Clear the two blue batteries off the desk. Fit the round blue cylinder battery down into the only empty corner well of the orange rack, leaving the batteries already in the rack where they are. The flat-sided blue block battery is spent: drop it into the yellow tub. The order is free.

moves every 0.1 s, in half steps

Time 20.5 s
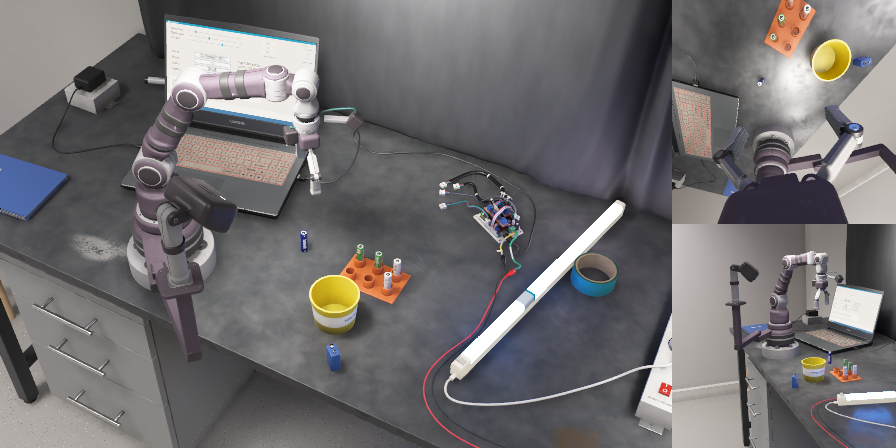C544 R487750536500600500527500404092e441709543

R500500500500500500460
R498512506500500500460
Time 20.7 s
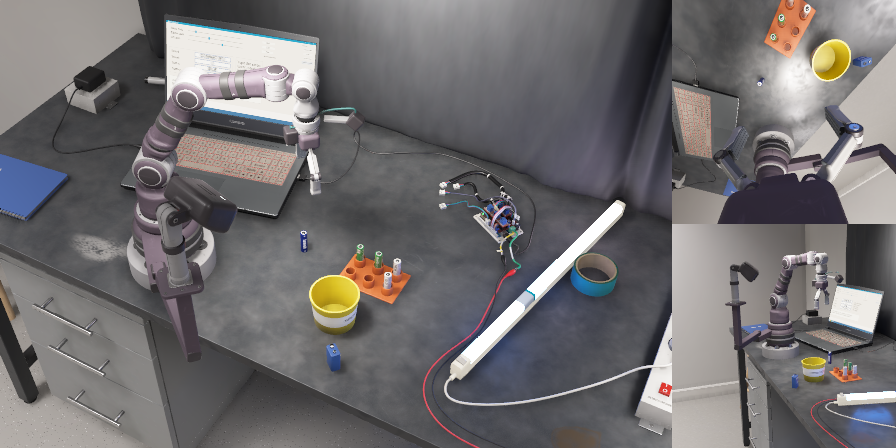C544 R487750536500600500527500404092e441709543

R496528514500500500460
R494554526
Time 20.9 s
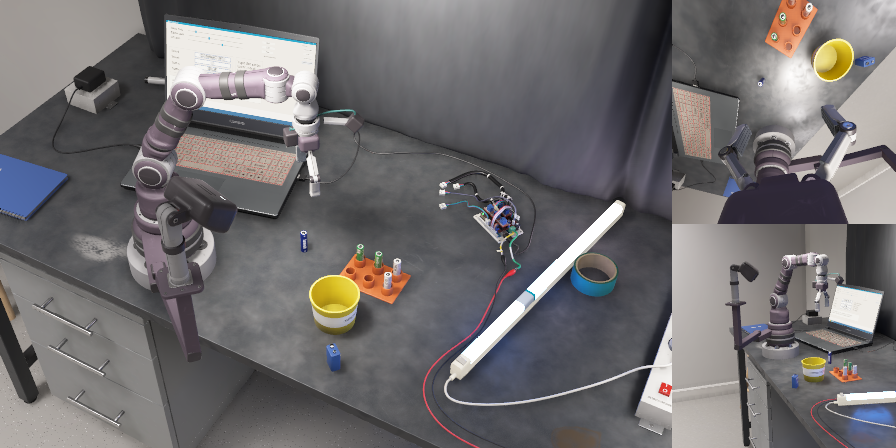C544 R487752537500600500527500404082e440708543

R492576536500502500460
R490596544500502500462
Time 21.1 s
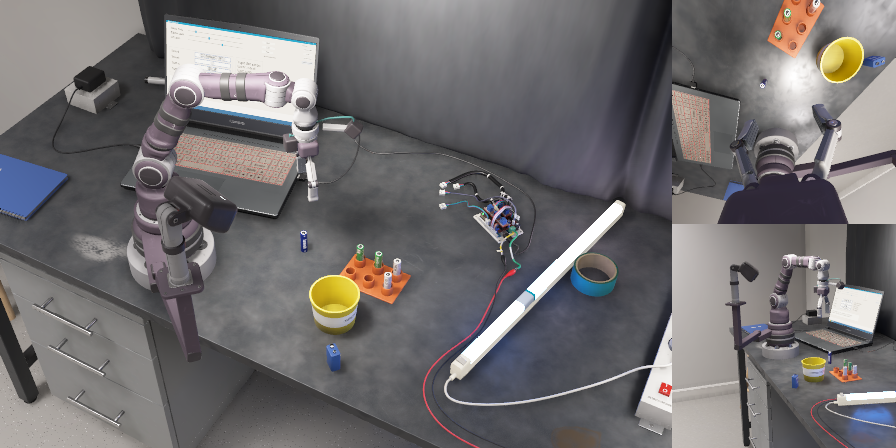C544 R487758540500600500527500404064e439708544

R488606550
R488610552
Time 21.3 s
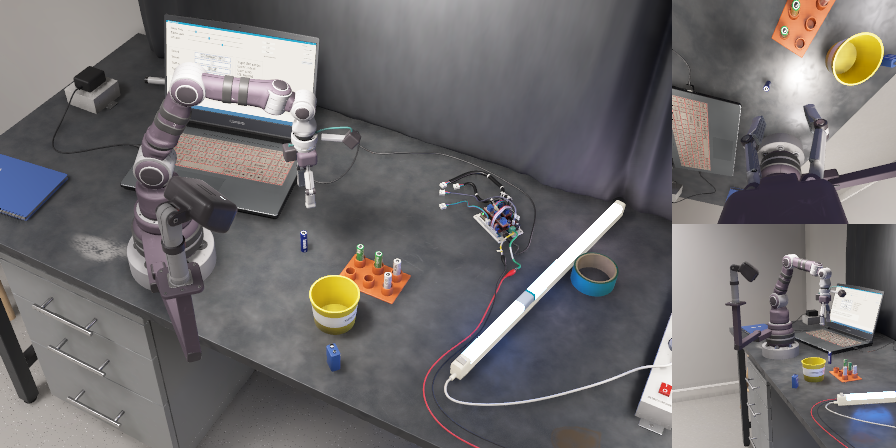C544 R486767544500600500526500403046e439708545

R488610552500502500500
R488606546
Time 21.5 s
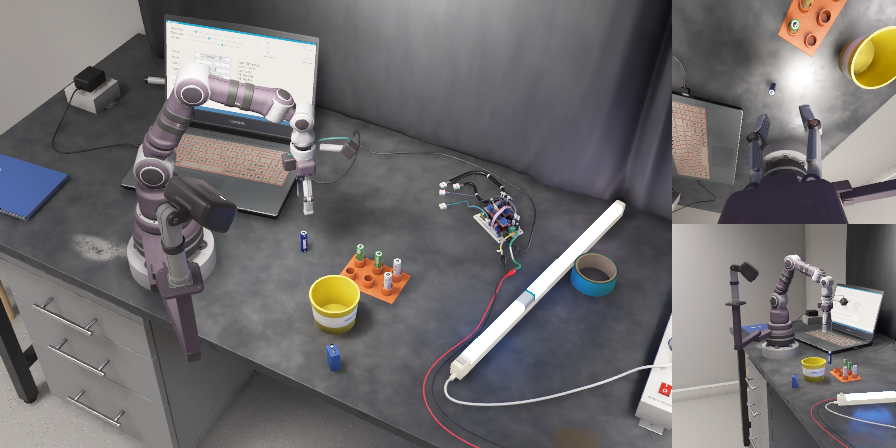C544 R485776548500600499526500403040e441709546

R490596540
R492582530
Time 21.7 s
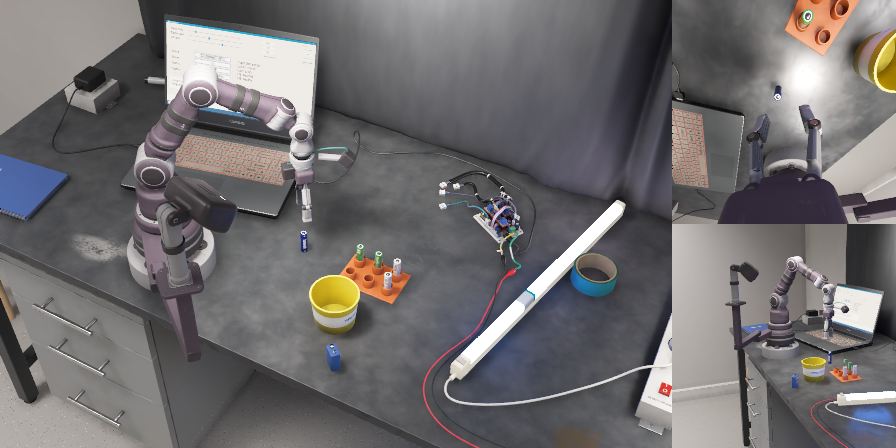C544 R484783551500600499525500403040e443710547

R494568520
R496548510
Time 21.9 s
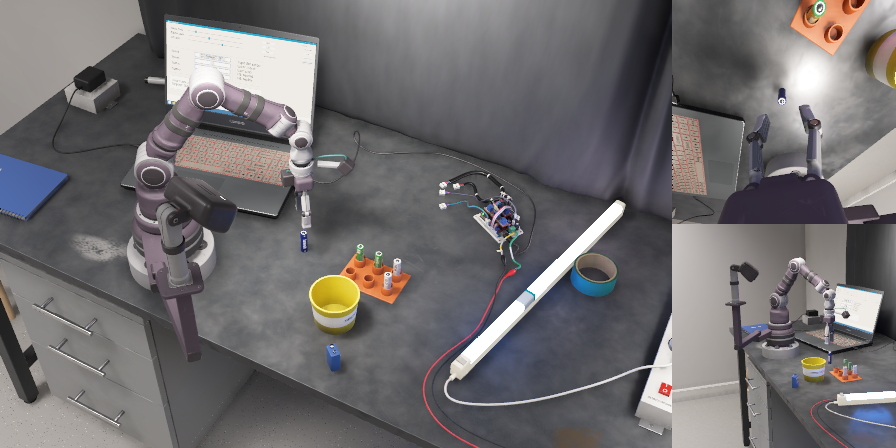C544 R484789553500600499525500403040e446712548

hold
hold
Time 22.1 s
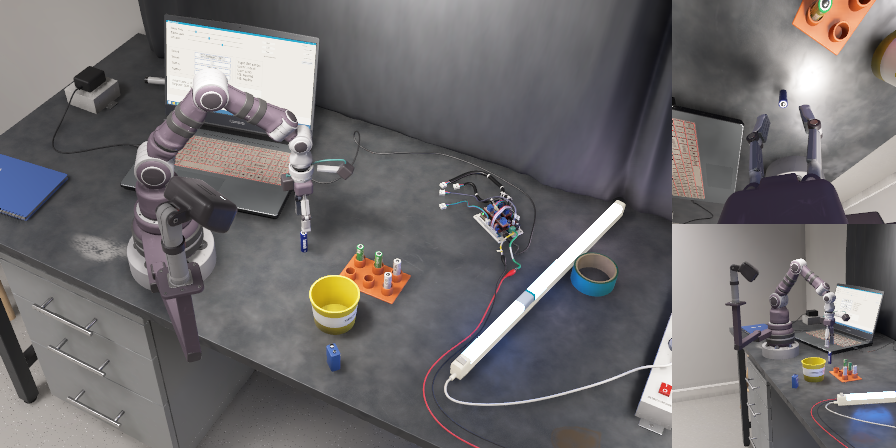C544 R484791553500600500525500403040e447713548

hold
hold
R500518500
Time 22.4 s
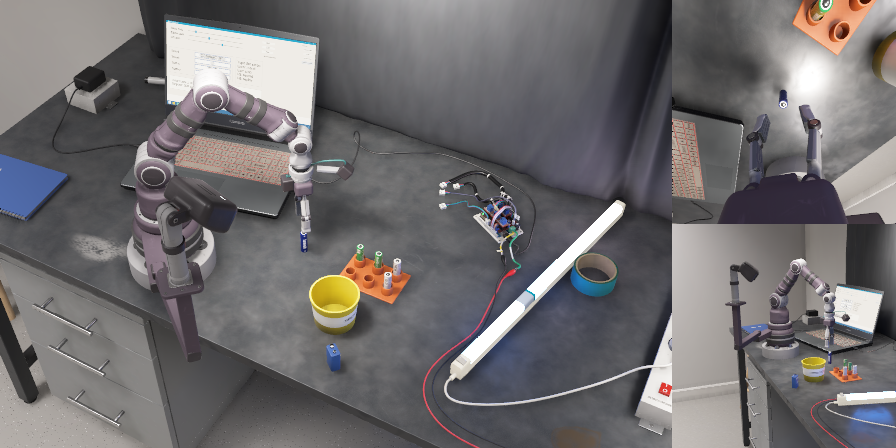C544 R484791553500600500525500403040e448713548

R500536502
R500552502
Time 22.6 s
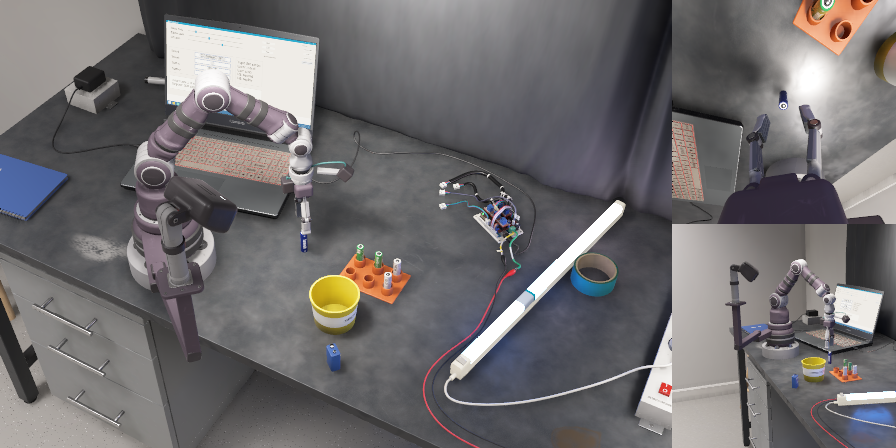C544 R484793553500600500525500403040e449714548

R500558500
R500552500
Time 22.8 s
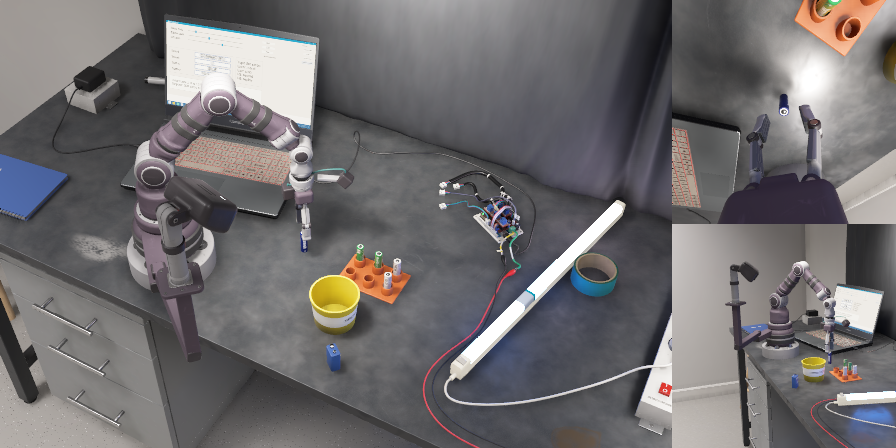C544 R484798553500600500525500403040e451716548

R498542500
R500526500
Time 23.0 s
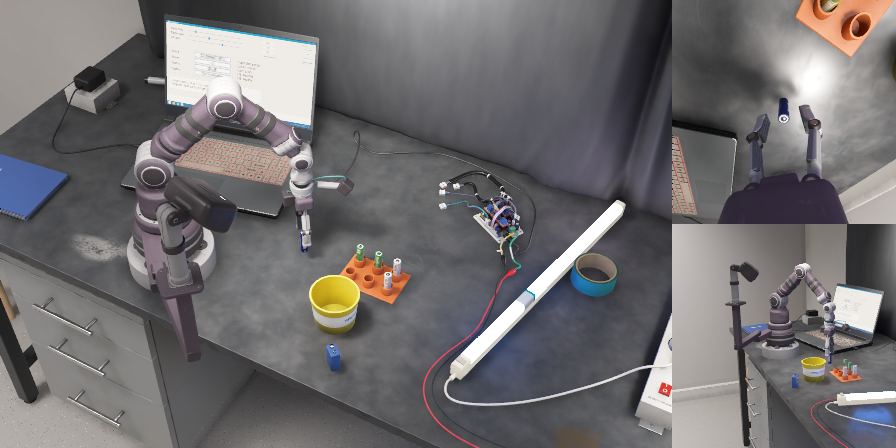C544 R484801553500600500525500403040e453718549

hold
R500504500
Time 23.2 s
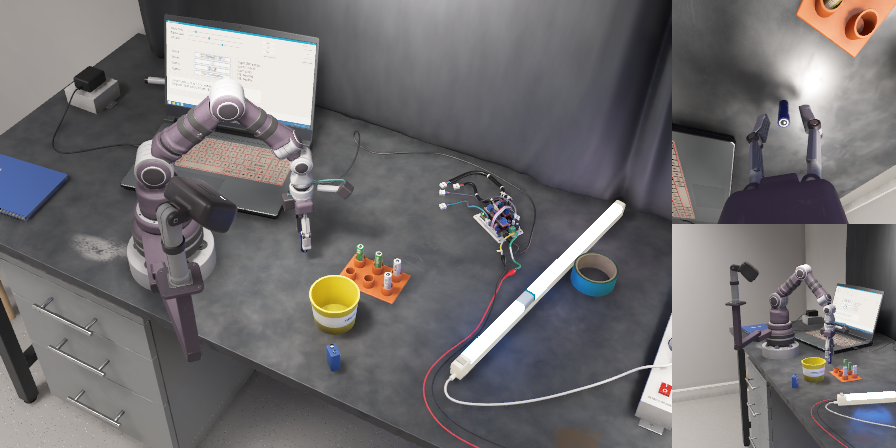C544 R484803553500600500525500403040e454719549

R500500500500502500460
hold
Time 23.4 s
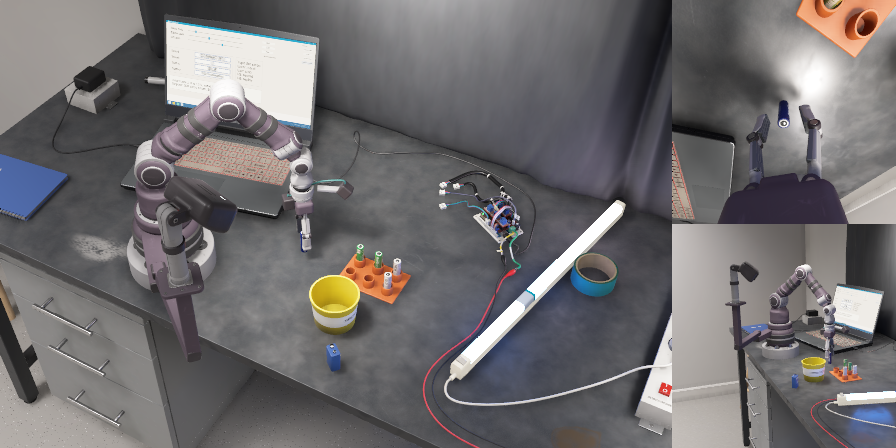C544 R484803553500600500525500403040e454719549

R500500500
hold
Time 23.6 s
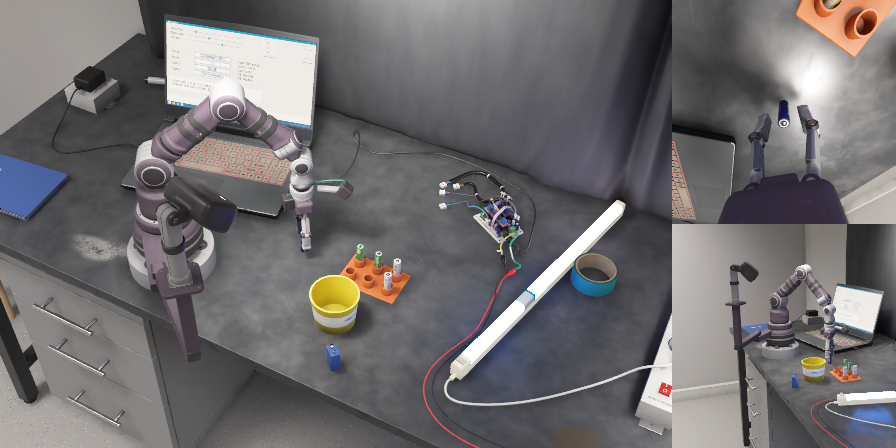C544 R484803553500600500525500403033e454719549

hold
hold
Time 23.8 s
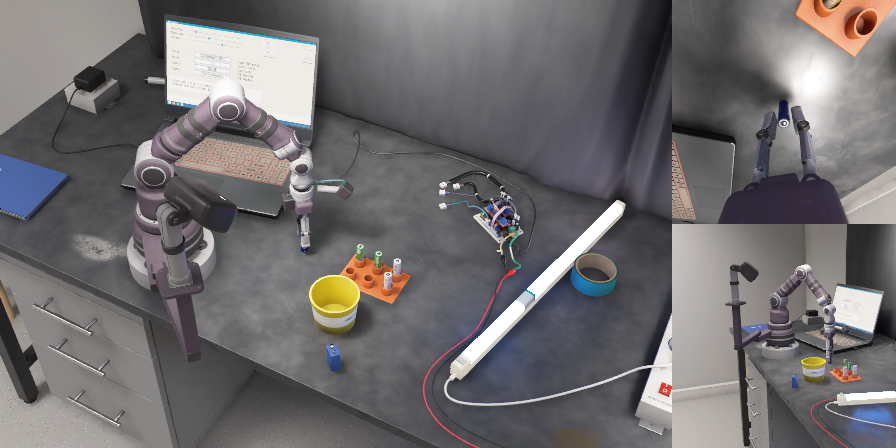C544 R484803553500600500525500403016e454719549

hold
hold
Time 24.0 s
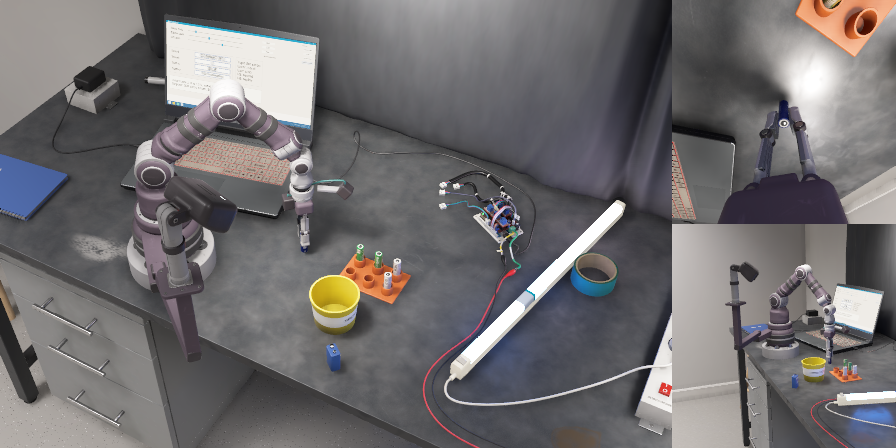C544 R484803553500600500525500403013e454719549

hold
hold
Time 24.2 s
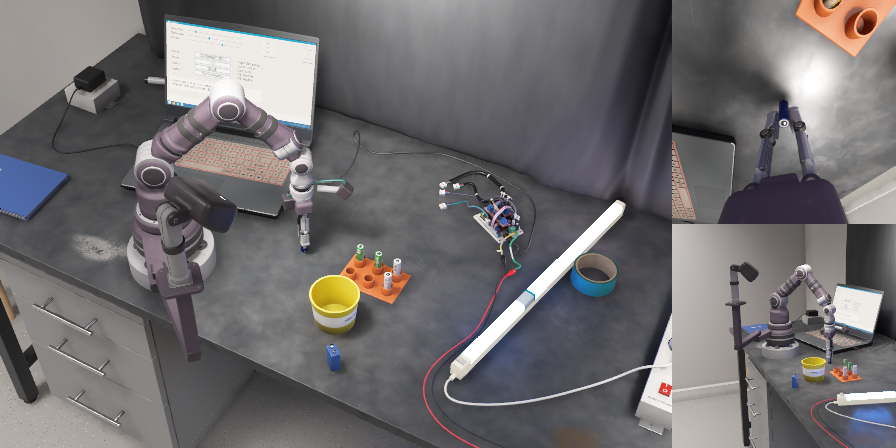C544 R484803553500600500525500403013e454719549

R500480500
R504458498
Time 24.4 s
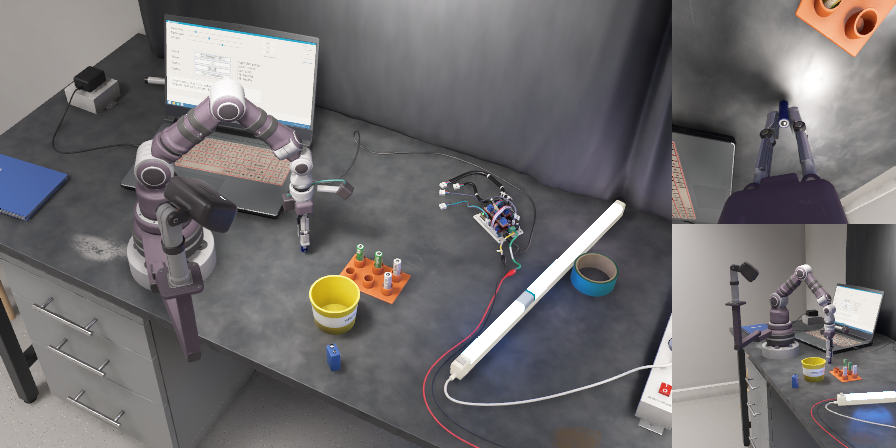C544 R483803553500600500525500403013e454718549

R516430486
R532418472
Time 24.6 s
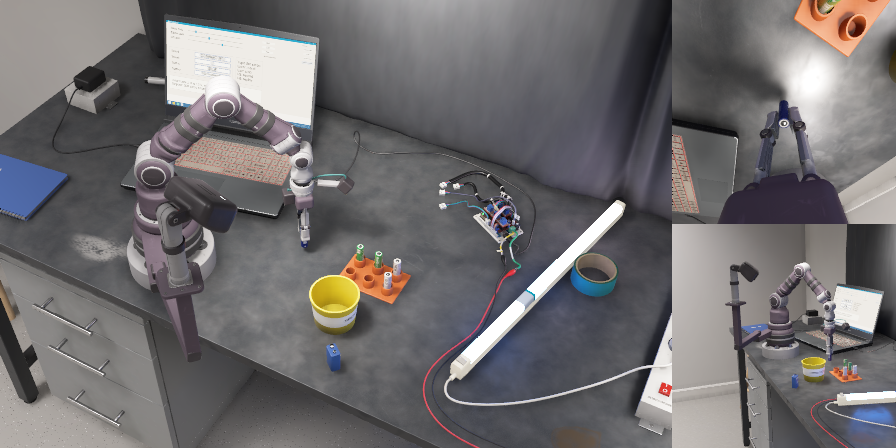C544 R484798553500600500525500403013e451716548

R556428452500502500500
R576450435
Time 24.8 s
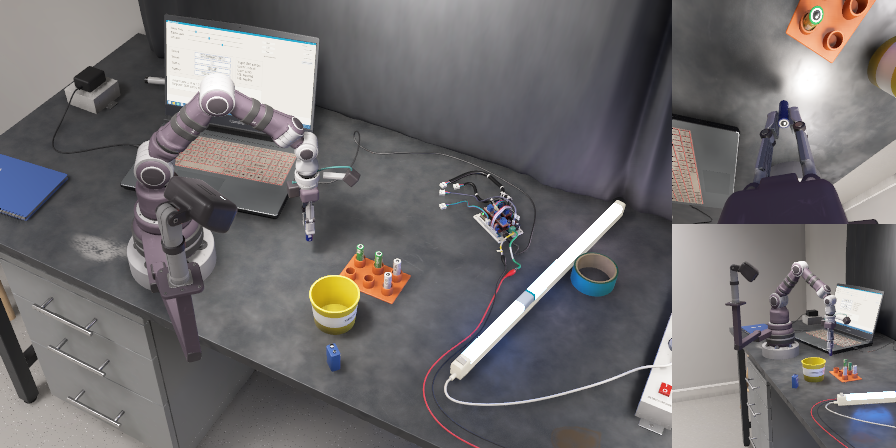C544 R488791550500600500524500403013e450715547

R587474423
R589492421500502498500
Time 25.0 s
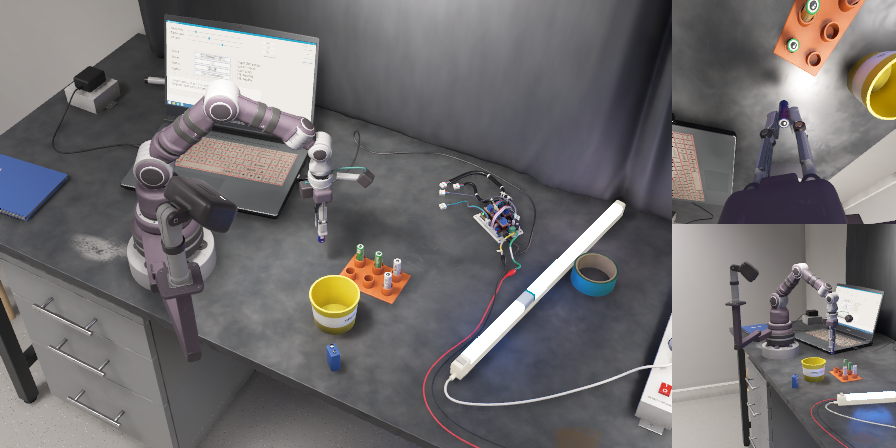C544 R494789545499600500524500403013e453718545

R578510429
R562528444
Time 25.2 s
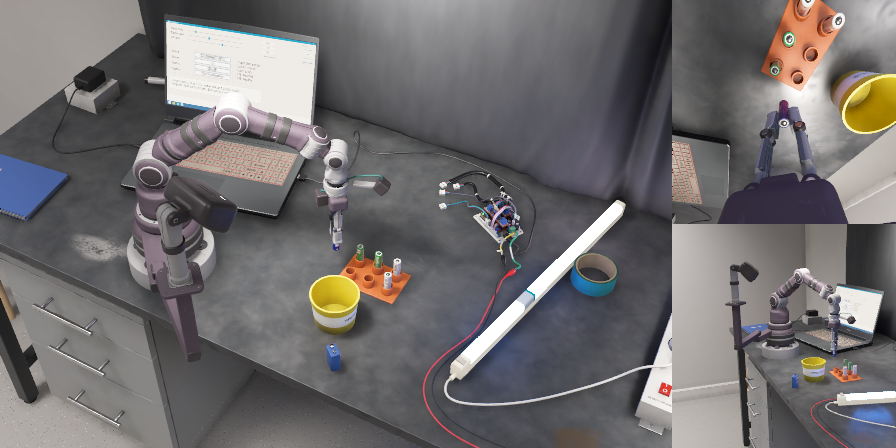C544 R501788539499600500523501403013e457723542

R540538464
R524540480
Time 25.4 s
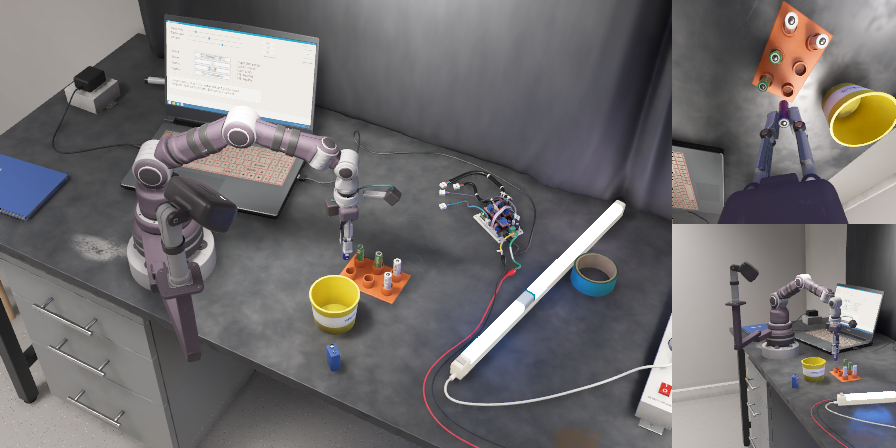C544 R505791535500600500523500403013e460728541

R512532490
R504524496
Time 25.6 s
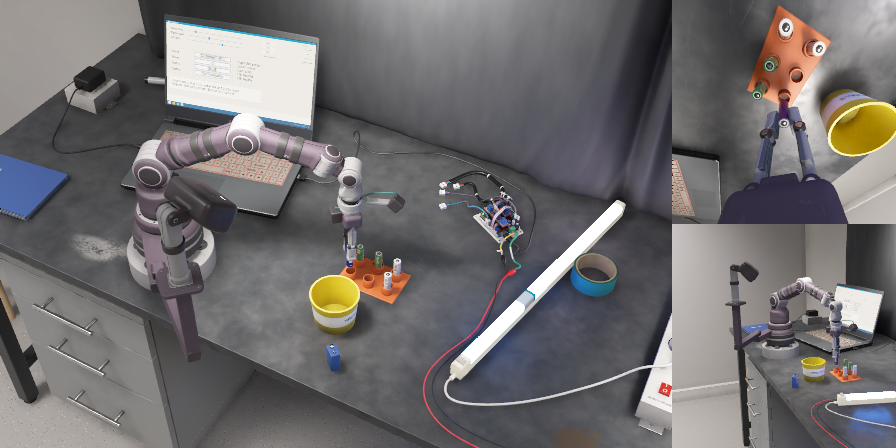C544 R506794534500600500523500403013e462731540

hold
hold
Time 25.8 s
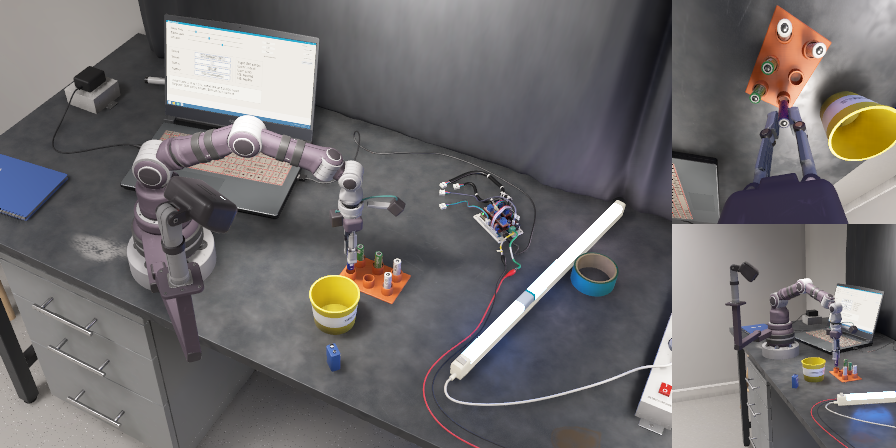C544 R506796534500600500523500403013e462731540

hold
hold
R500504500
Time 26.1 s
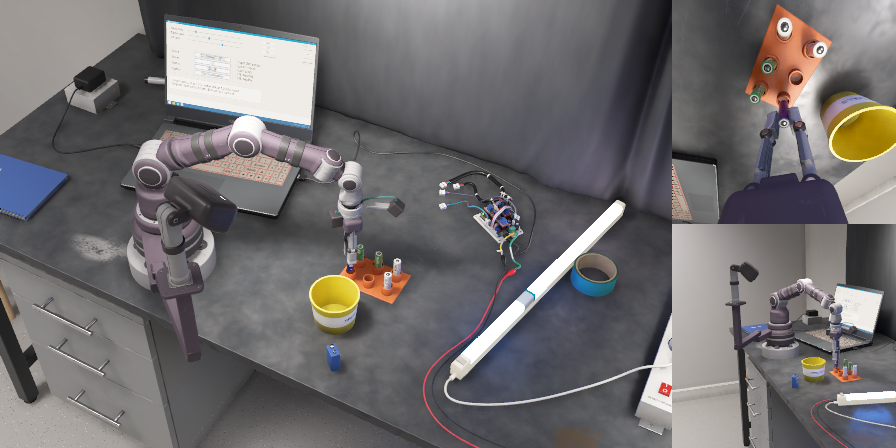C544 R506796534500600500523500403013e462731540

R500506500
hold
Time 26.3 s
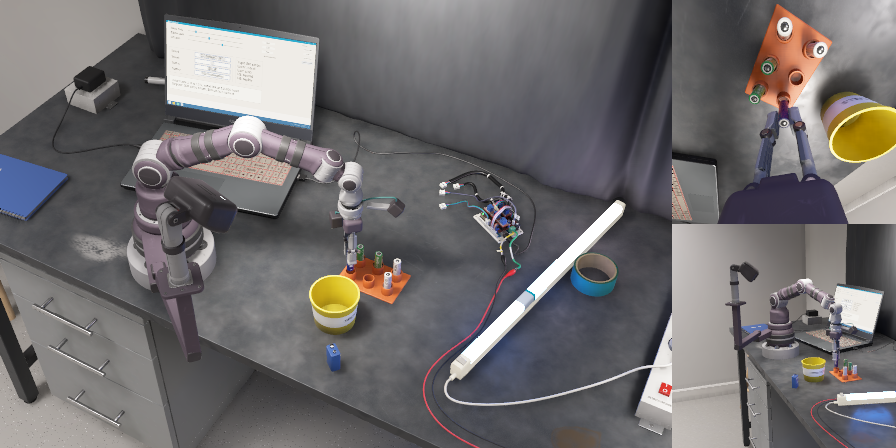C544 R506796534500600500523500403013e462732540

R500504500
hold
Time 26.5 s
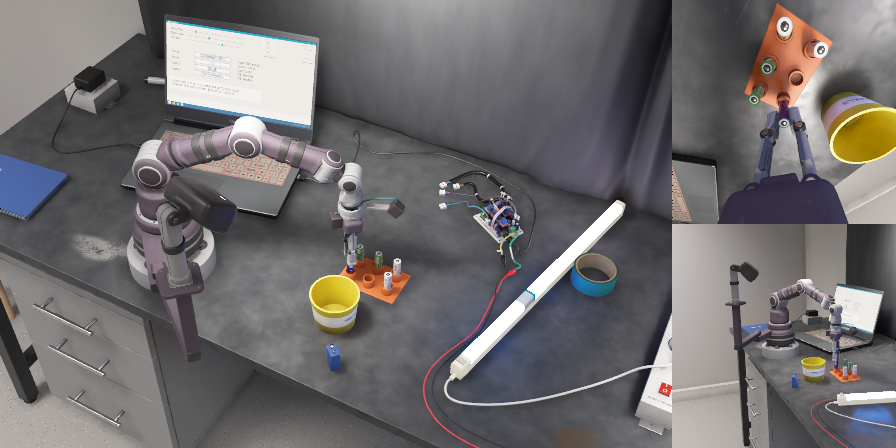C544 R506797534500600500523500403013e462732540

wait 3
R500504502
R500508500
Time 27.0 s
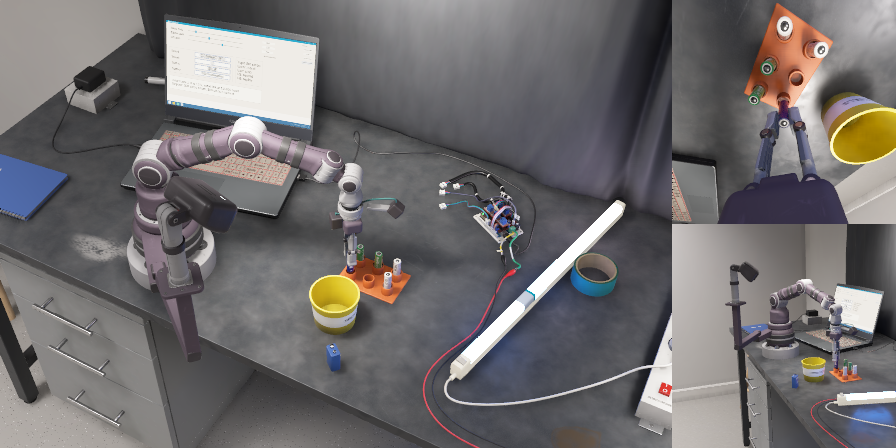C544 R506797534500600500523500403013e462732540

R500512500
R500514500
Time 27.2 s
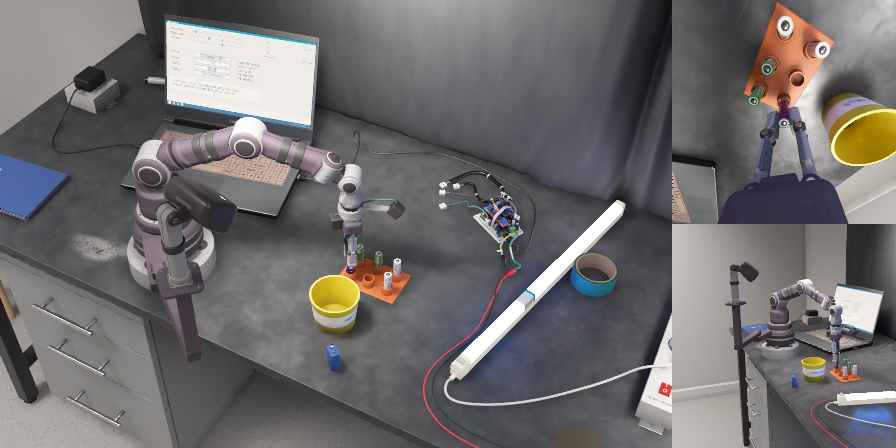C544 R506798534500600500523500403013e462732540

R500516500
R500516500
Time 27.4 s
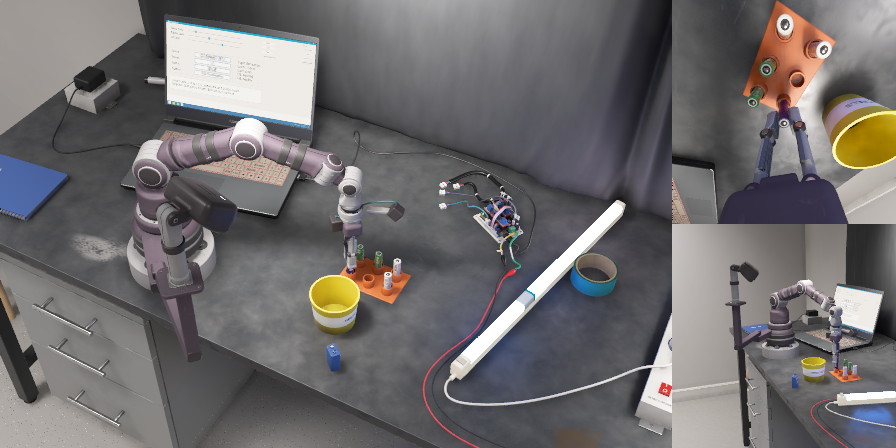C544 R506799534500600500523500403013e463733540

R500516500
R500514500
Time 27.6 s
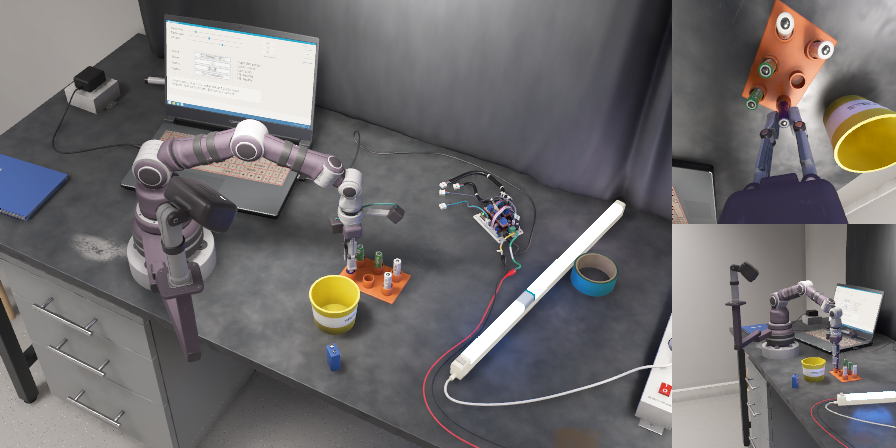C544 R506800534500600500523500403013e463734540

R500512500
R500508500
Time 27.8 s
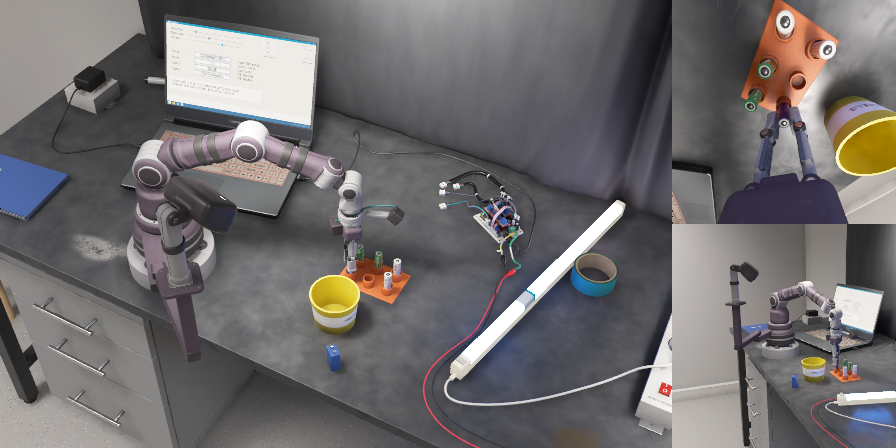C544 R506801534500600500523500403013e463734540

R500506500
R500504500
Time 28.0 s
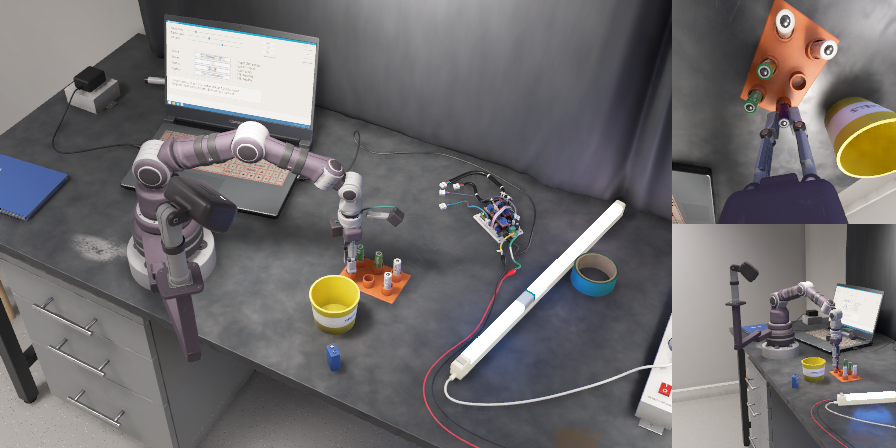C544 R506802534500600500523500403013e463734540

hold
hold
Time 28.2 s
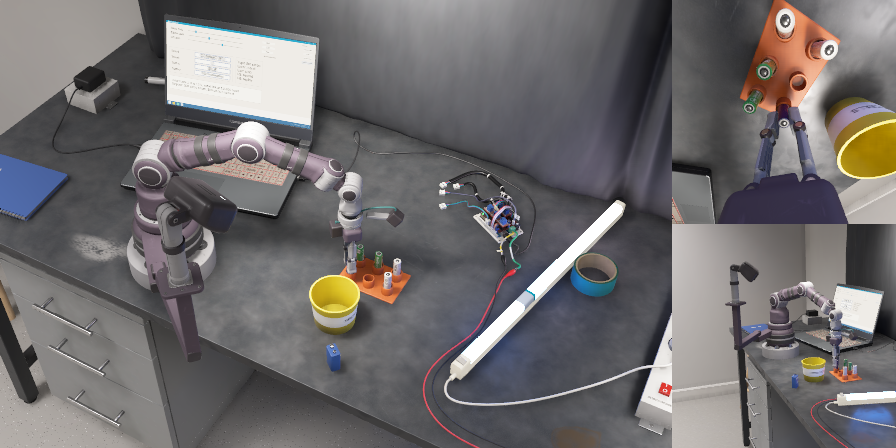C544 R506802534500600500523500403013e463735540

R500502500500500500515
hold
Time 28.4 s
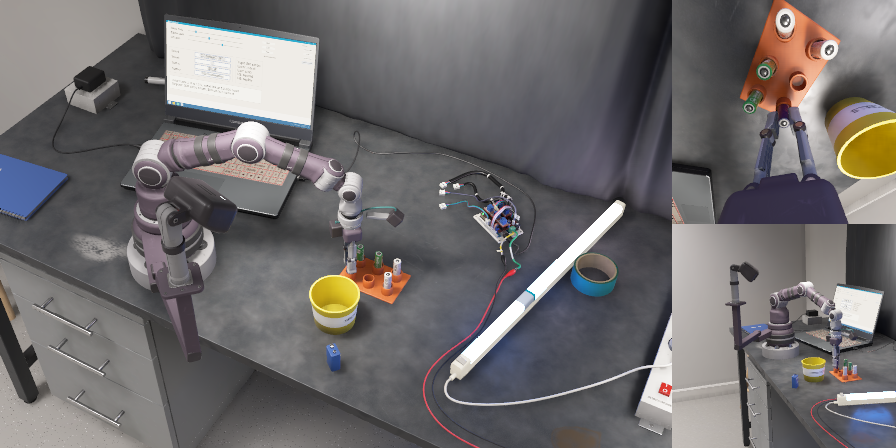C544 R506802534500600500523500403015e463735540

hold
hold
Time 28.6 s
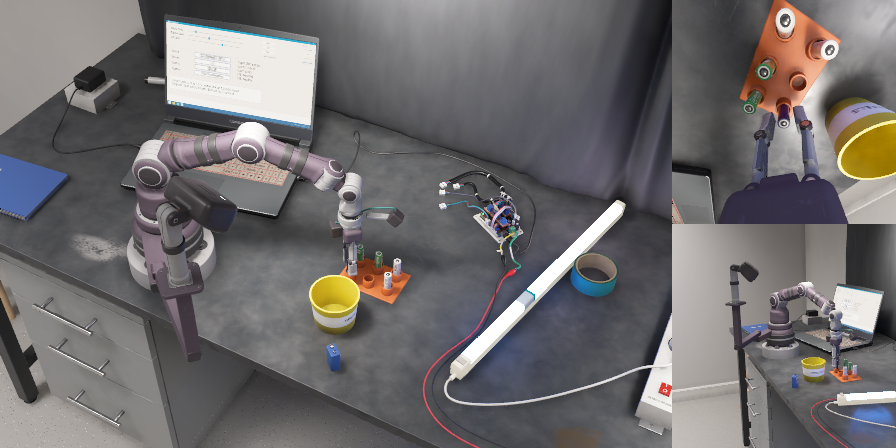C544 R506802534500600500523500403028e463735540

hold
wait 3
R500474498
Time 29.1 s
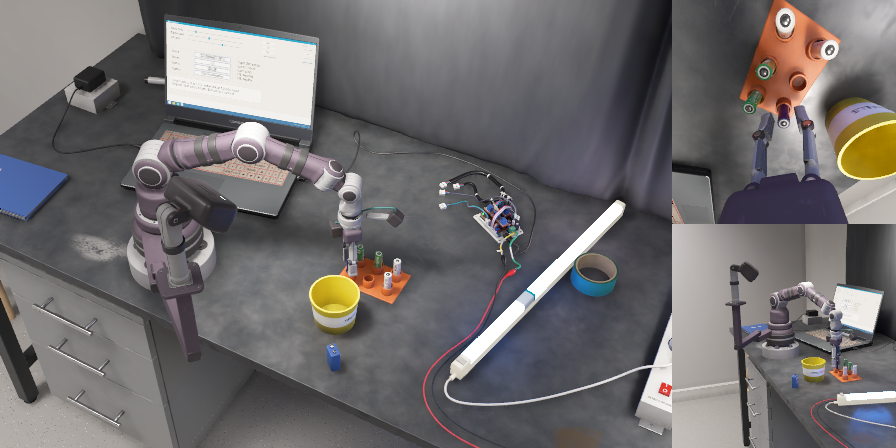C544 R506802534500600500523500403028e463735540

R498448494
R494422470502498492500
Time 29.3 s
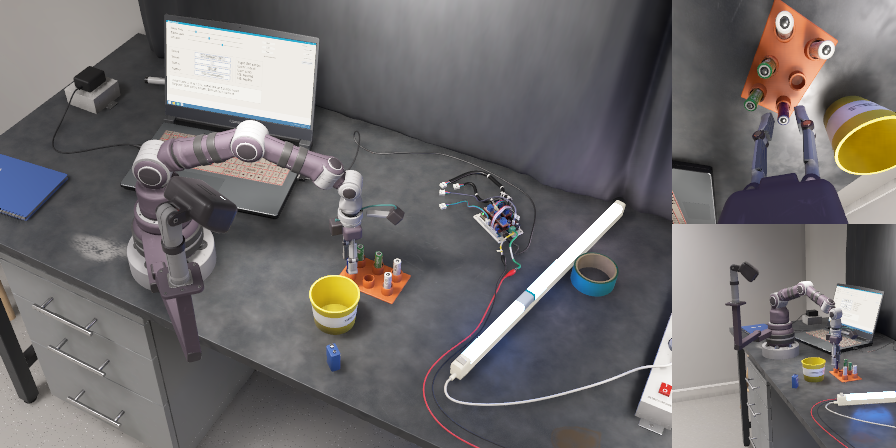C544 R506799534500600500523500403028e463733540

R490412450504496486500
R492432450504496486500
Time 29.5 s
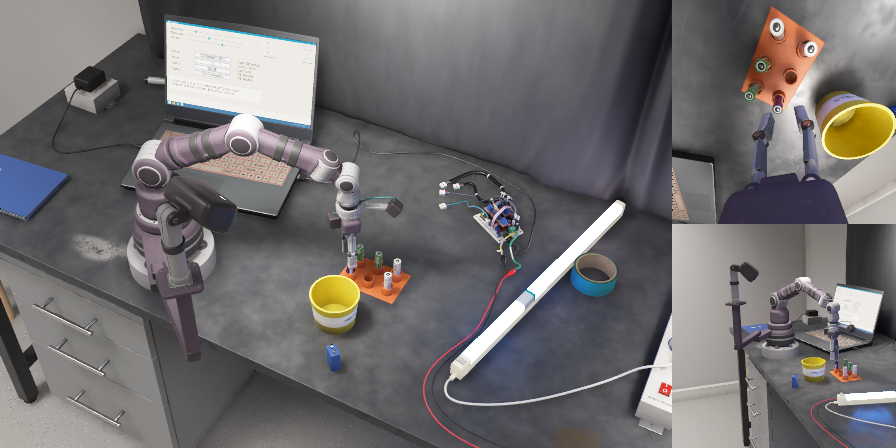C544 R506793531503600501524500403028e460728538

Re478474474
hold
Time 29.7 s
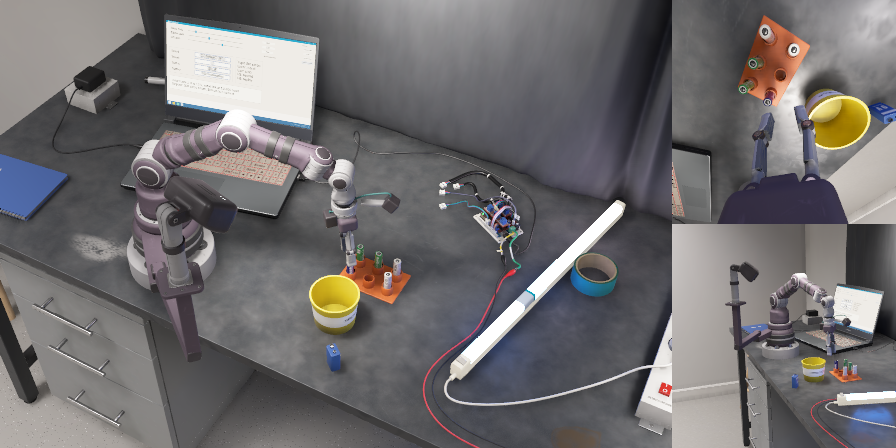C544 R505788527507600502525500403028e458725536

R498496496e498504482
Re502508486
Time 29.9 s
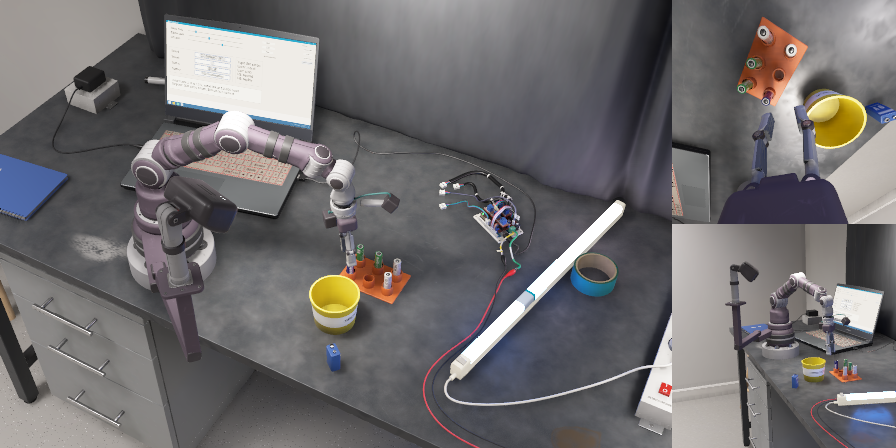C544 R505788526508600502525500403028e457725535

hold
Re508516490
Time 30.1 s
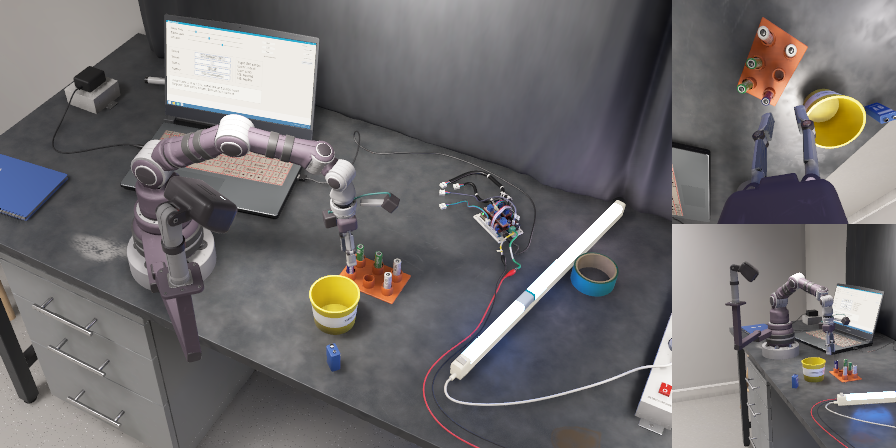C544 R505788526508600502525500403028e458726534

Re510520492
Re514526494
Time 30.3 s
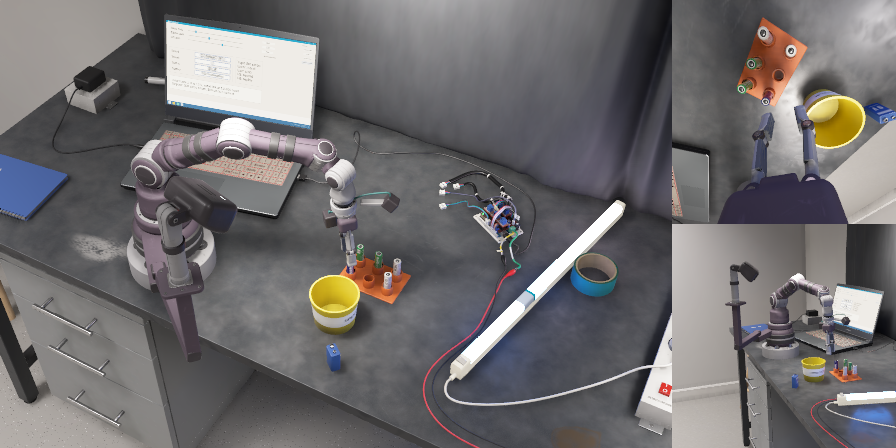C544 R505788527508600502525500403028e458727533

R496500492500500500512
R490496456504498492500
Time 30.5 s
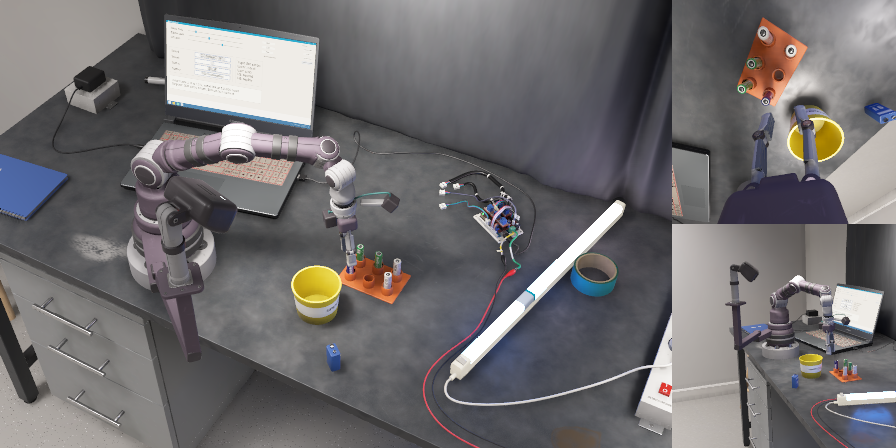C544 R505788526508600502525500403028e459729532

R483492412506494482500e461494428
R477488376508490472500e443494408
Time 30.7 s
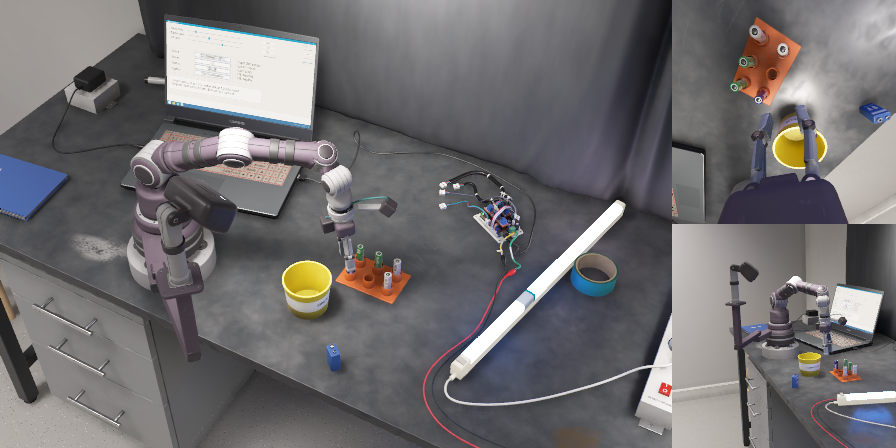C544 R504787521511599504526501404033e457729528

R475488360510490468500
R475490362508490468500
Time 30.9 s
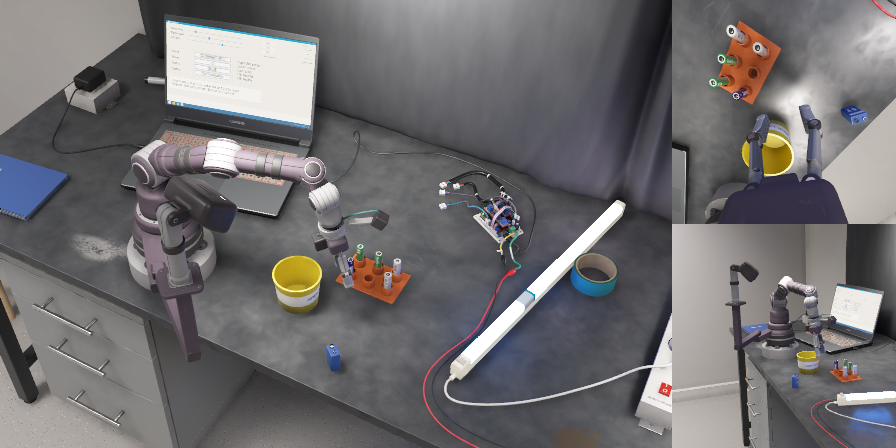C544 R502786511519598507529501404040e452729520

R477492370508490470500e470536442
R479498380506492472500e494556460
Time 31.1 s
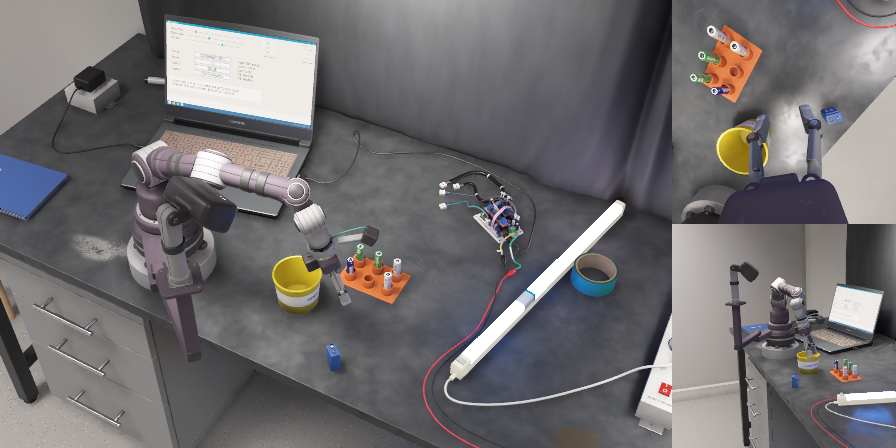C544 R501785500527596510532501405040e449730515

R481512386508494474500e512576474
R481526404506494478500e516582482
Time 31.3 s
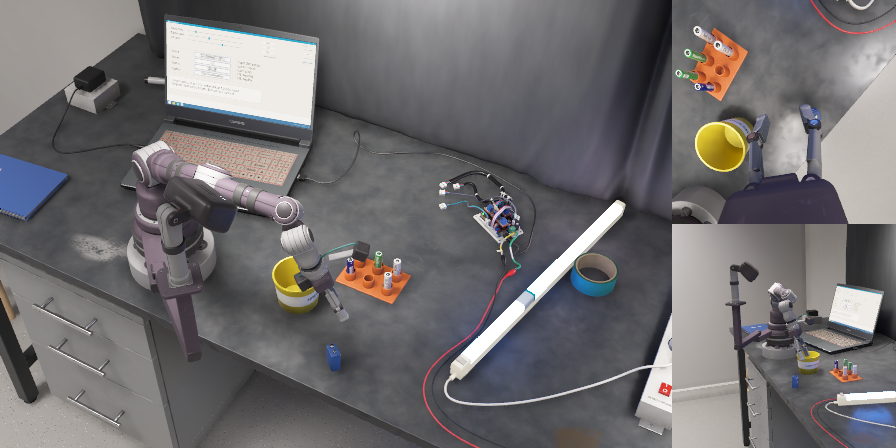C544 R499786491534593513534501406040e449736512

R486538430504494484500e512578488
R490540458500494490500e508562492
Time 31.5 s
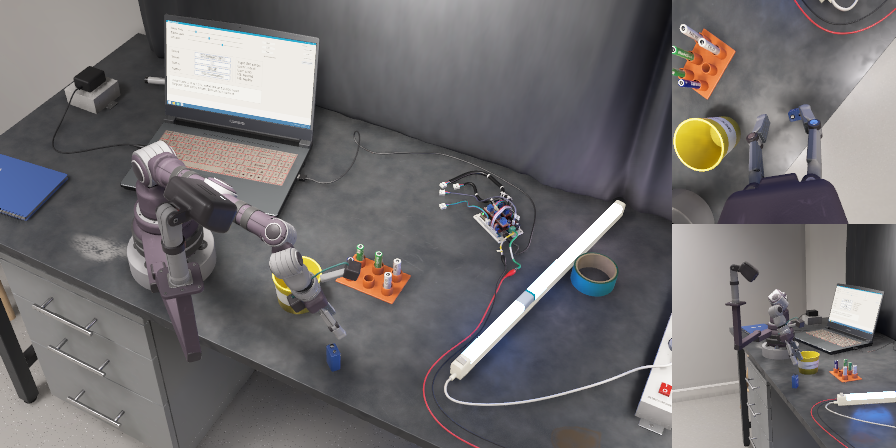C544 R498788484539591516535501407040e450742511

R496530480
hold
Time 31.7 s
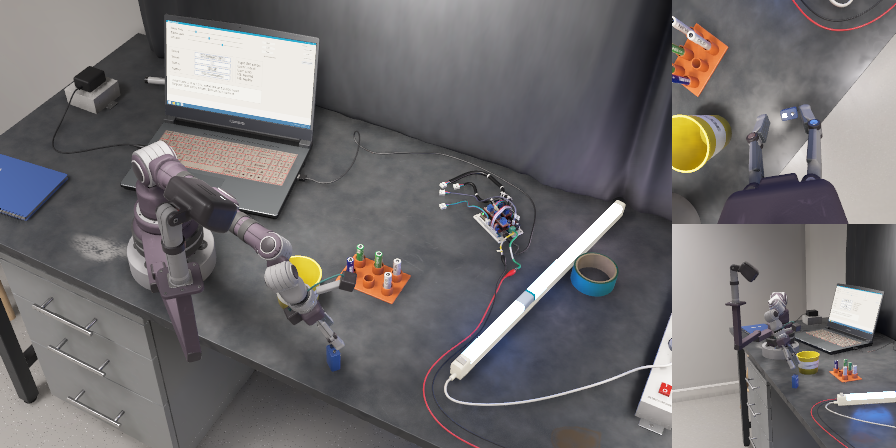C544 R497791482540590516537500407040e451746511

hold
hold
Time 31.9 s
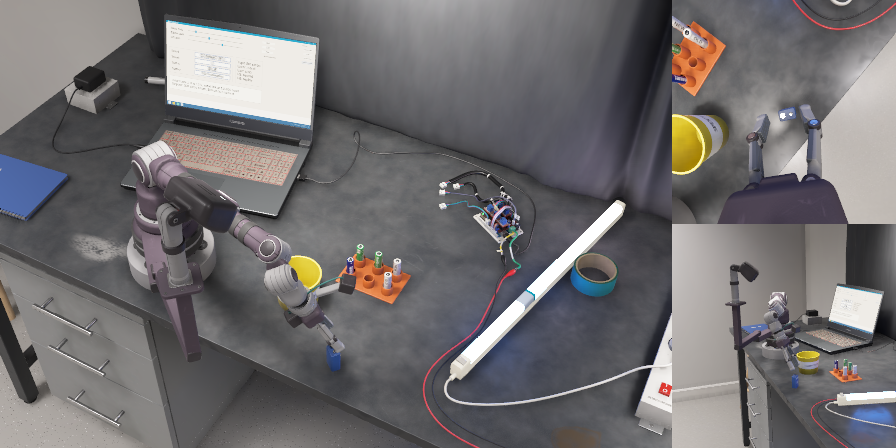C544 R497792481541590516537500407040e451747511

hold
R500518498
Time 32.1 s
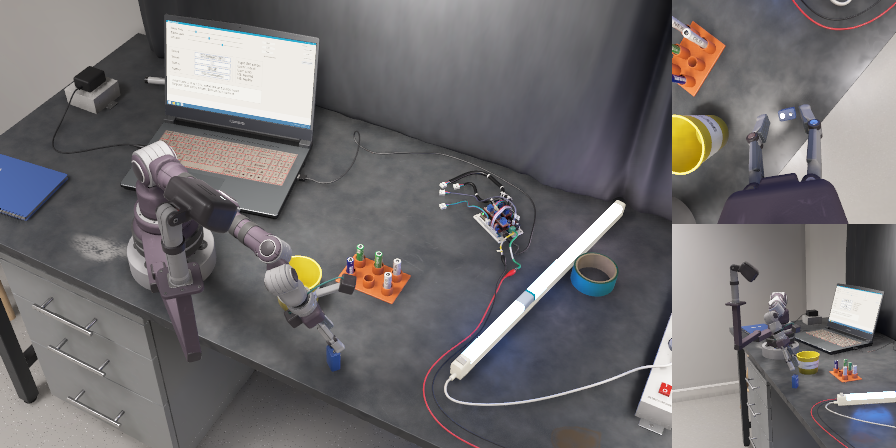C544 R497792481541590516537500407040e451747511

R500534498
R500552500
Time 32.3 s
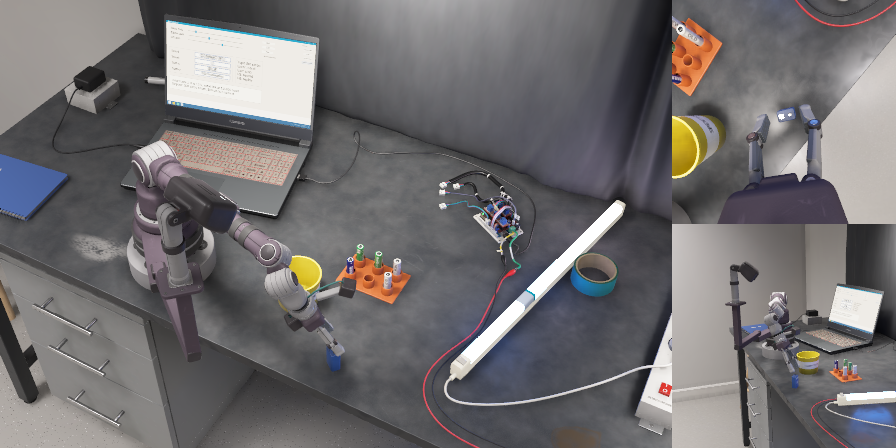C544 R497795481540590516537500407040e451748511

R500556500
R500552500
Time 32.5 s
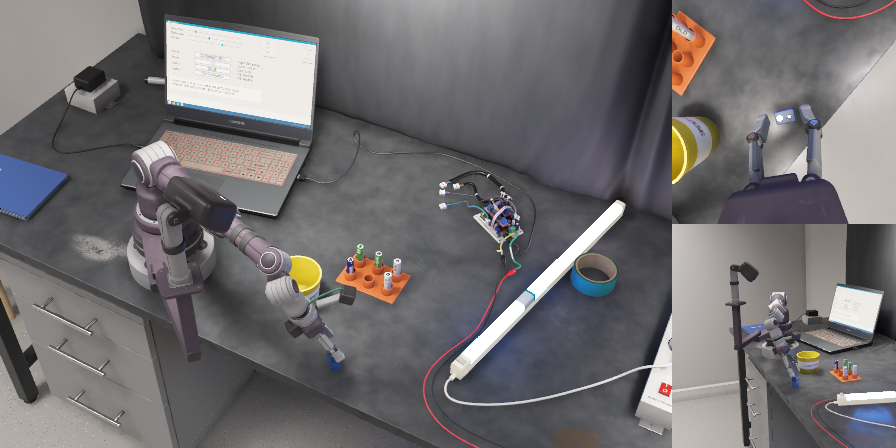C544 R497800481541590516537500407040e451750510

R500542500
R500528500
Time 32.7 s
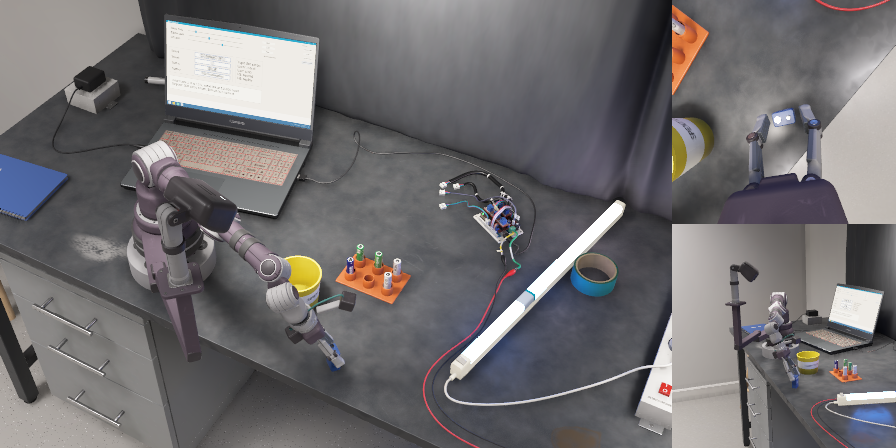C544 R497803481541590516537500407040e451753510

R500514500
hold
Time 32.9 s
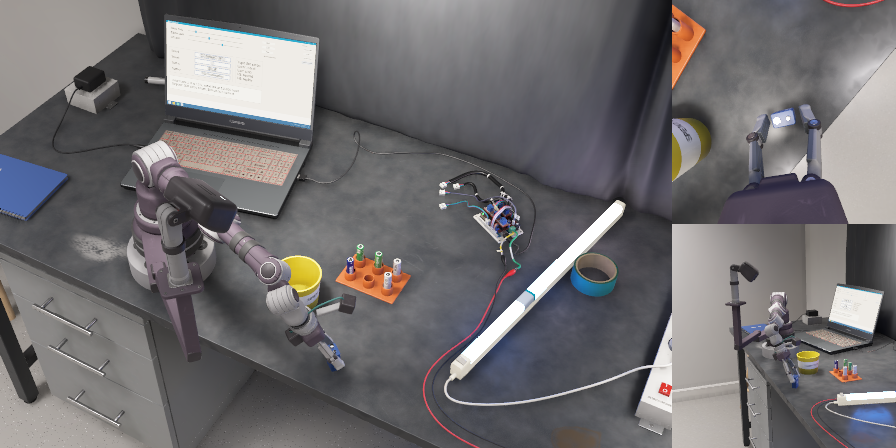C544 R497804481541590516537500407040e451754510

R500500500500500500460
R500500500
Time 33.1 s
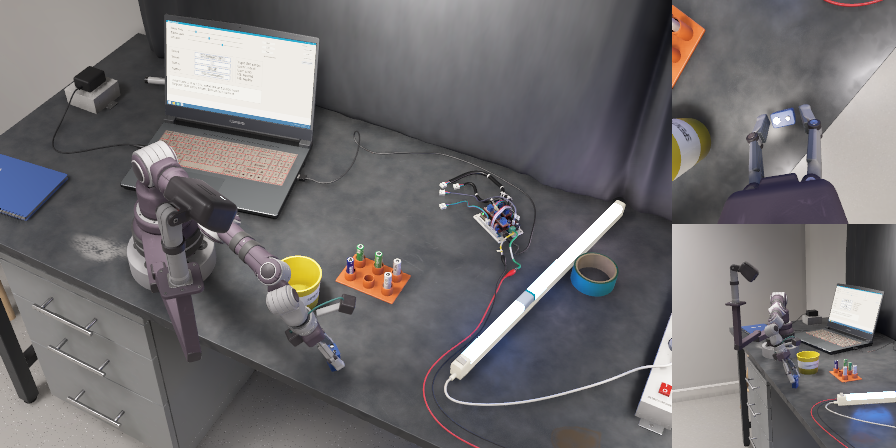C544 R497804481541590516537500407040e451754510

hold
hold
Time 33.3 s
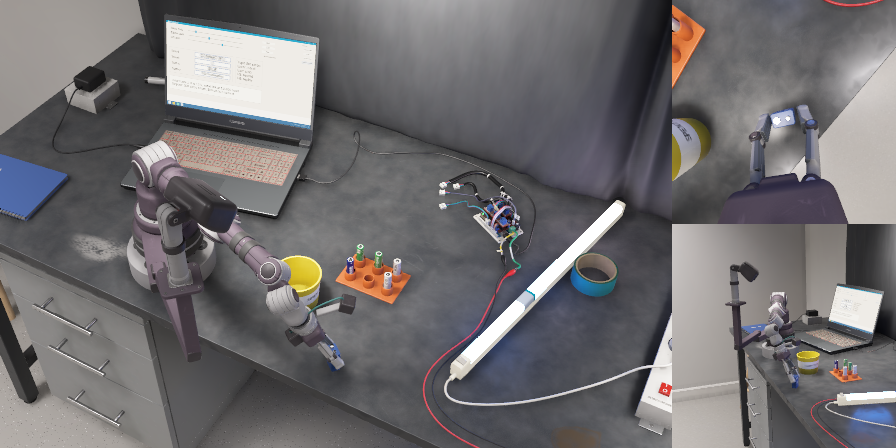C544 R497804481541590516537500407031e451754510

hold
hold
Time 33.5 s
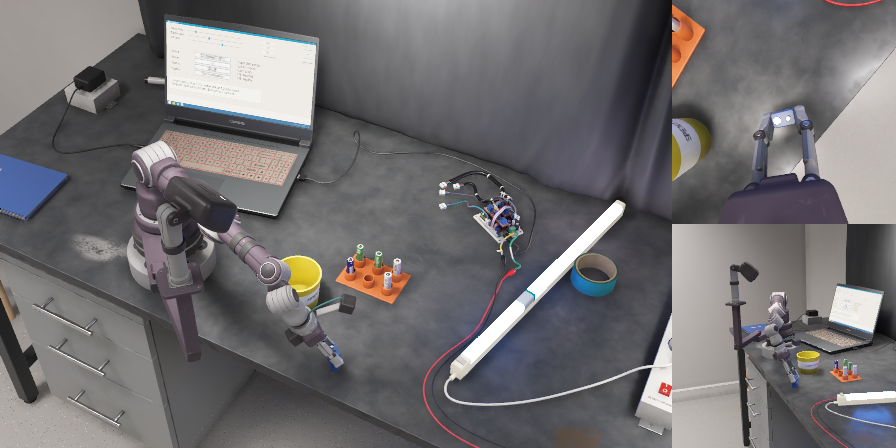C544 R497804481541590516537500407026e451754510

hold
hold
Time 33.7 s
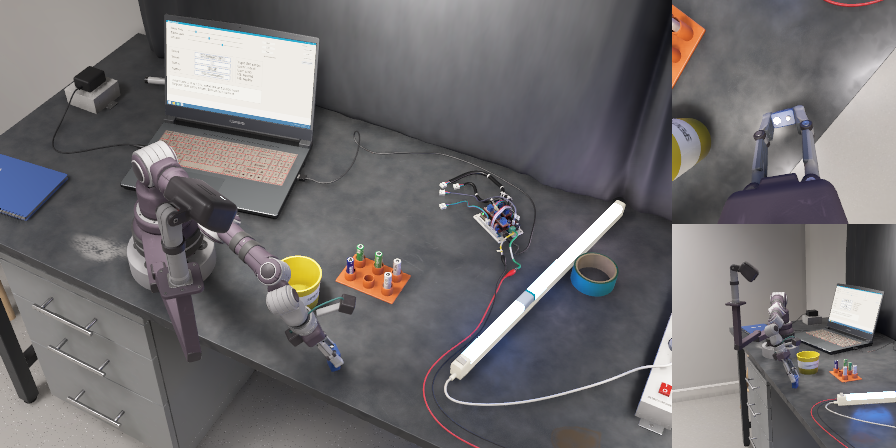C544 R497804481541590516537500407025e451754510

hold
hold
R500478500500502502500
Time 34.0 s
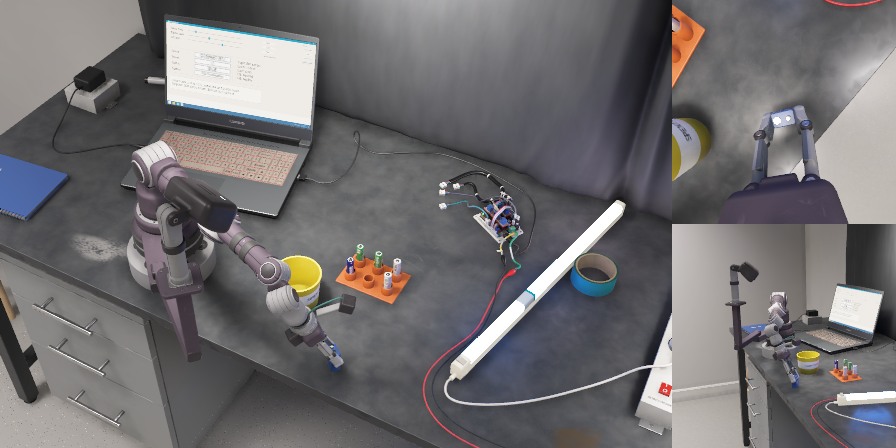C544 R497804481541590516537500407025e451754510

R498454502498504508500
R496434510496512518500
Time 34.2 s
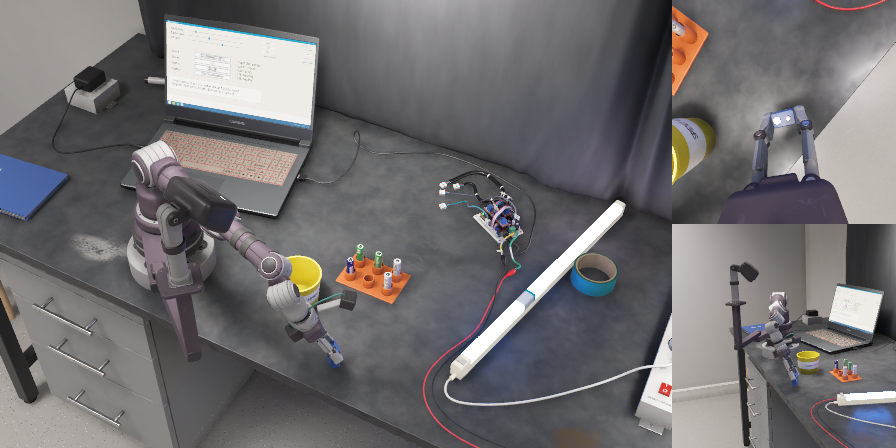C544 R497800481539591515536500407025e451752510

R492426518492518530500
R488432530492522538500
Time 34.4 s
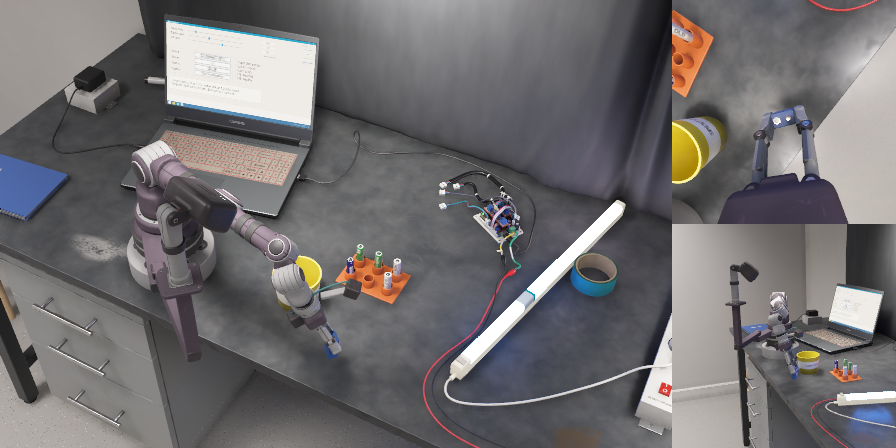C544 R497794483532594511531501405025e452747512

R482440540490524540500
R478450550490524542500
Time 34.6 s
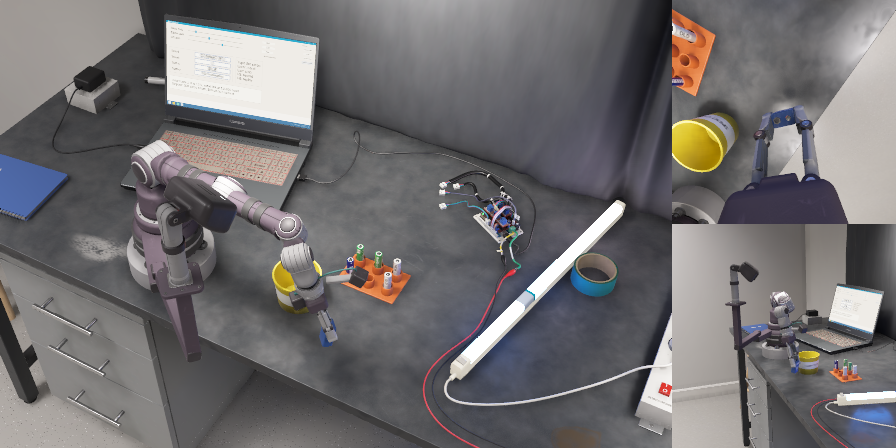C544 R496790486522597507524501403025e454743515

R474458560490524540500e524456548
R469462574492524536500e518450548
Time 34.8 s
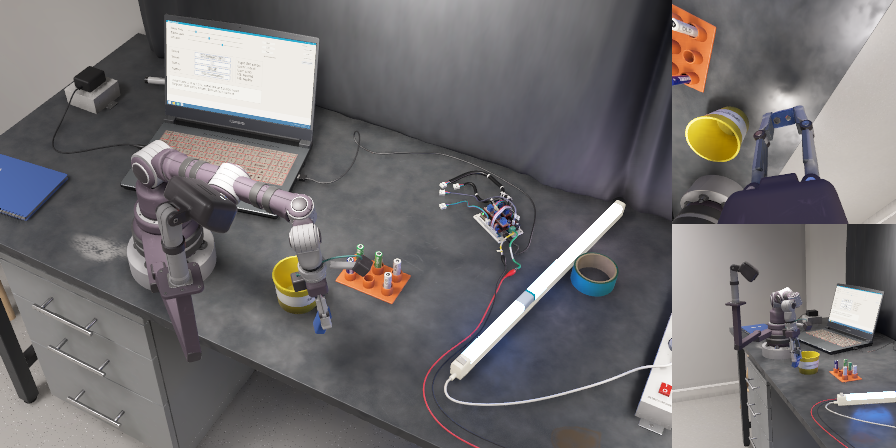C544 R494786490511599503518501402025e456739518

R465466588494520530500e500440536
R461470592498512522500e476432512
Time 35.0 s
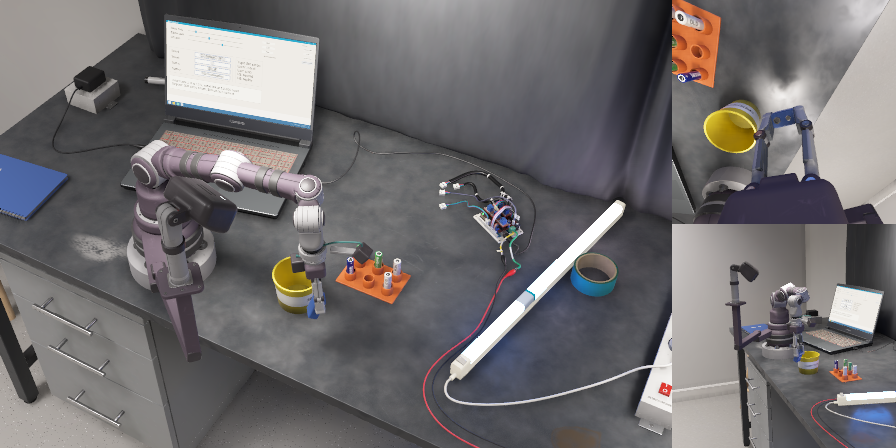C544 R491784497505600501512500401025e457735522

R463472586e454434490
R467472578
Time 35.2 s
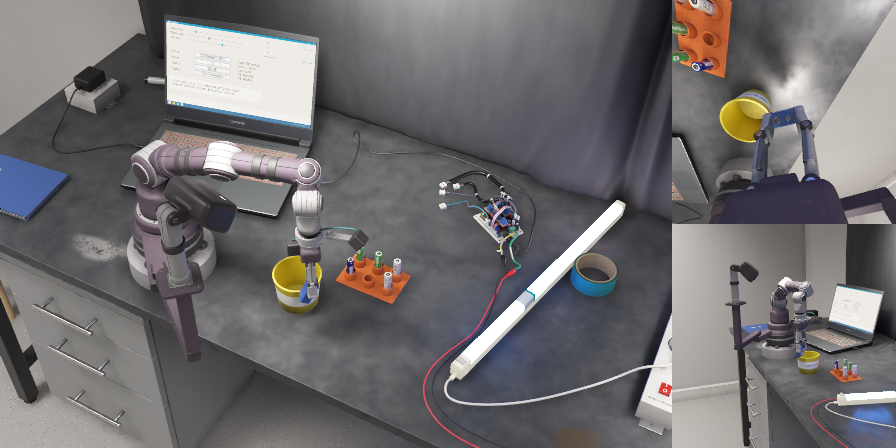C544 R488782504501600501510501401025e454729521

R471474572498498502500
R476480568496498498500e446446494
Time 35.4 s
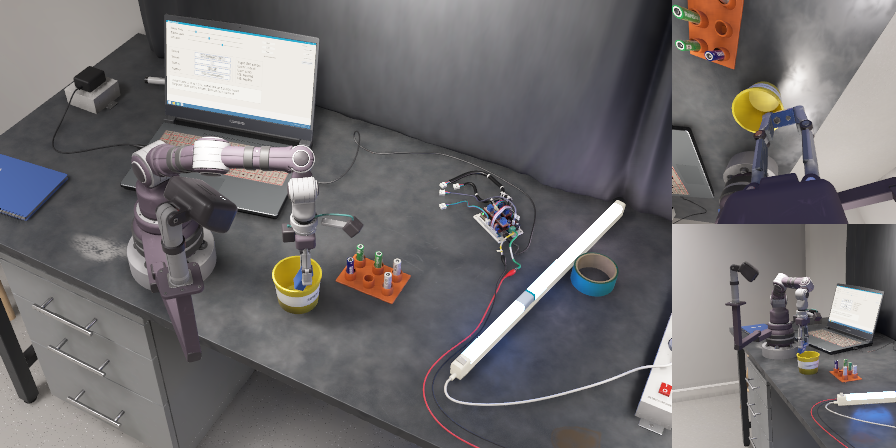C544 R486780509500600500510500401025e449725520

R476488566e446434520
R474502562500498500500e452436534
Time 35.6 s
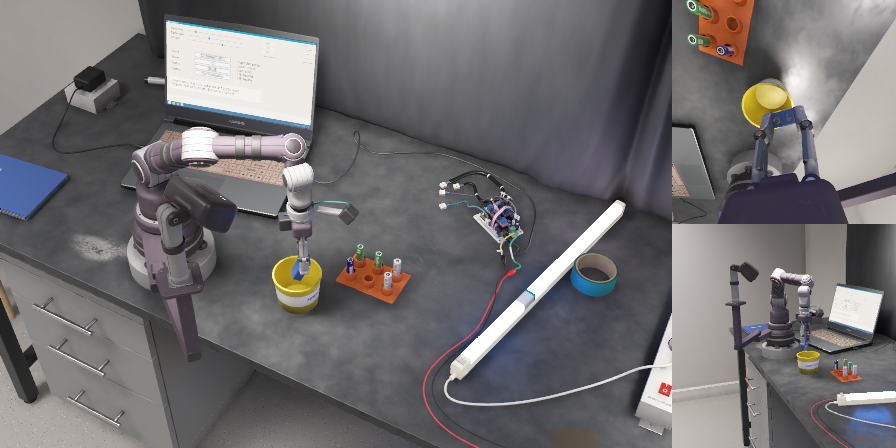C544 R485779514502600498511498401025e445721520

R474522552e468456528
R478532540e482478514
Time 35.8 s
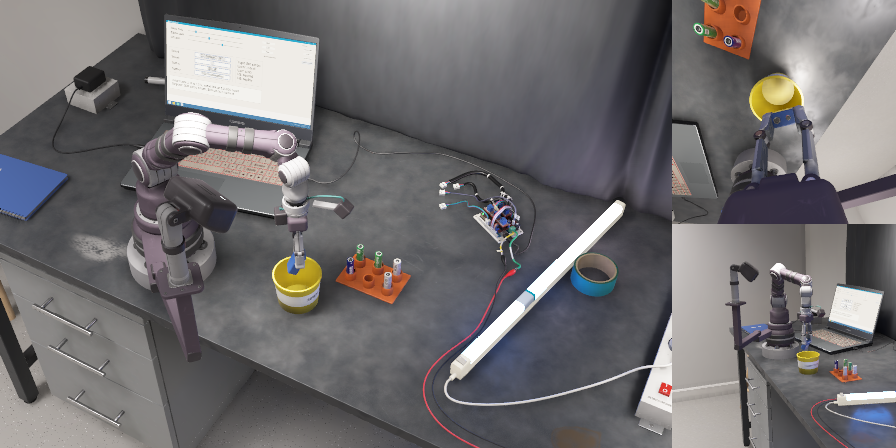C544 R482780518501600499511499401025e442716523

R488526524
hold
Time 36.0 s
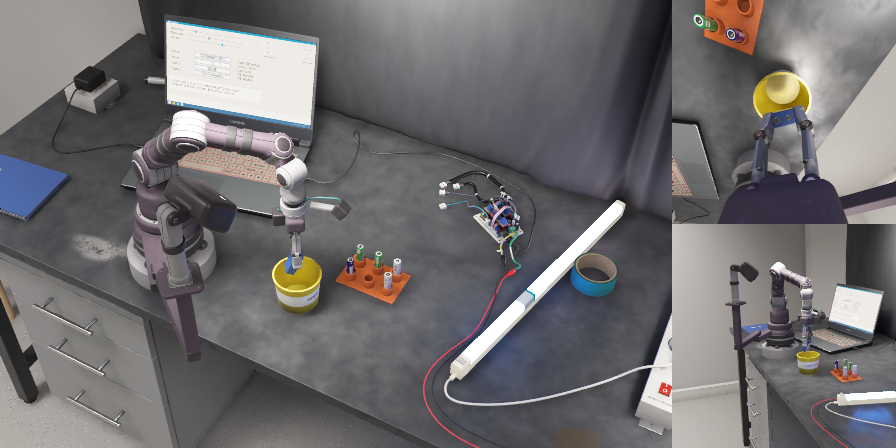C544 R481783520500600499511499401025e441715523

hold
hold
hold
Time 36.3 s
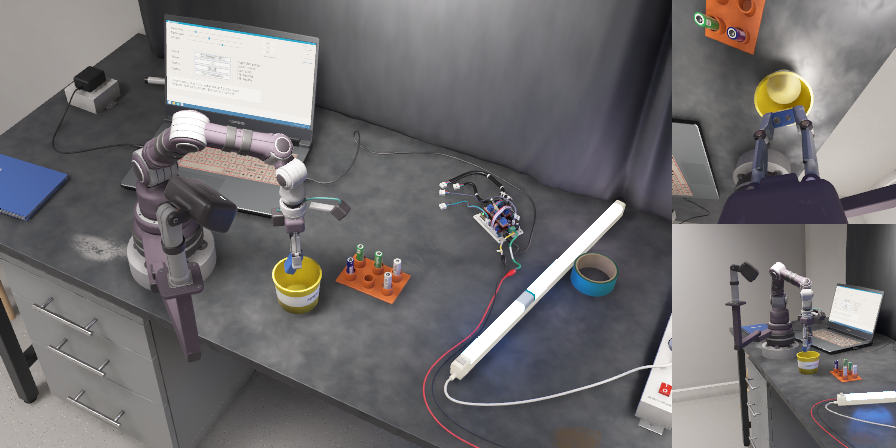C544 R481783520500600500511500401025e441715523

R500520500
R500540500e512512494
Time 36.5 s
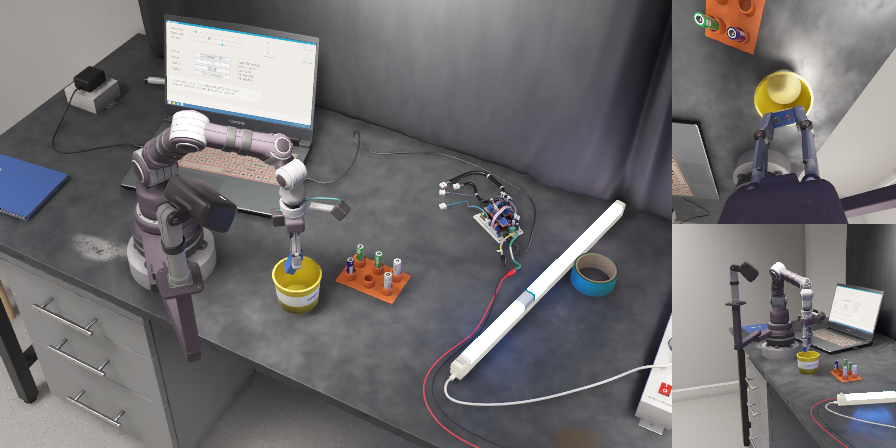C544 R481783520500600500511500401025e441716523

R500560500e520516494
R500570500e524520498
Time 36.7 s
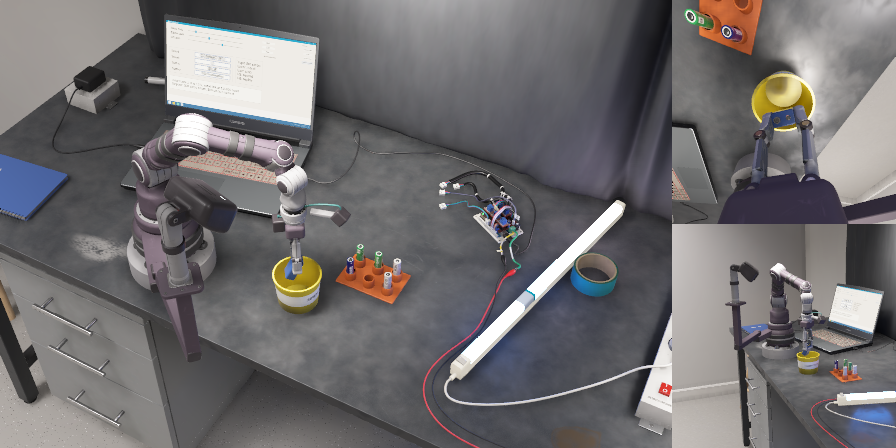C544 R481788520500600500511500401025e443717523

R500566500e524520498
R500556500500500500515e522518500
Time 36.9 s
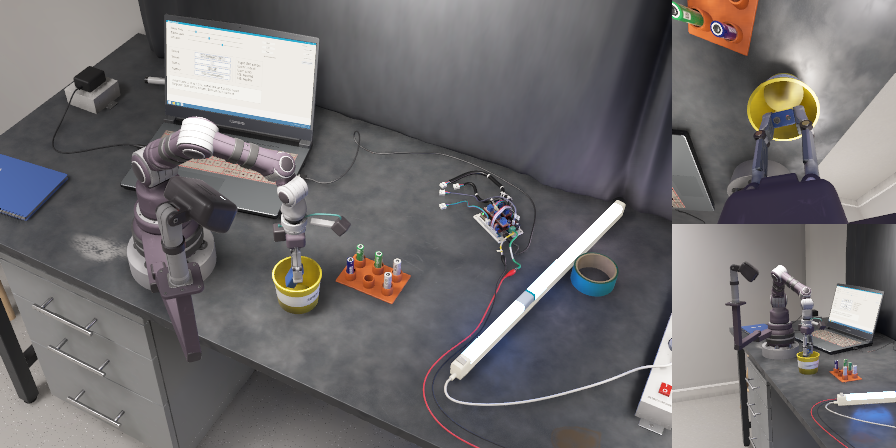C544 R481793520500600500512500401025e445719522

R500536500500500500509e514512502
hold
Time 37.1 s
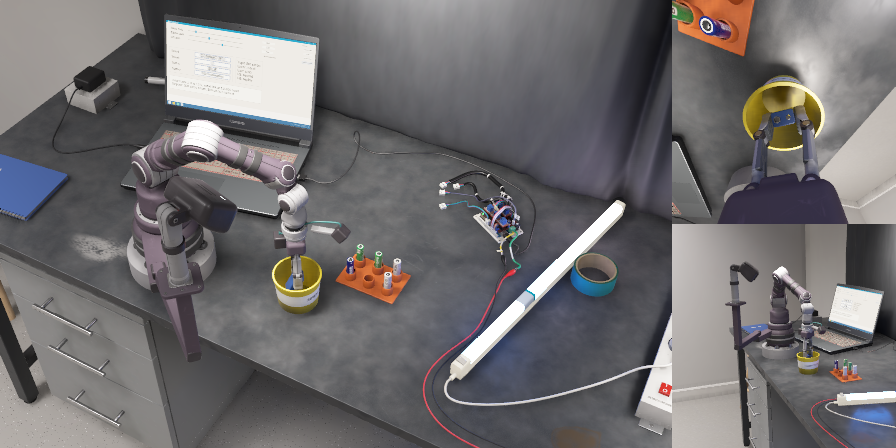C544 R481797520500600500512500401029e446720522

R500506500
hold
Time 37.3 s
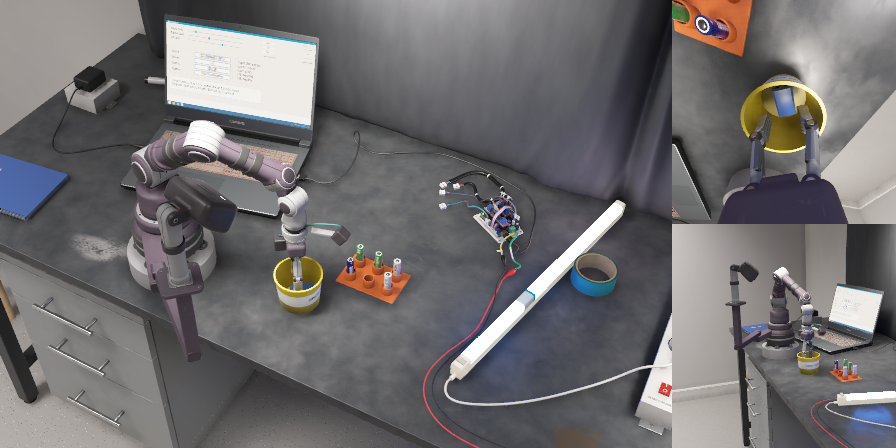C544 R481798520500600500511500401035e447720523

hold
R500480500
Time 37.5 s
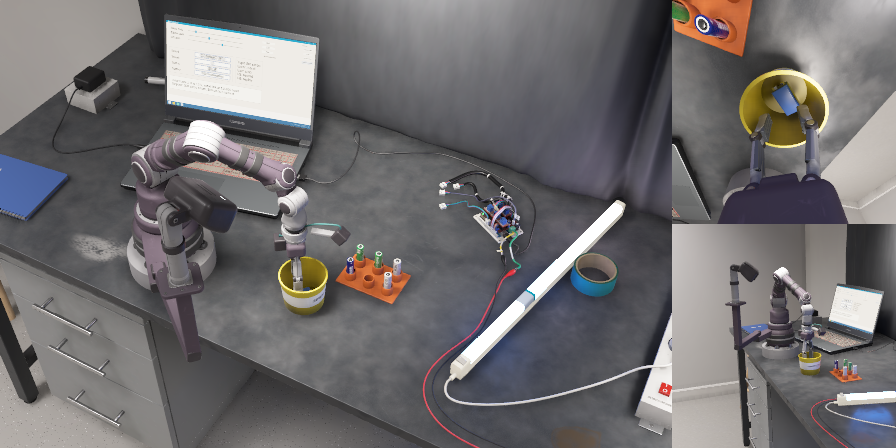C544 R481798520500600500511500401035e447720523

R500458500e486474520
R500430500e476460534
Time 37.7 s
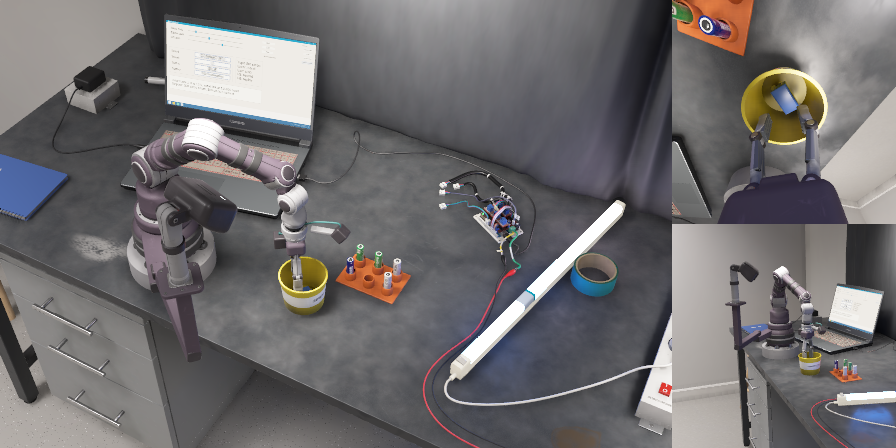C544 R481796520500600500511500401035e446719523

R500410500500500500525e470456540
R500402500
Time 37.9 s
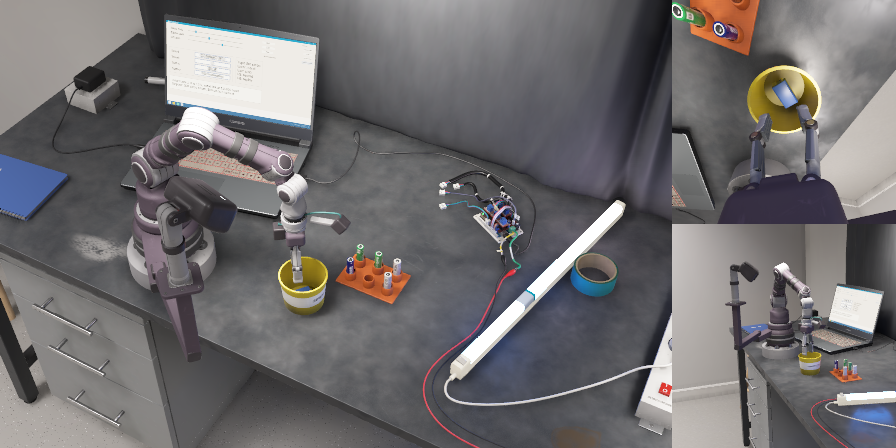C544 R481789520500600500511500401035e444715527

R500406500
R500420500
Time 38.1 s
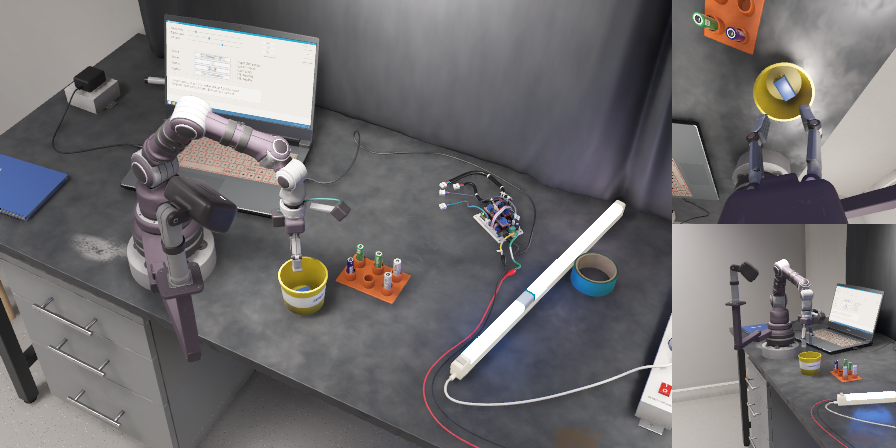C544 R481781520500600500512500401043e441712529

R500436500
R500458500
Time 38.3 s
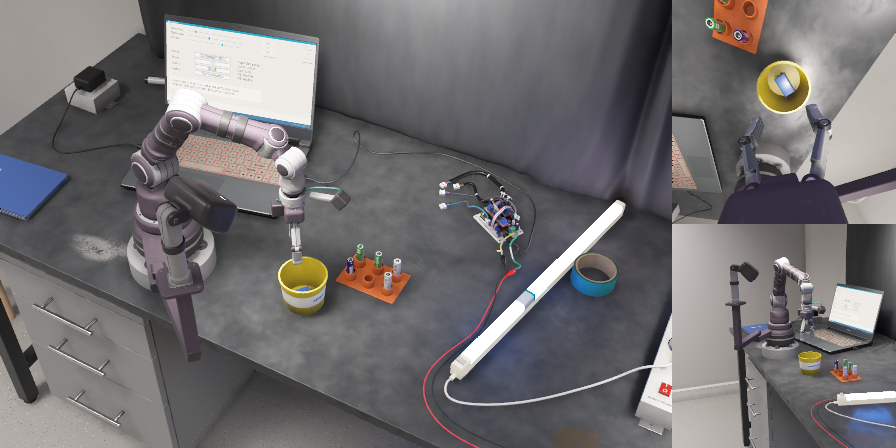C544 R481776520500600500511500401059e439711531

hold
hold
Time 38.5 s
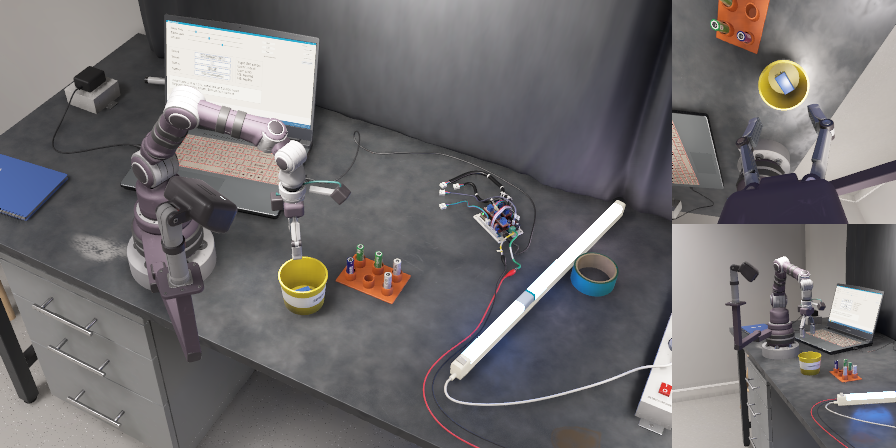C544 R481773520500600500511500401060e439710532

hold
hold
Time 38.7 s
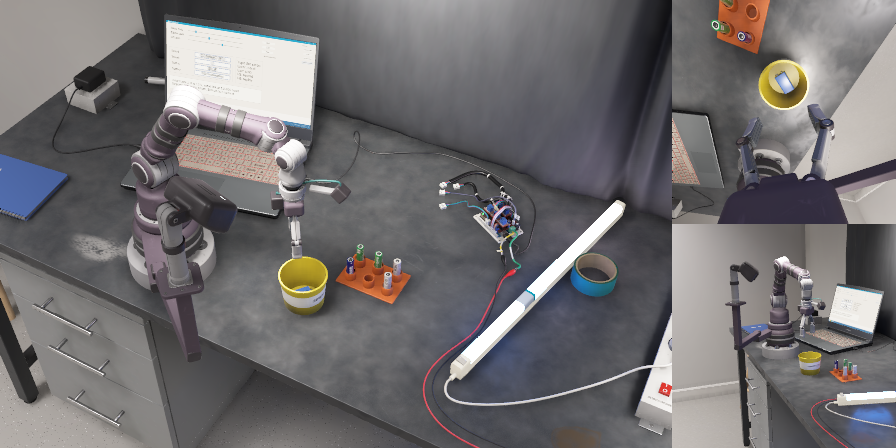C544 R481773520500600500511500401060e439710532

hold
hold
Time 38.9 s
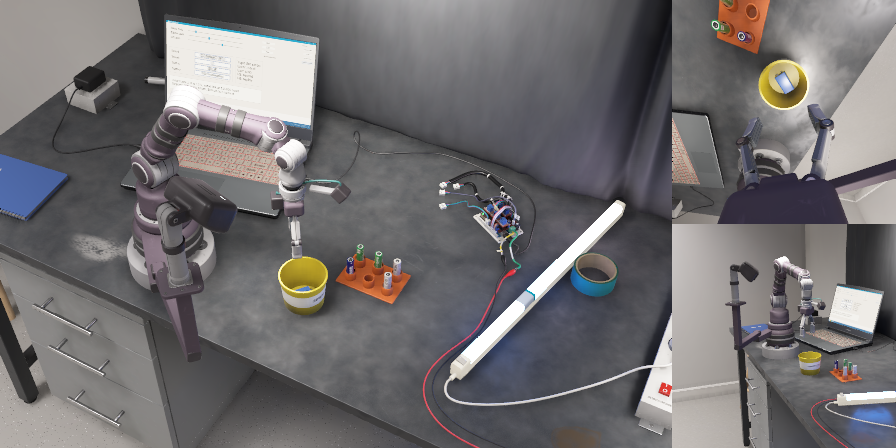C544 R481773520500600500511500401060e439710532

hold
hold
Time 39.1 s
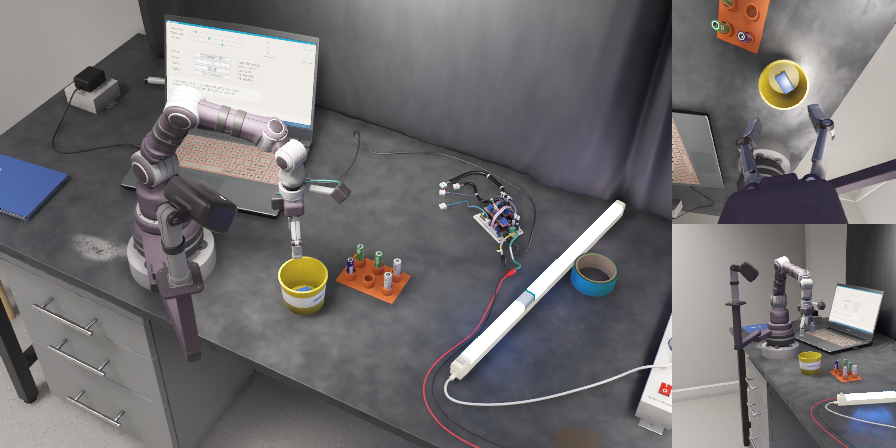C544 R481773520500600500511500401060e439710532

hold
hold
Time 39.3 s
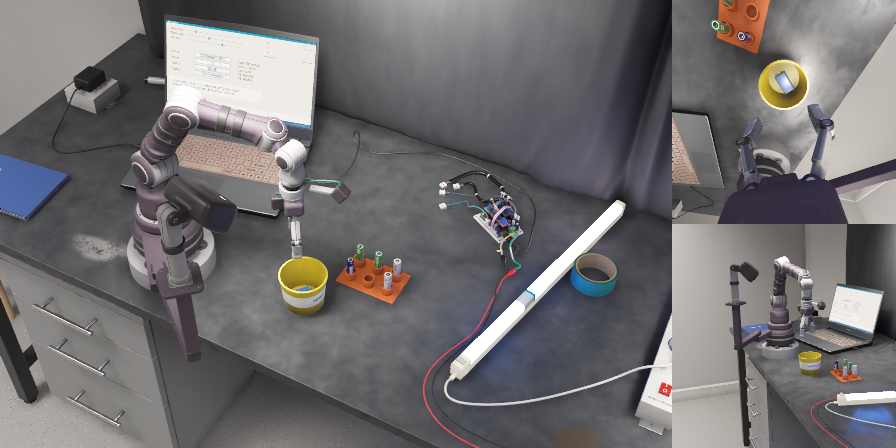C544 R481773520500600500511500401060e439710532

hold
hold
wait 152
done
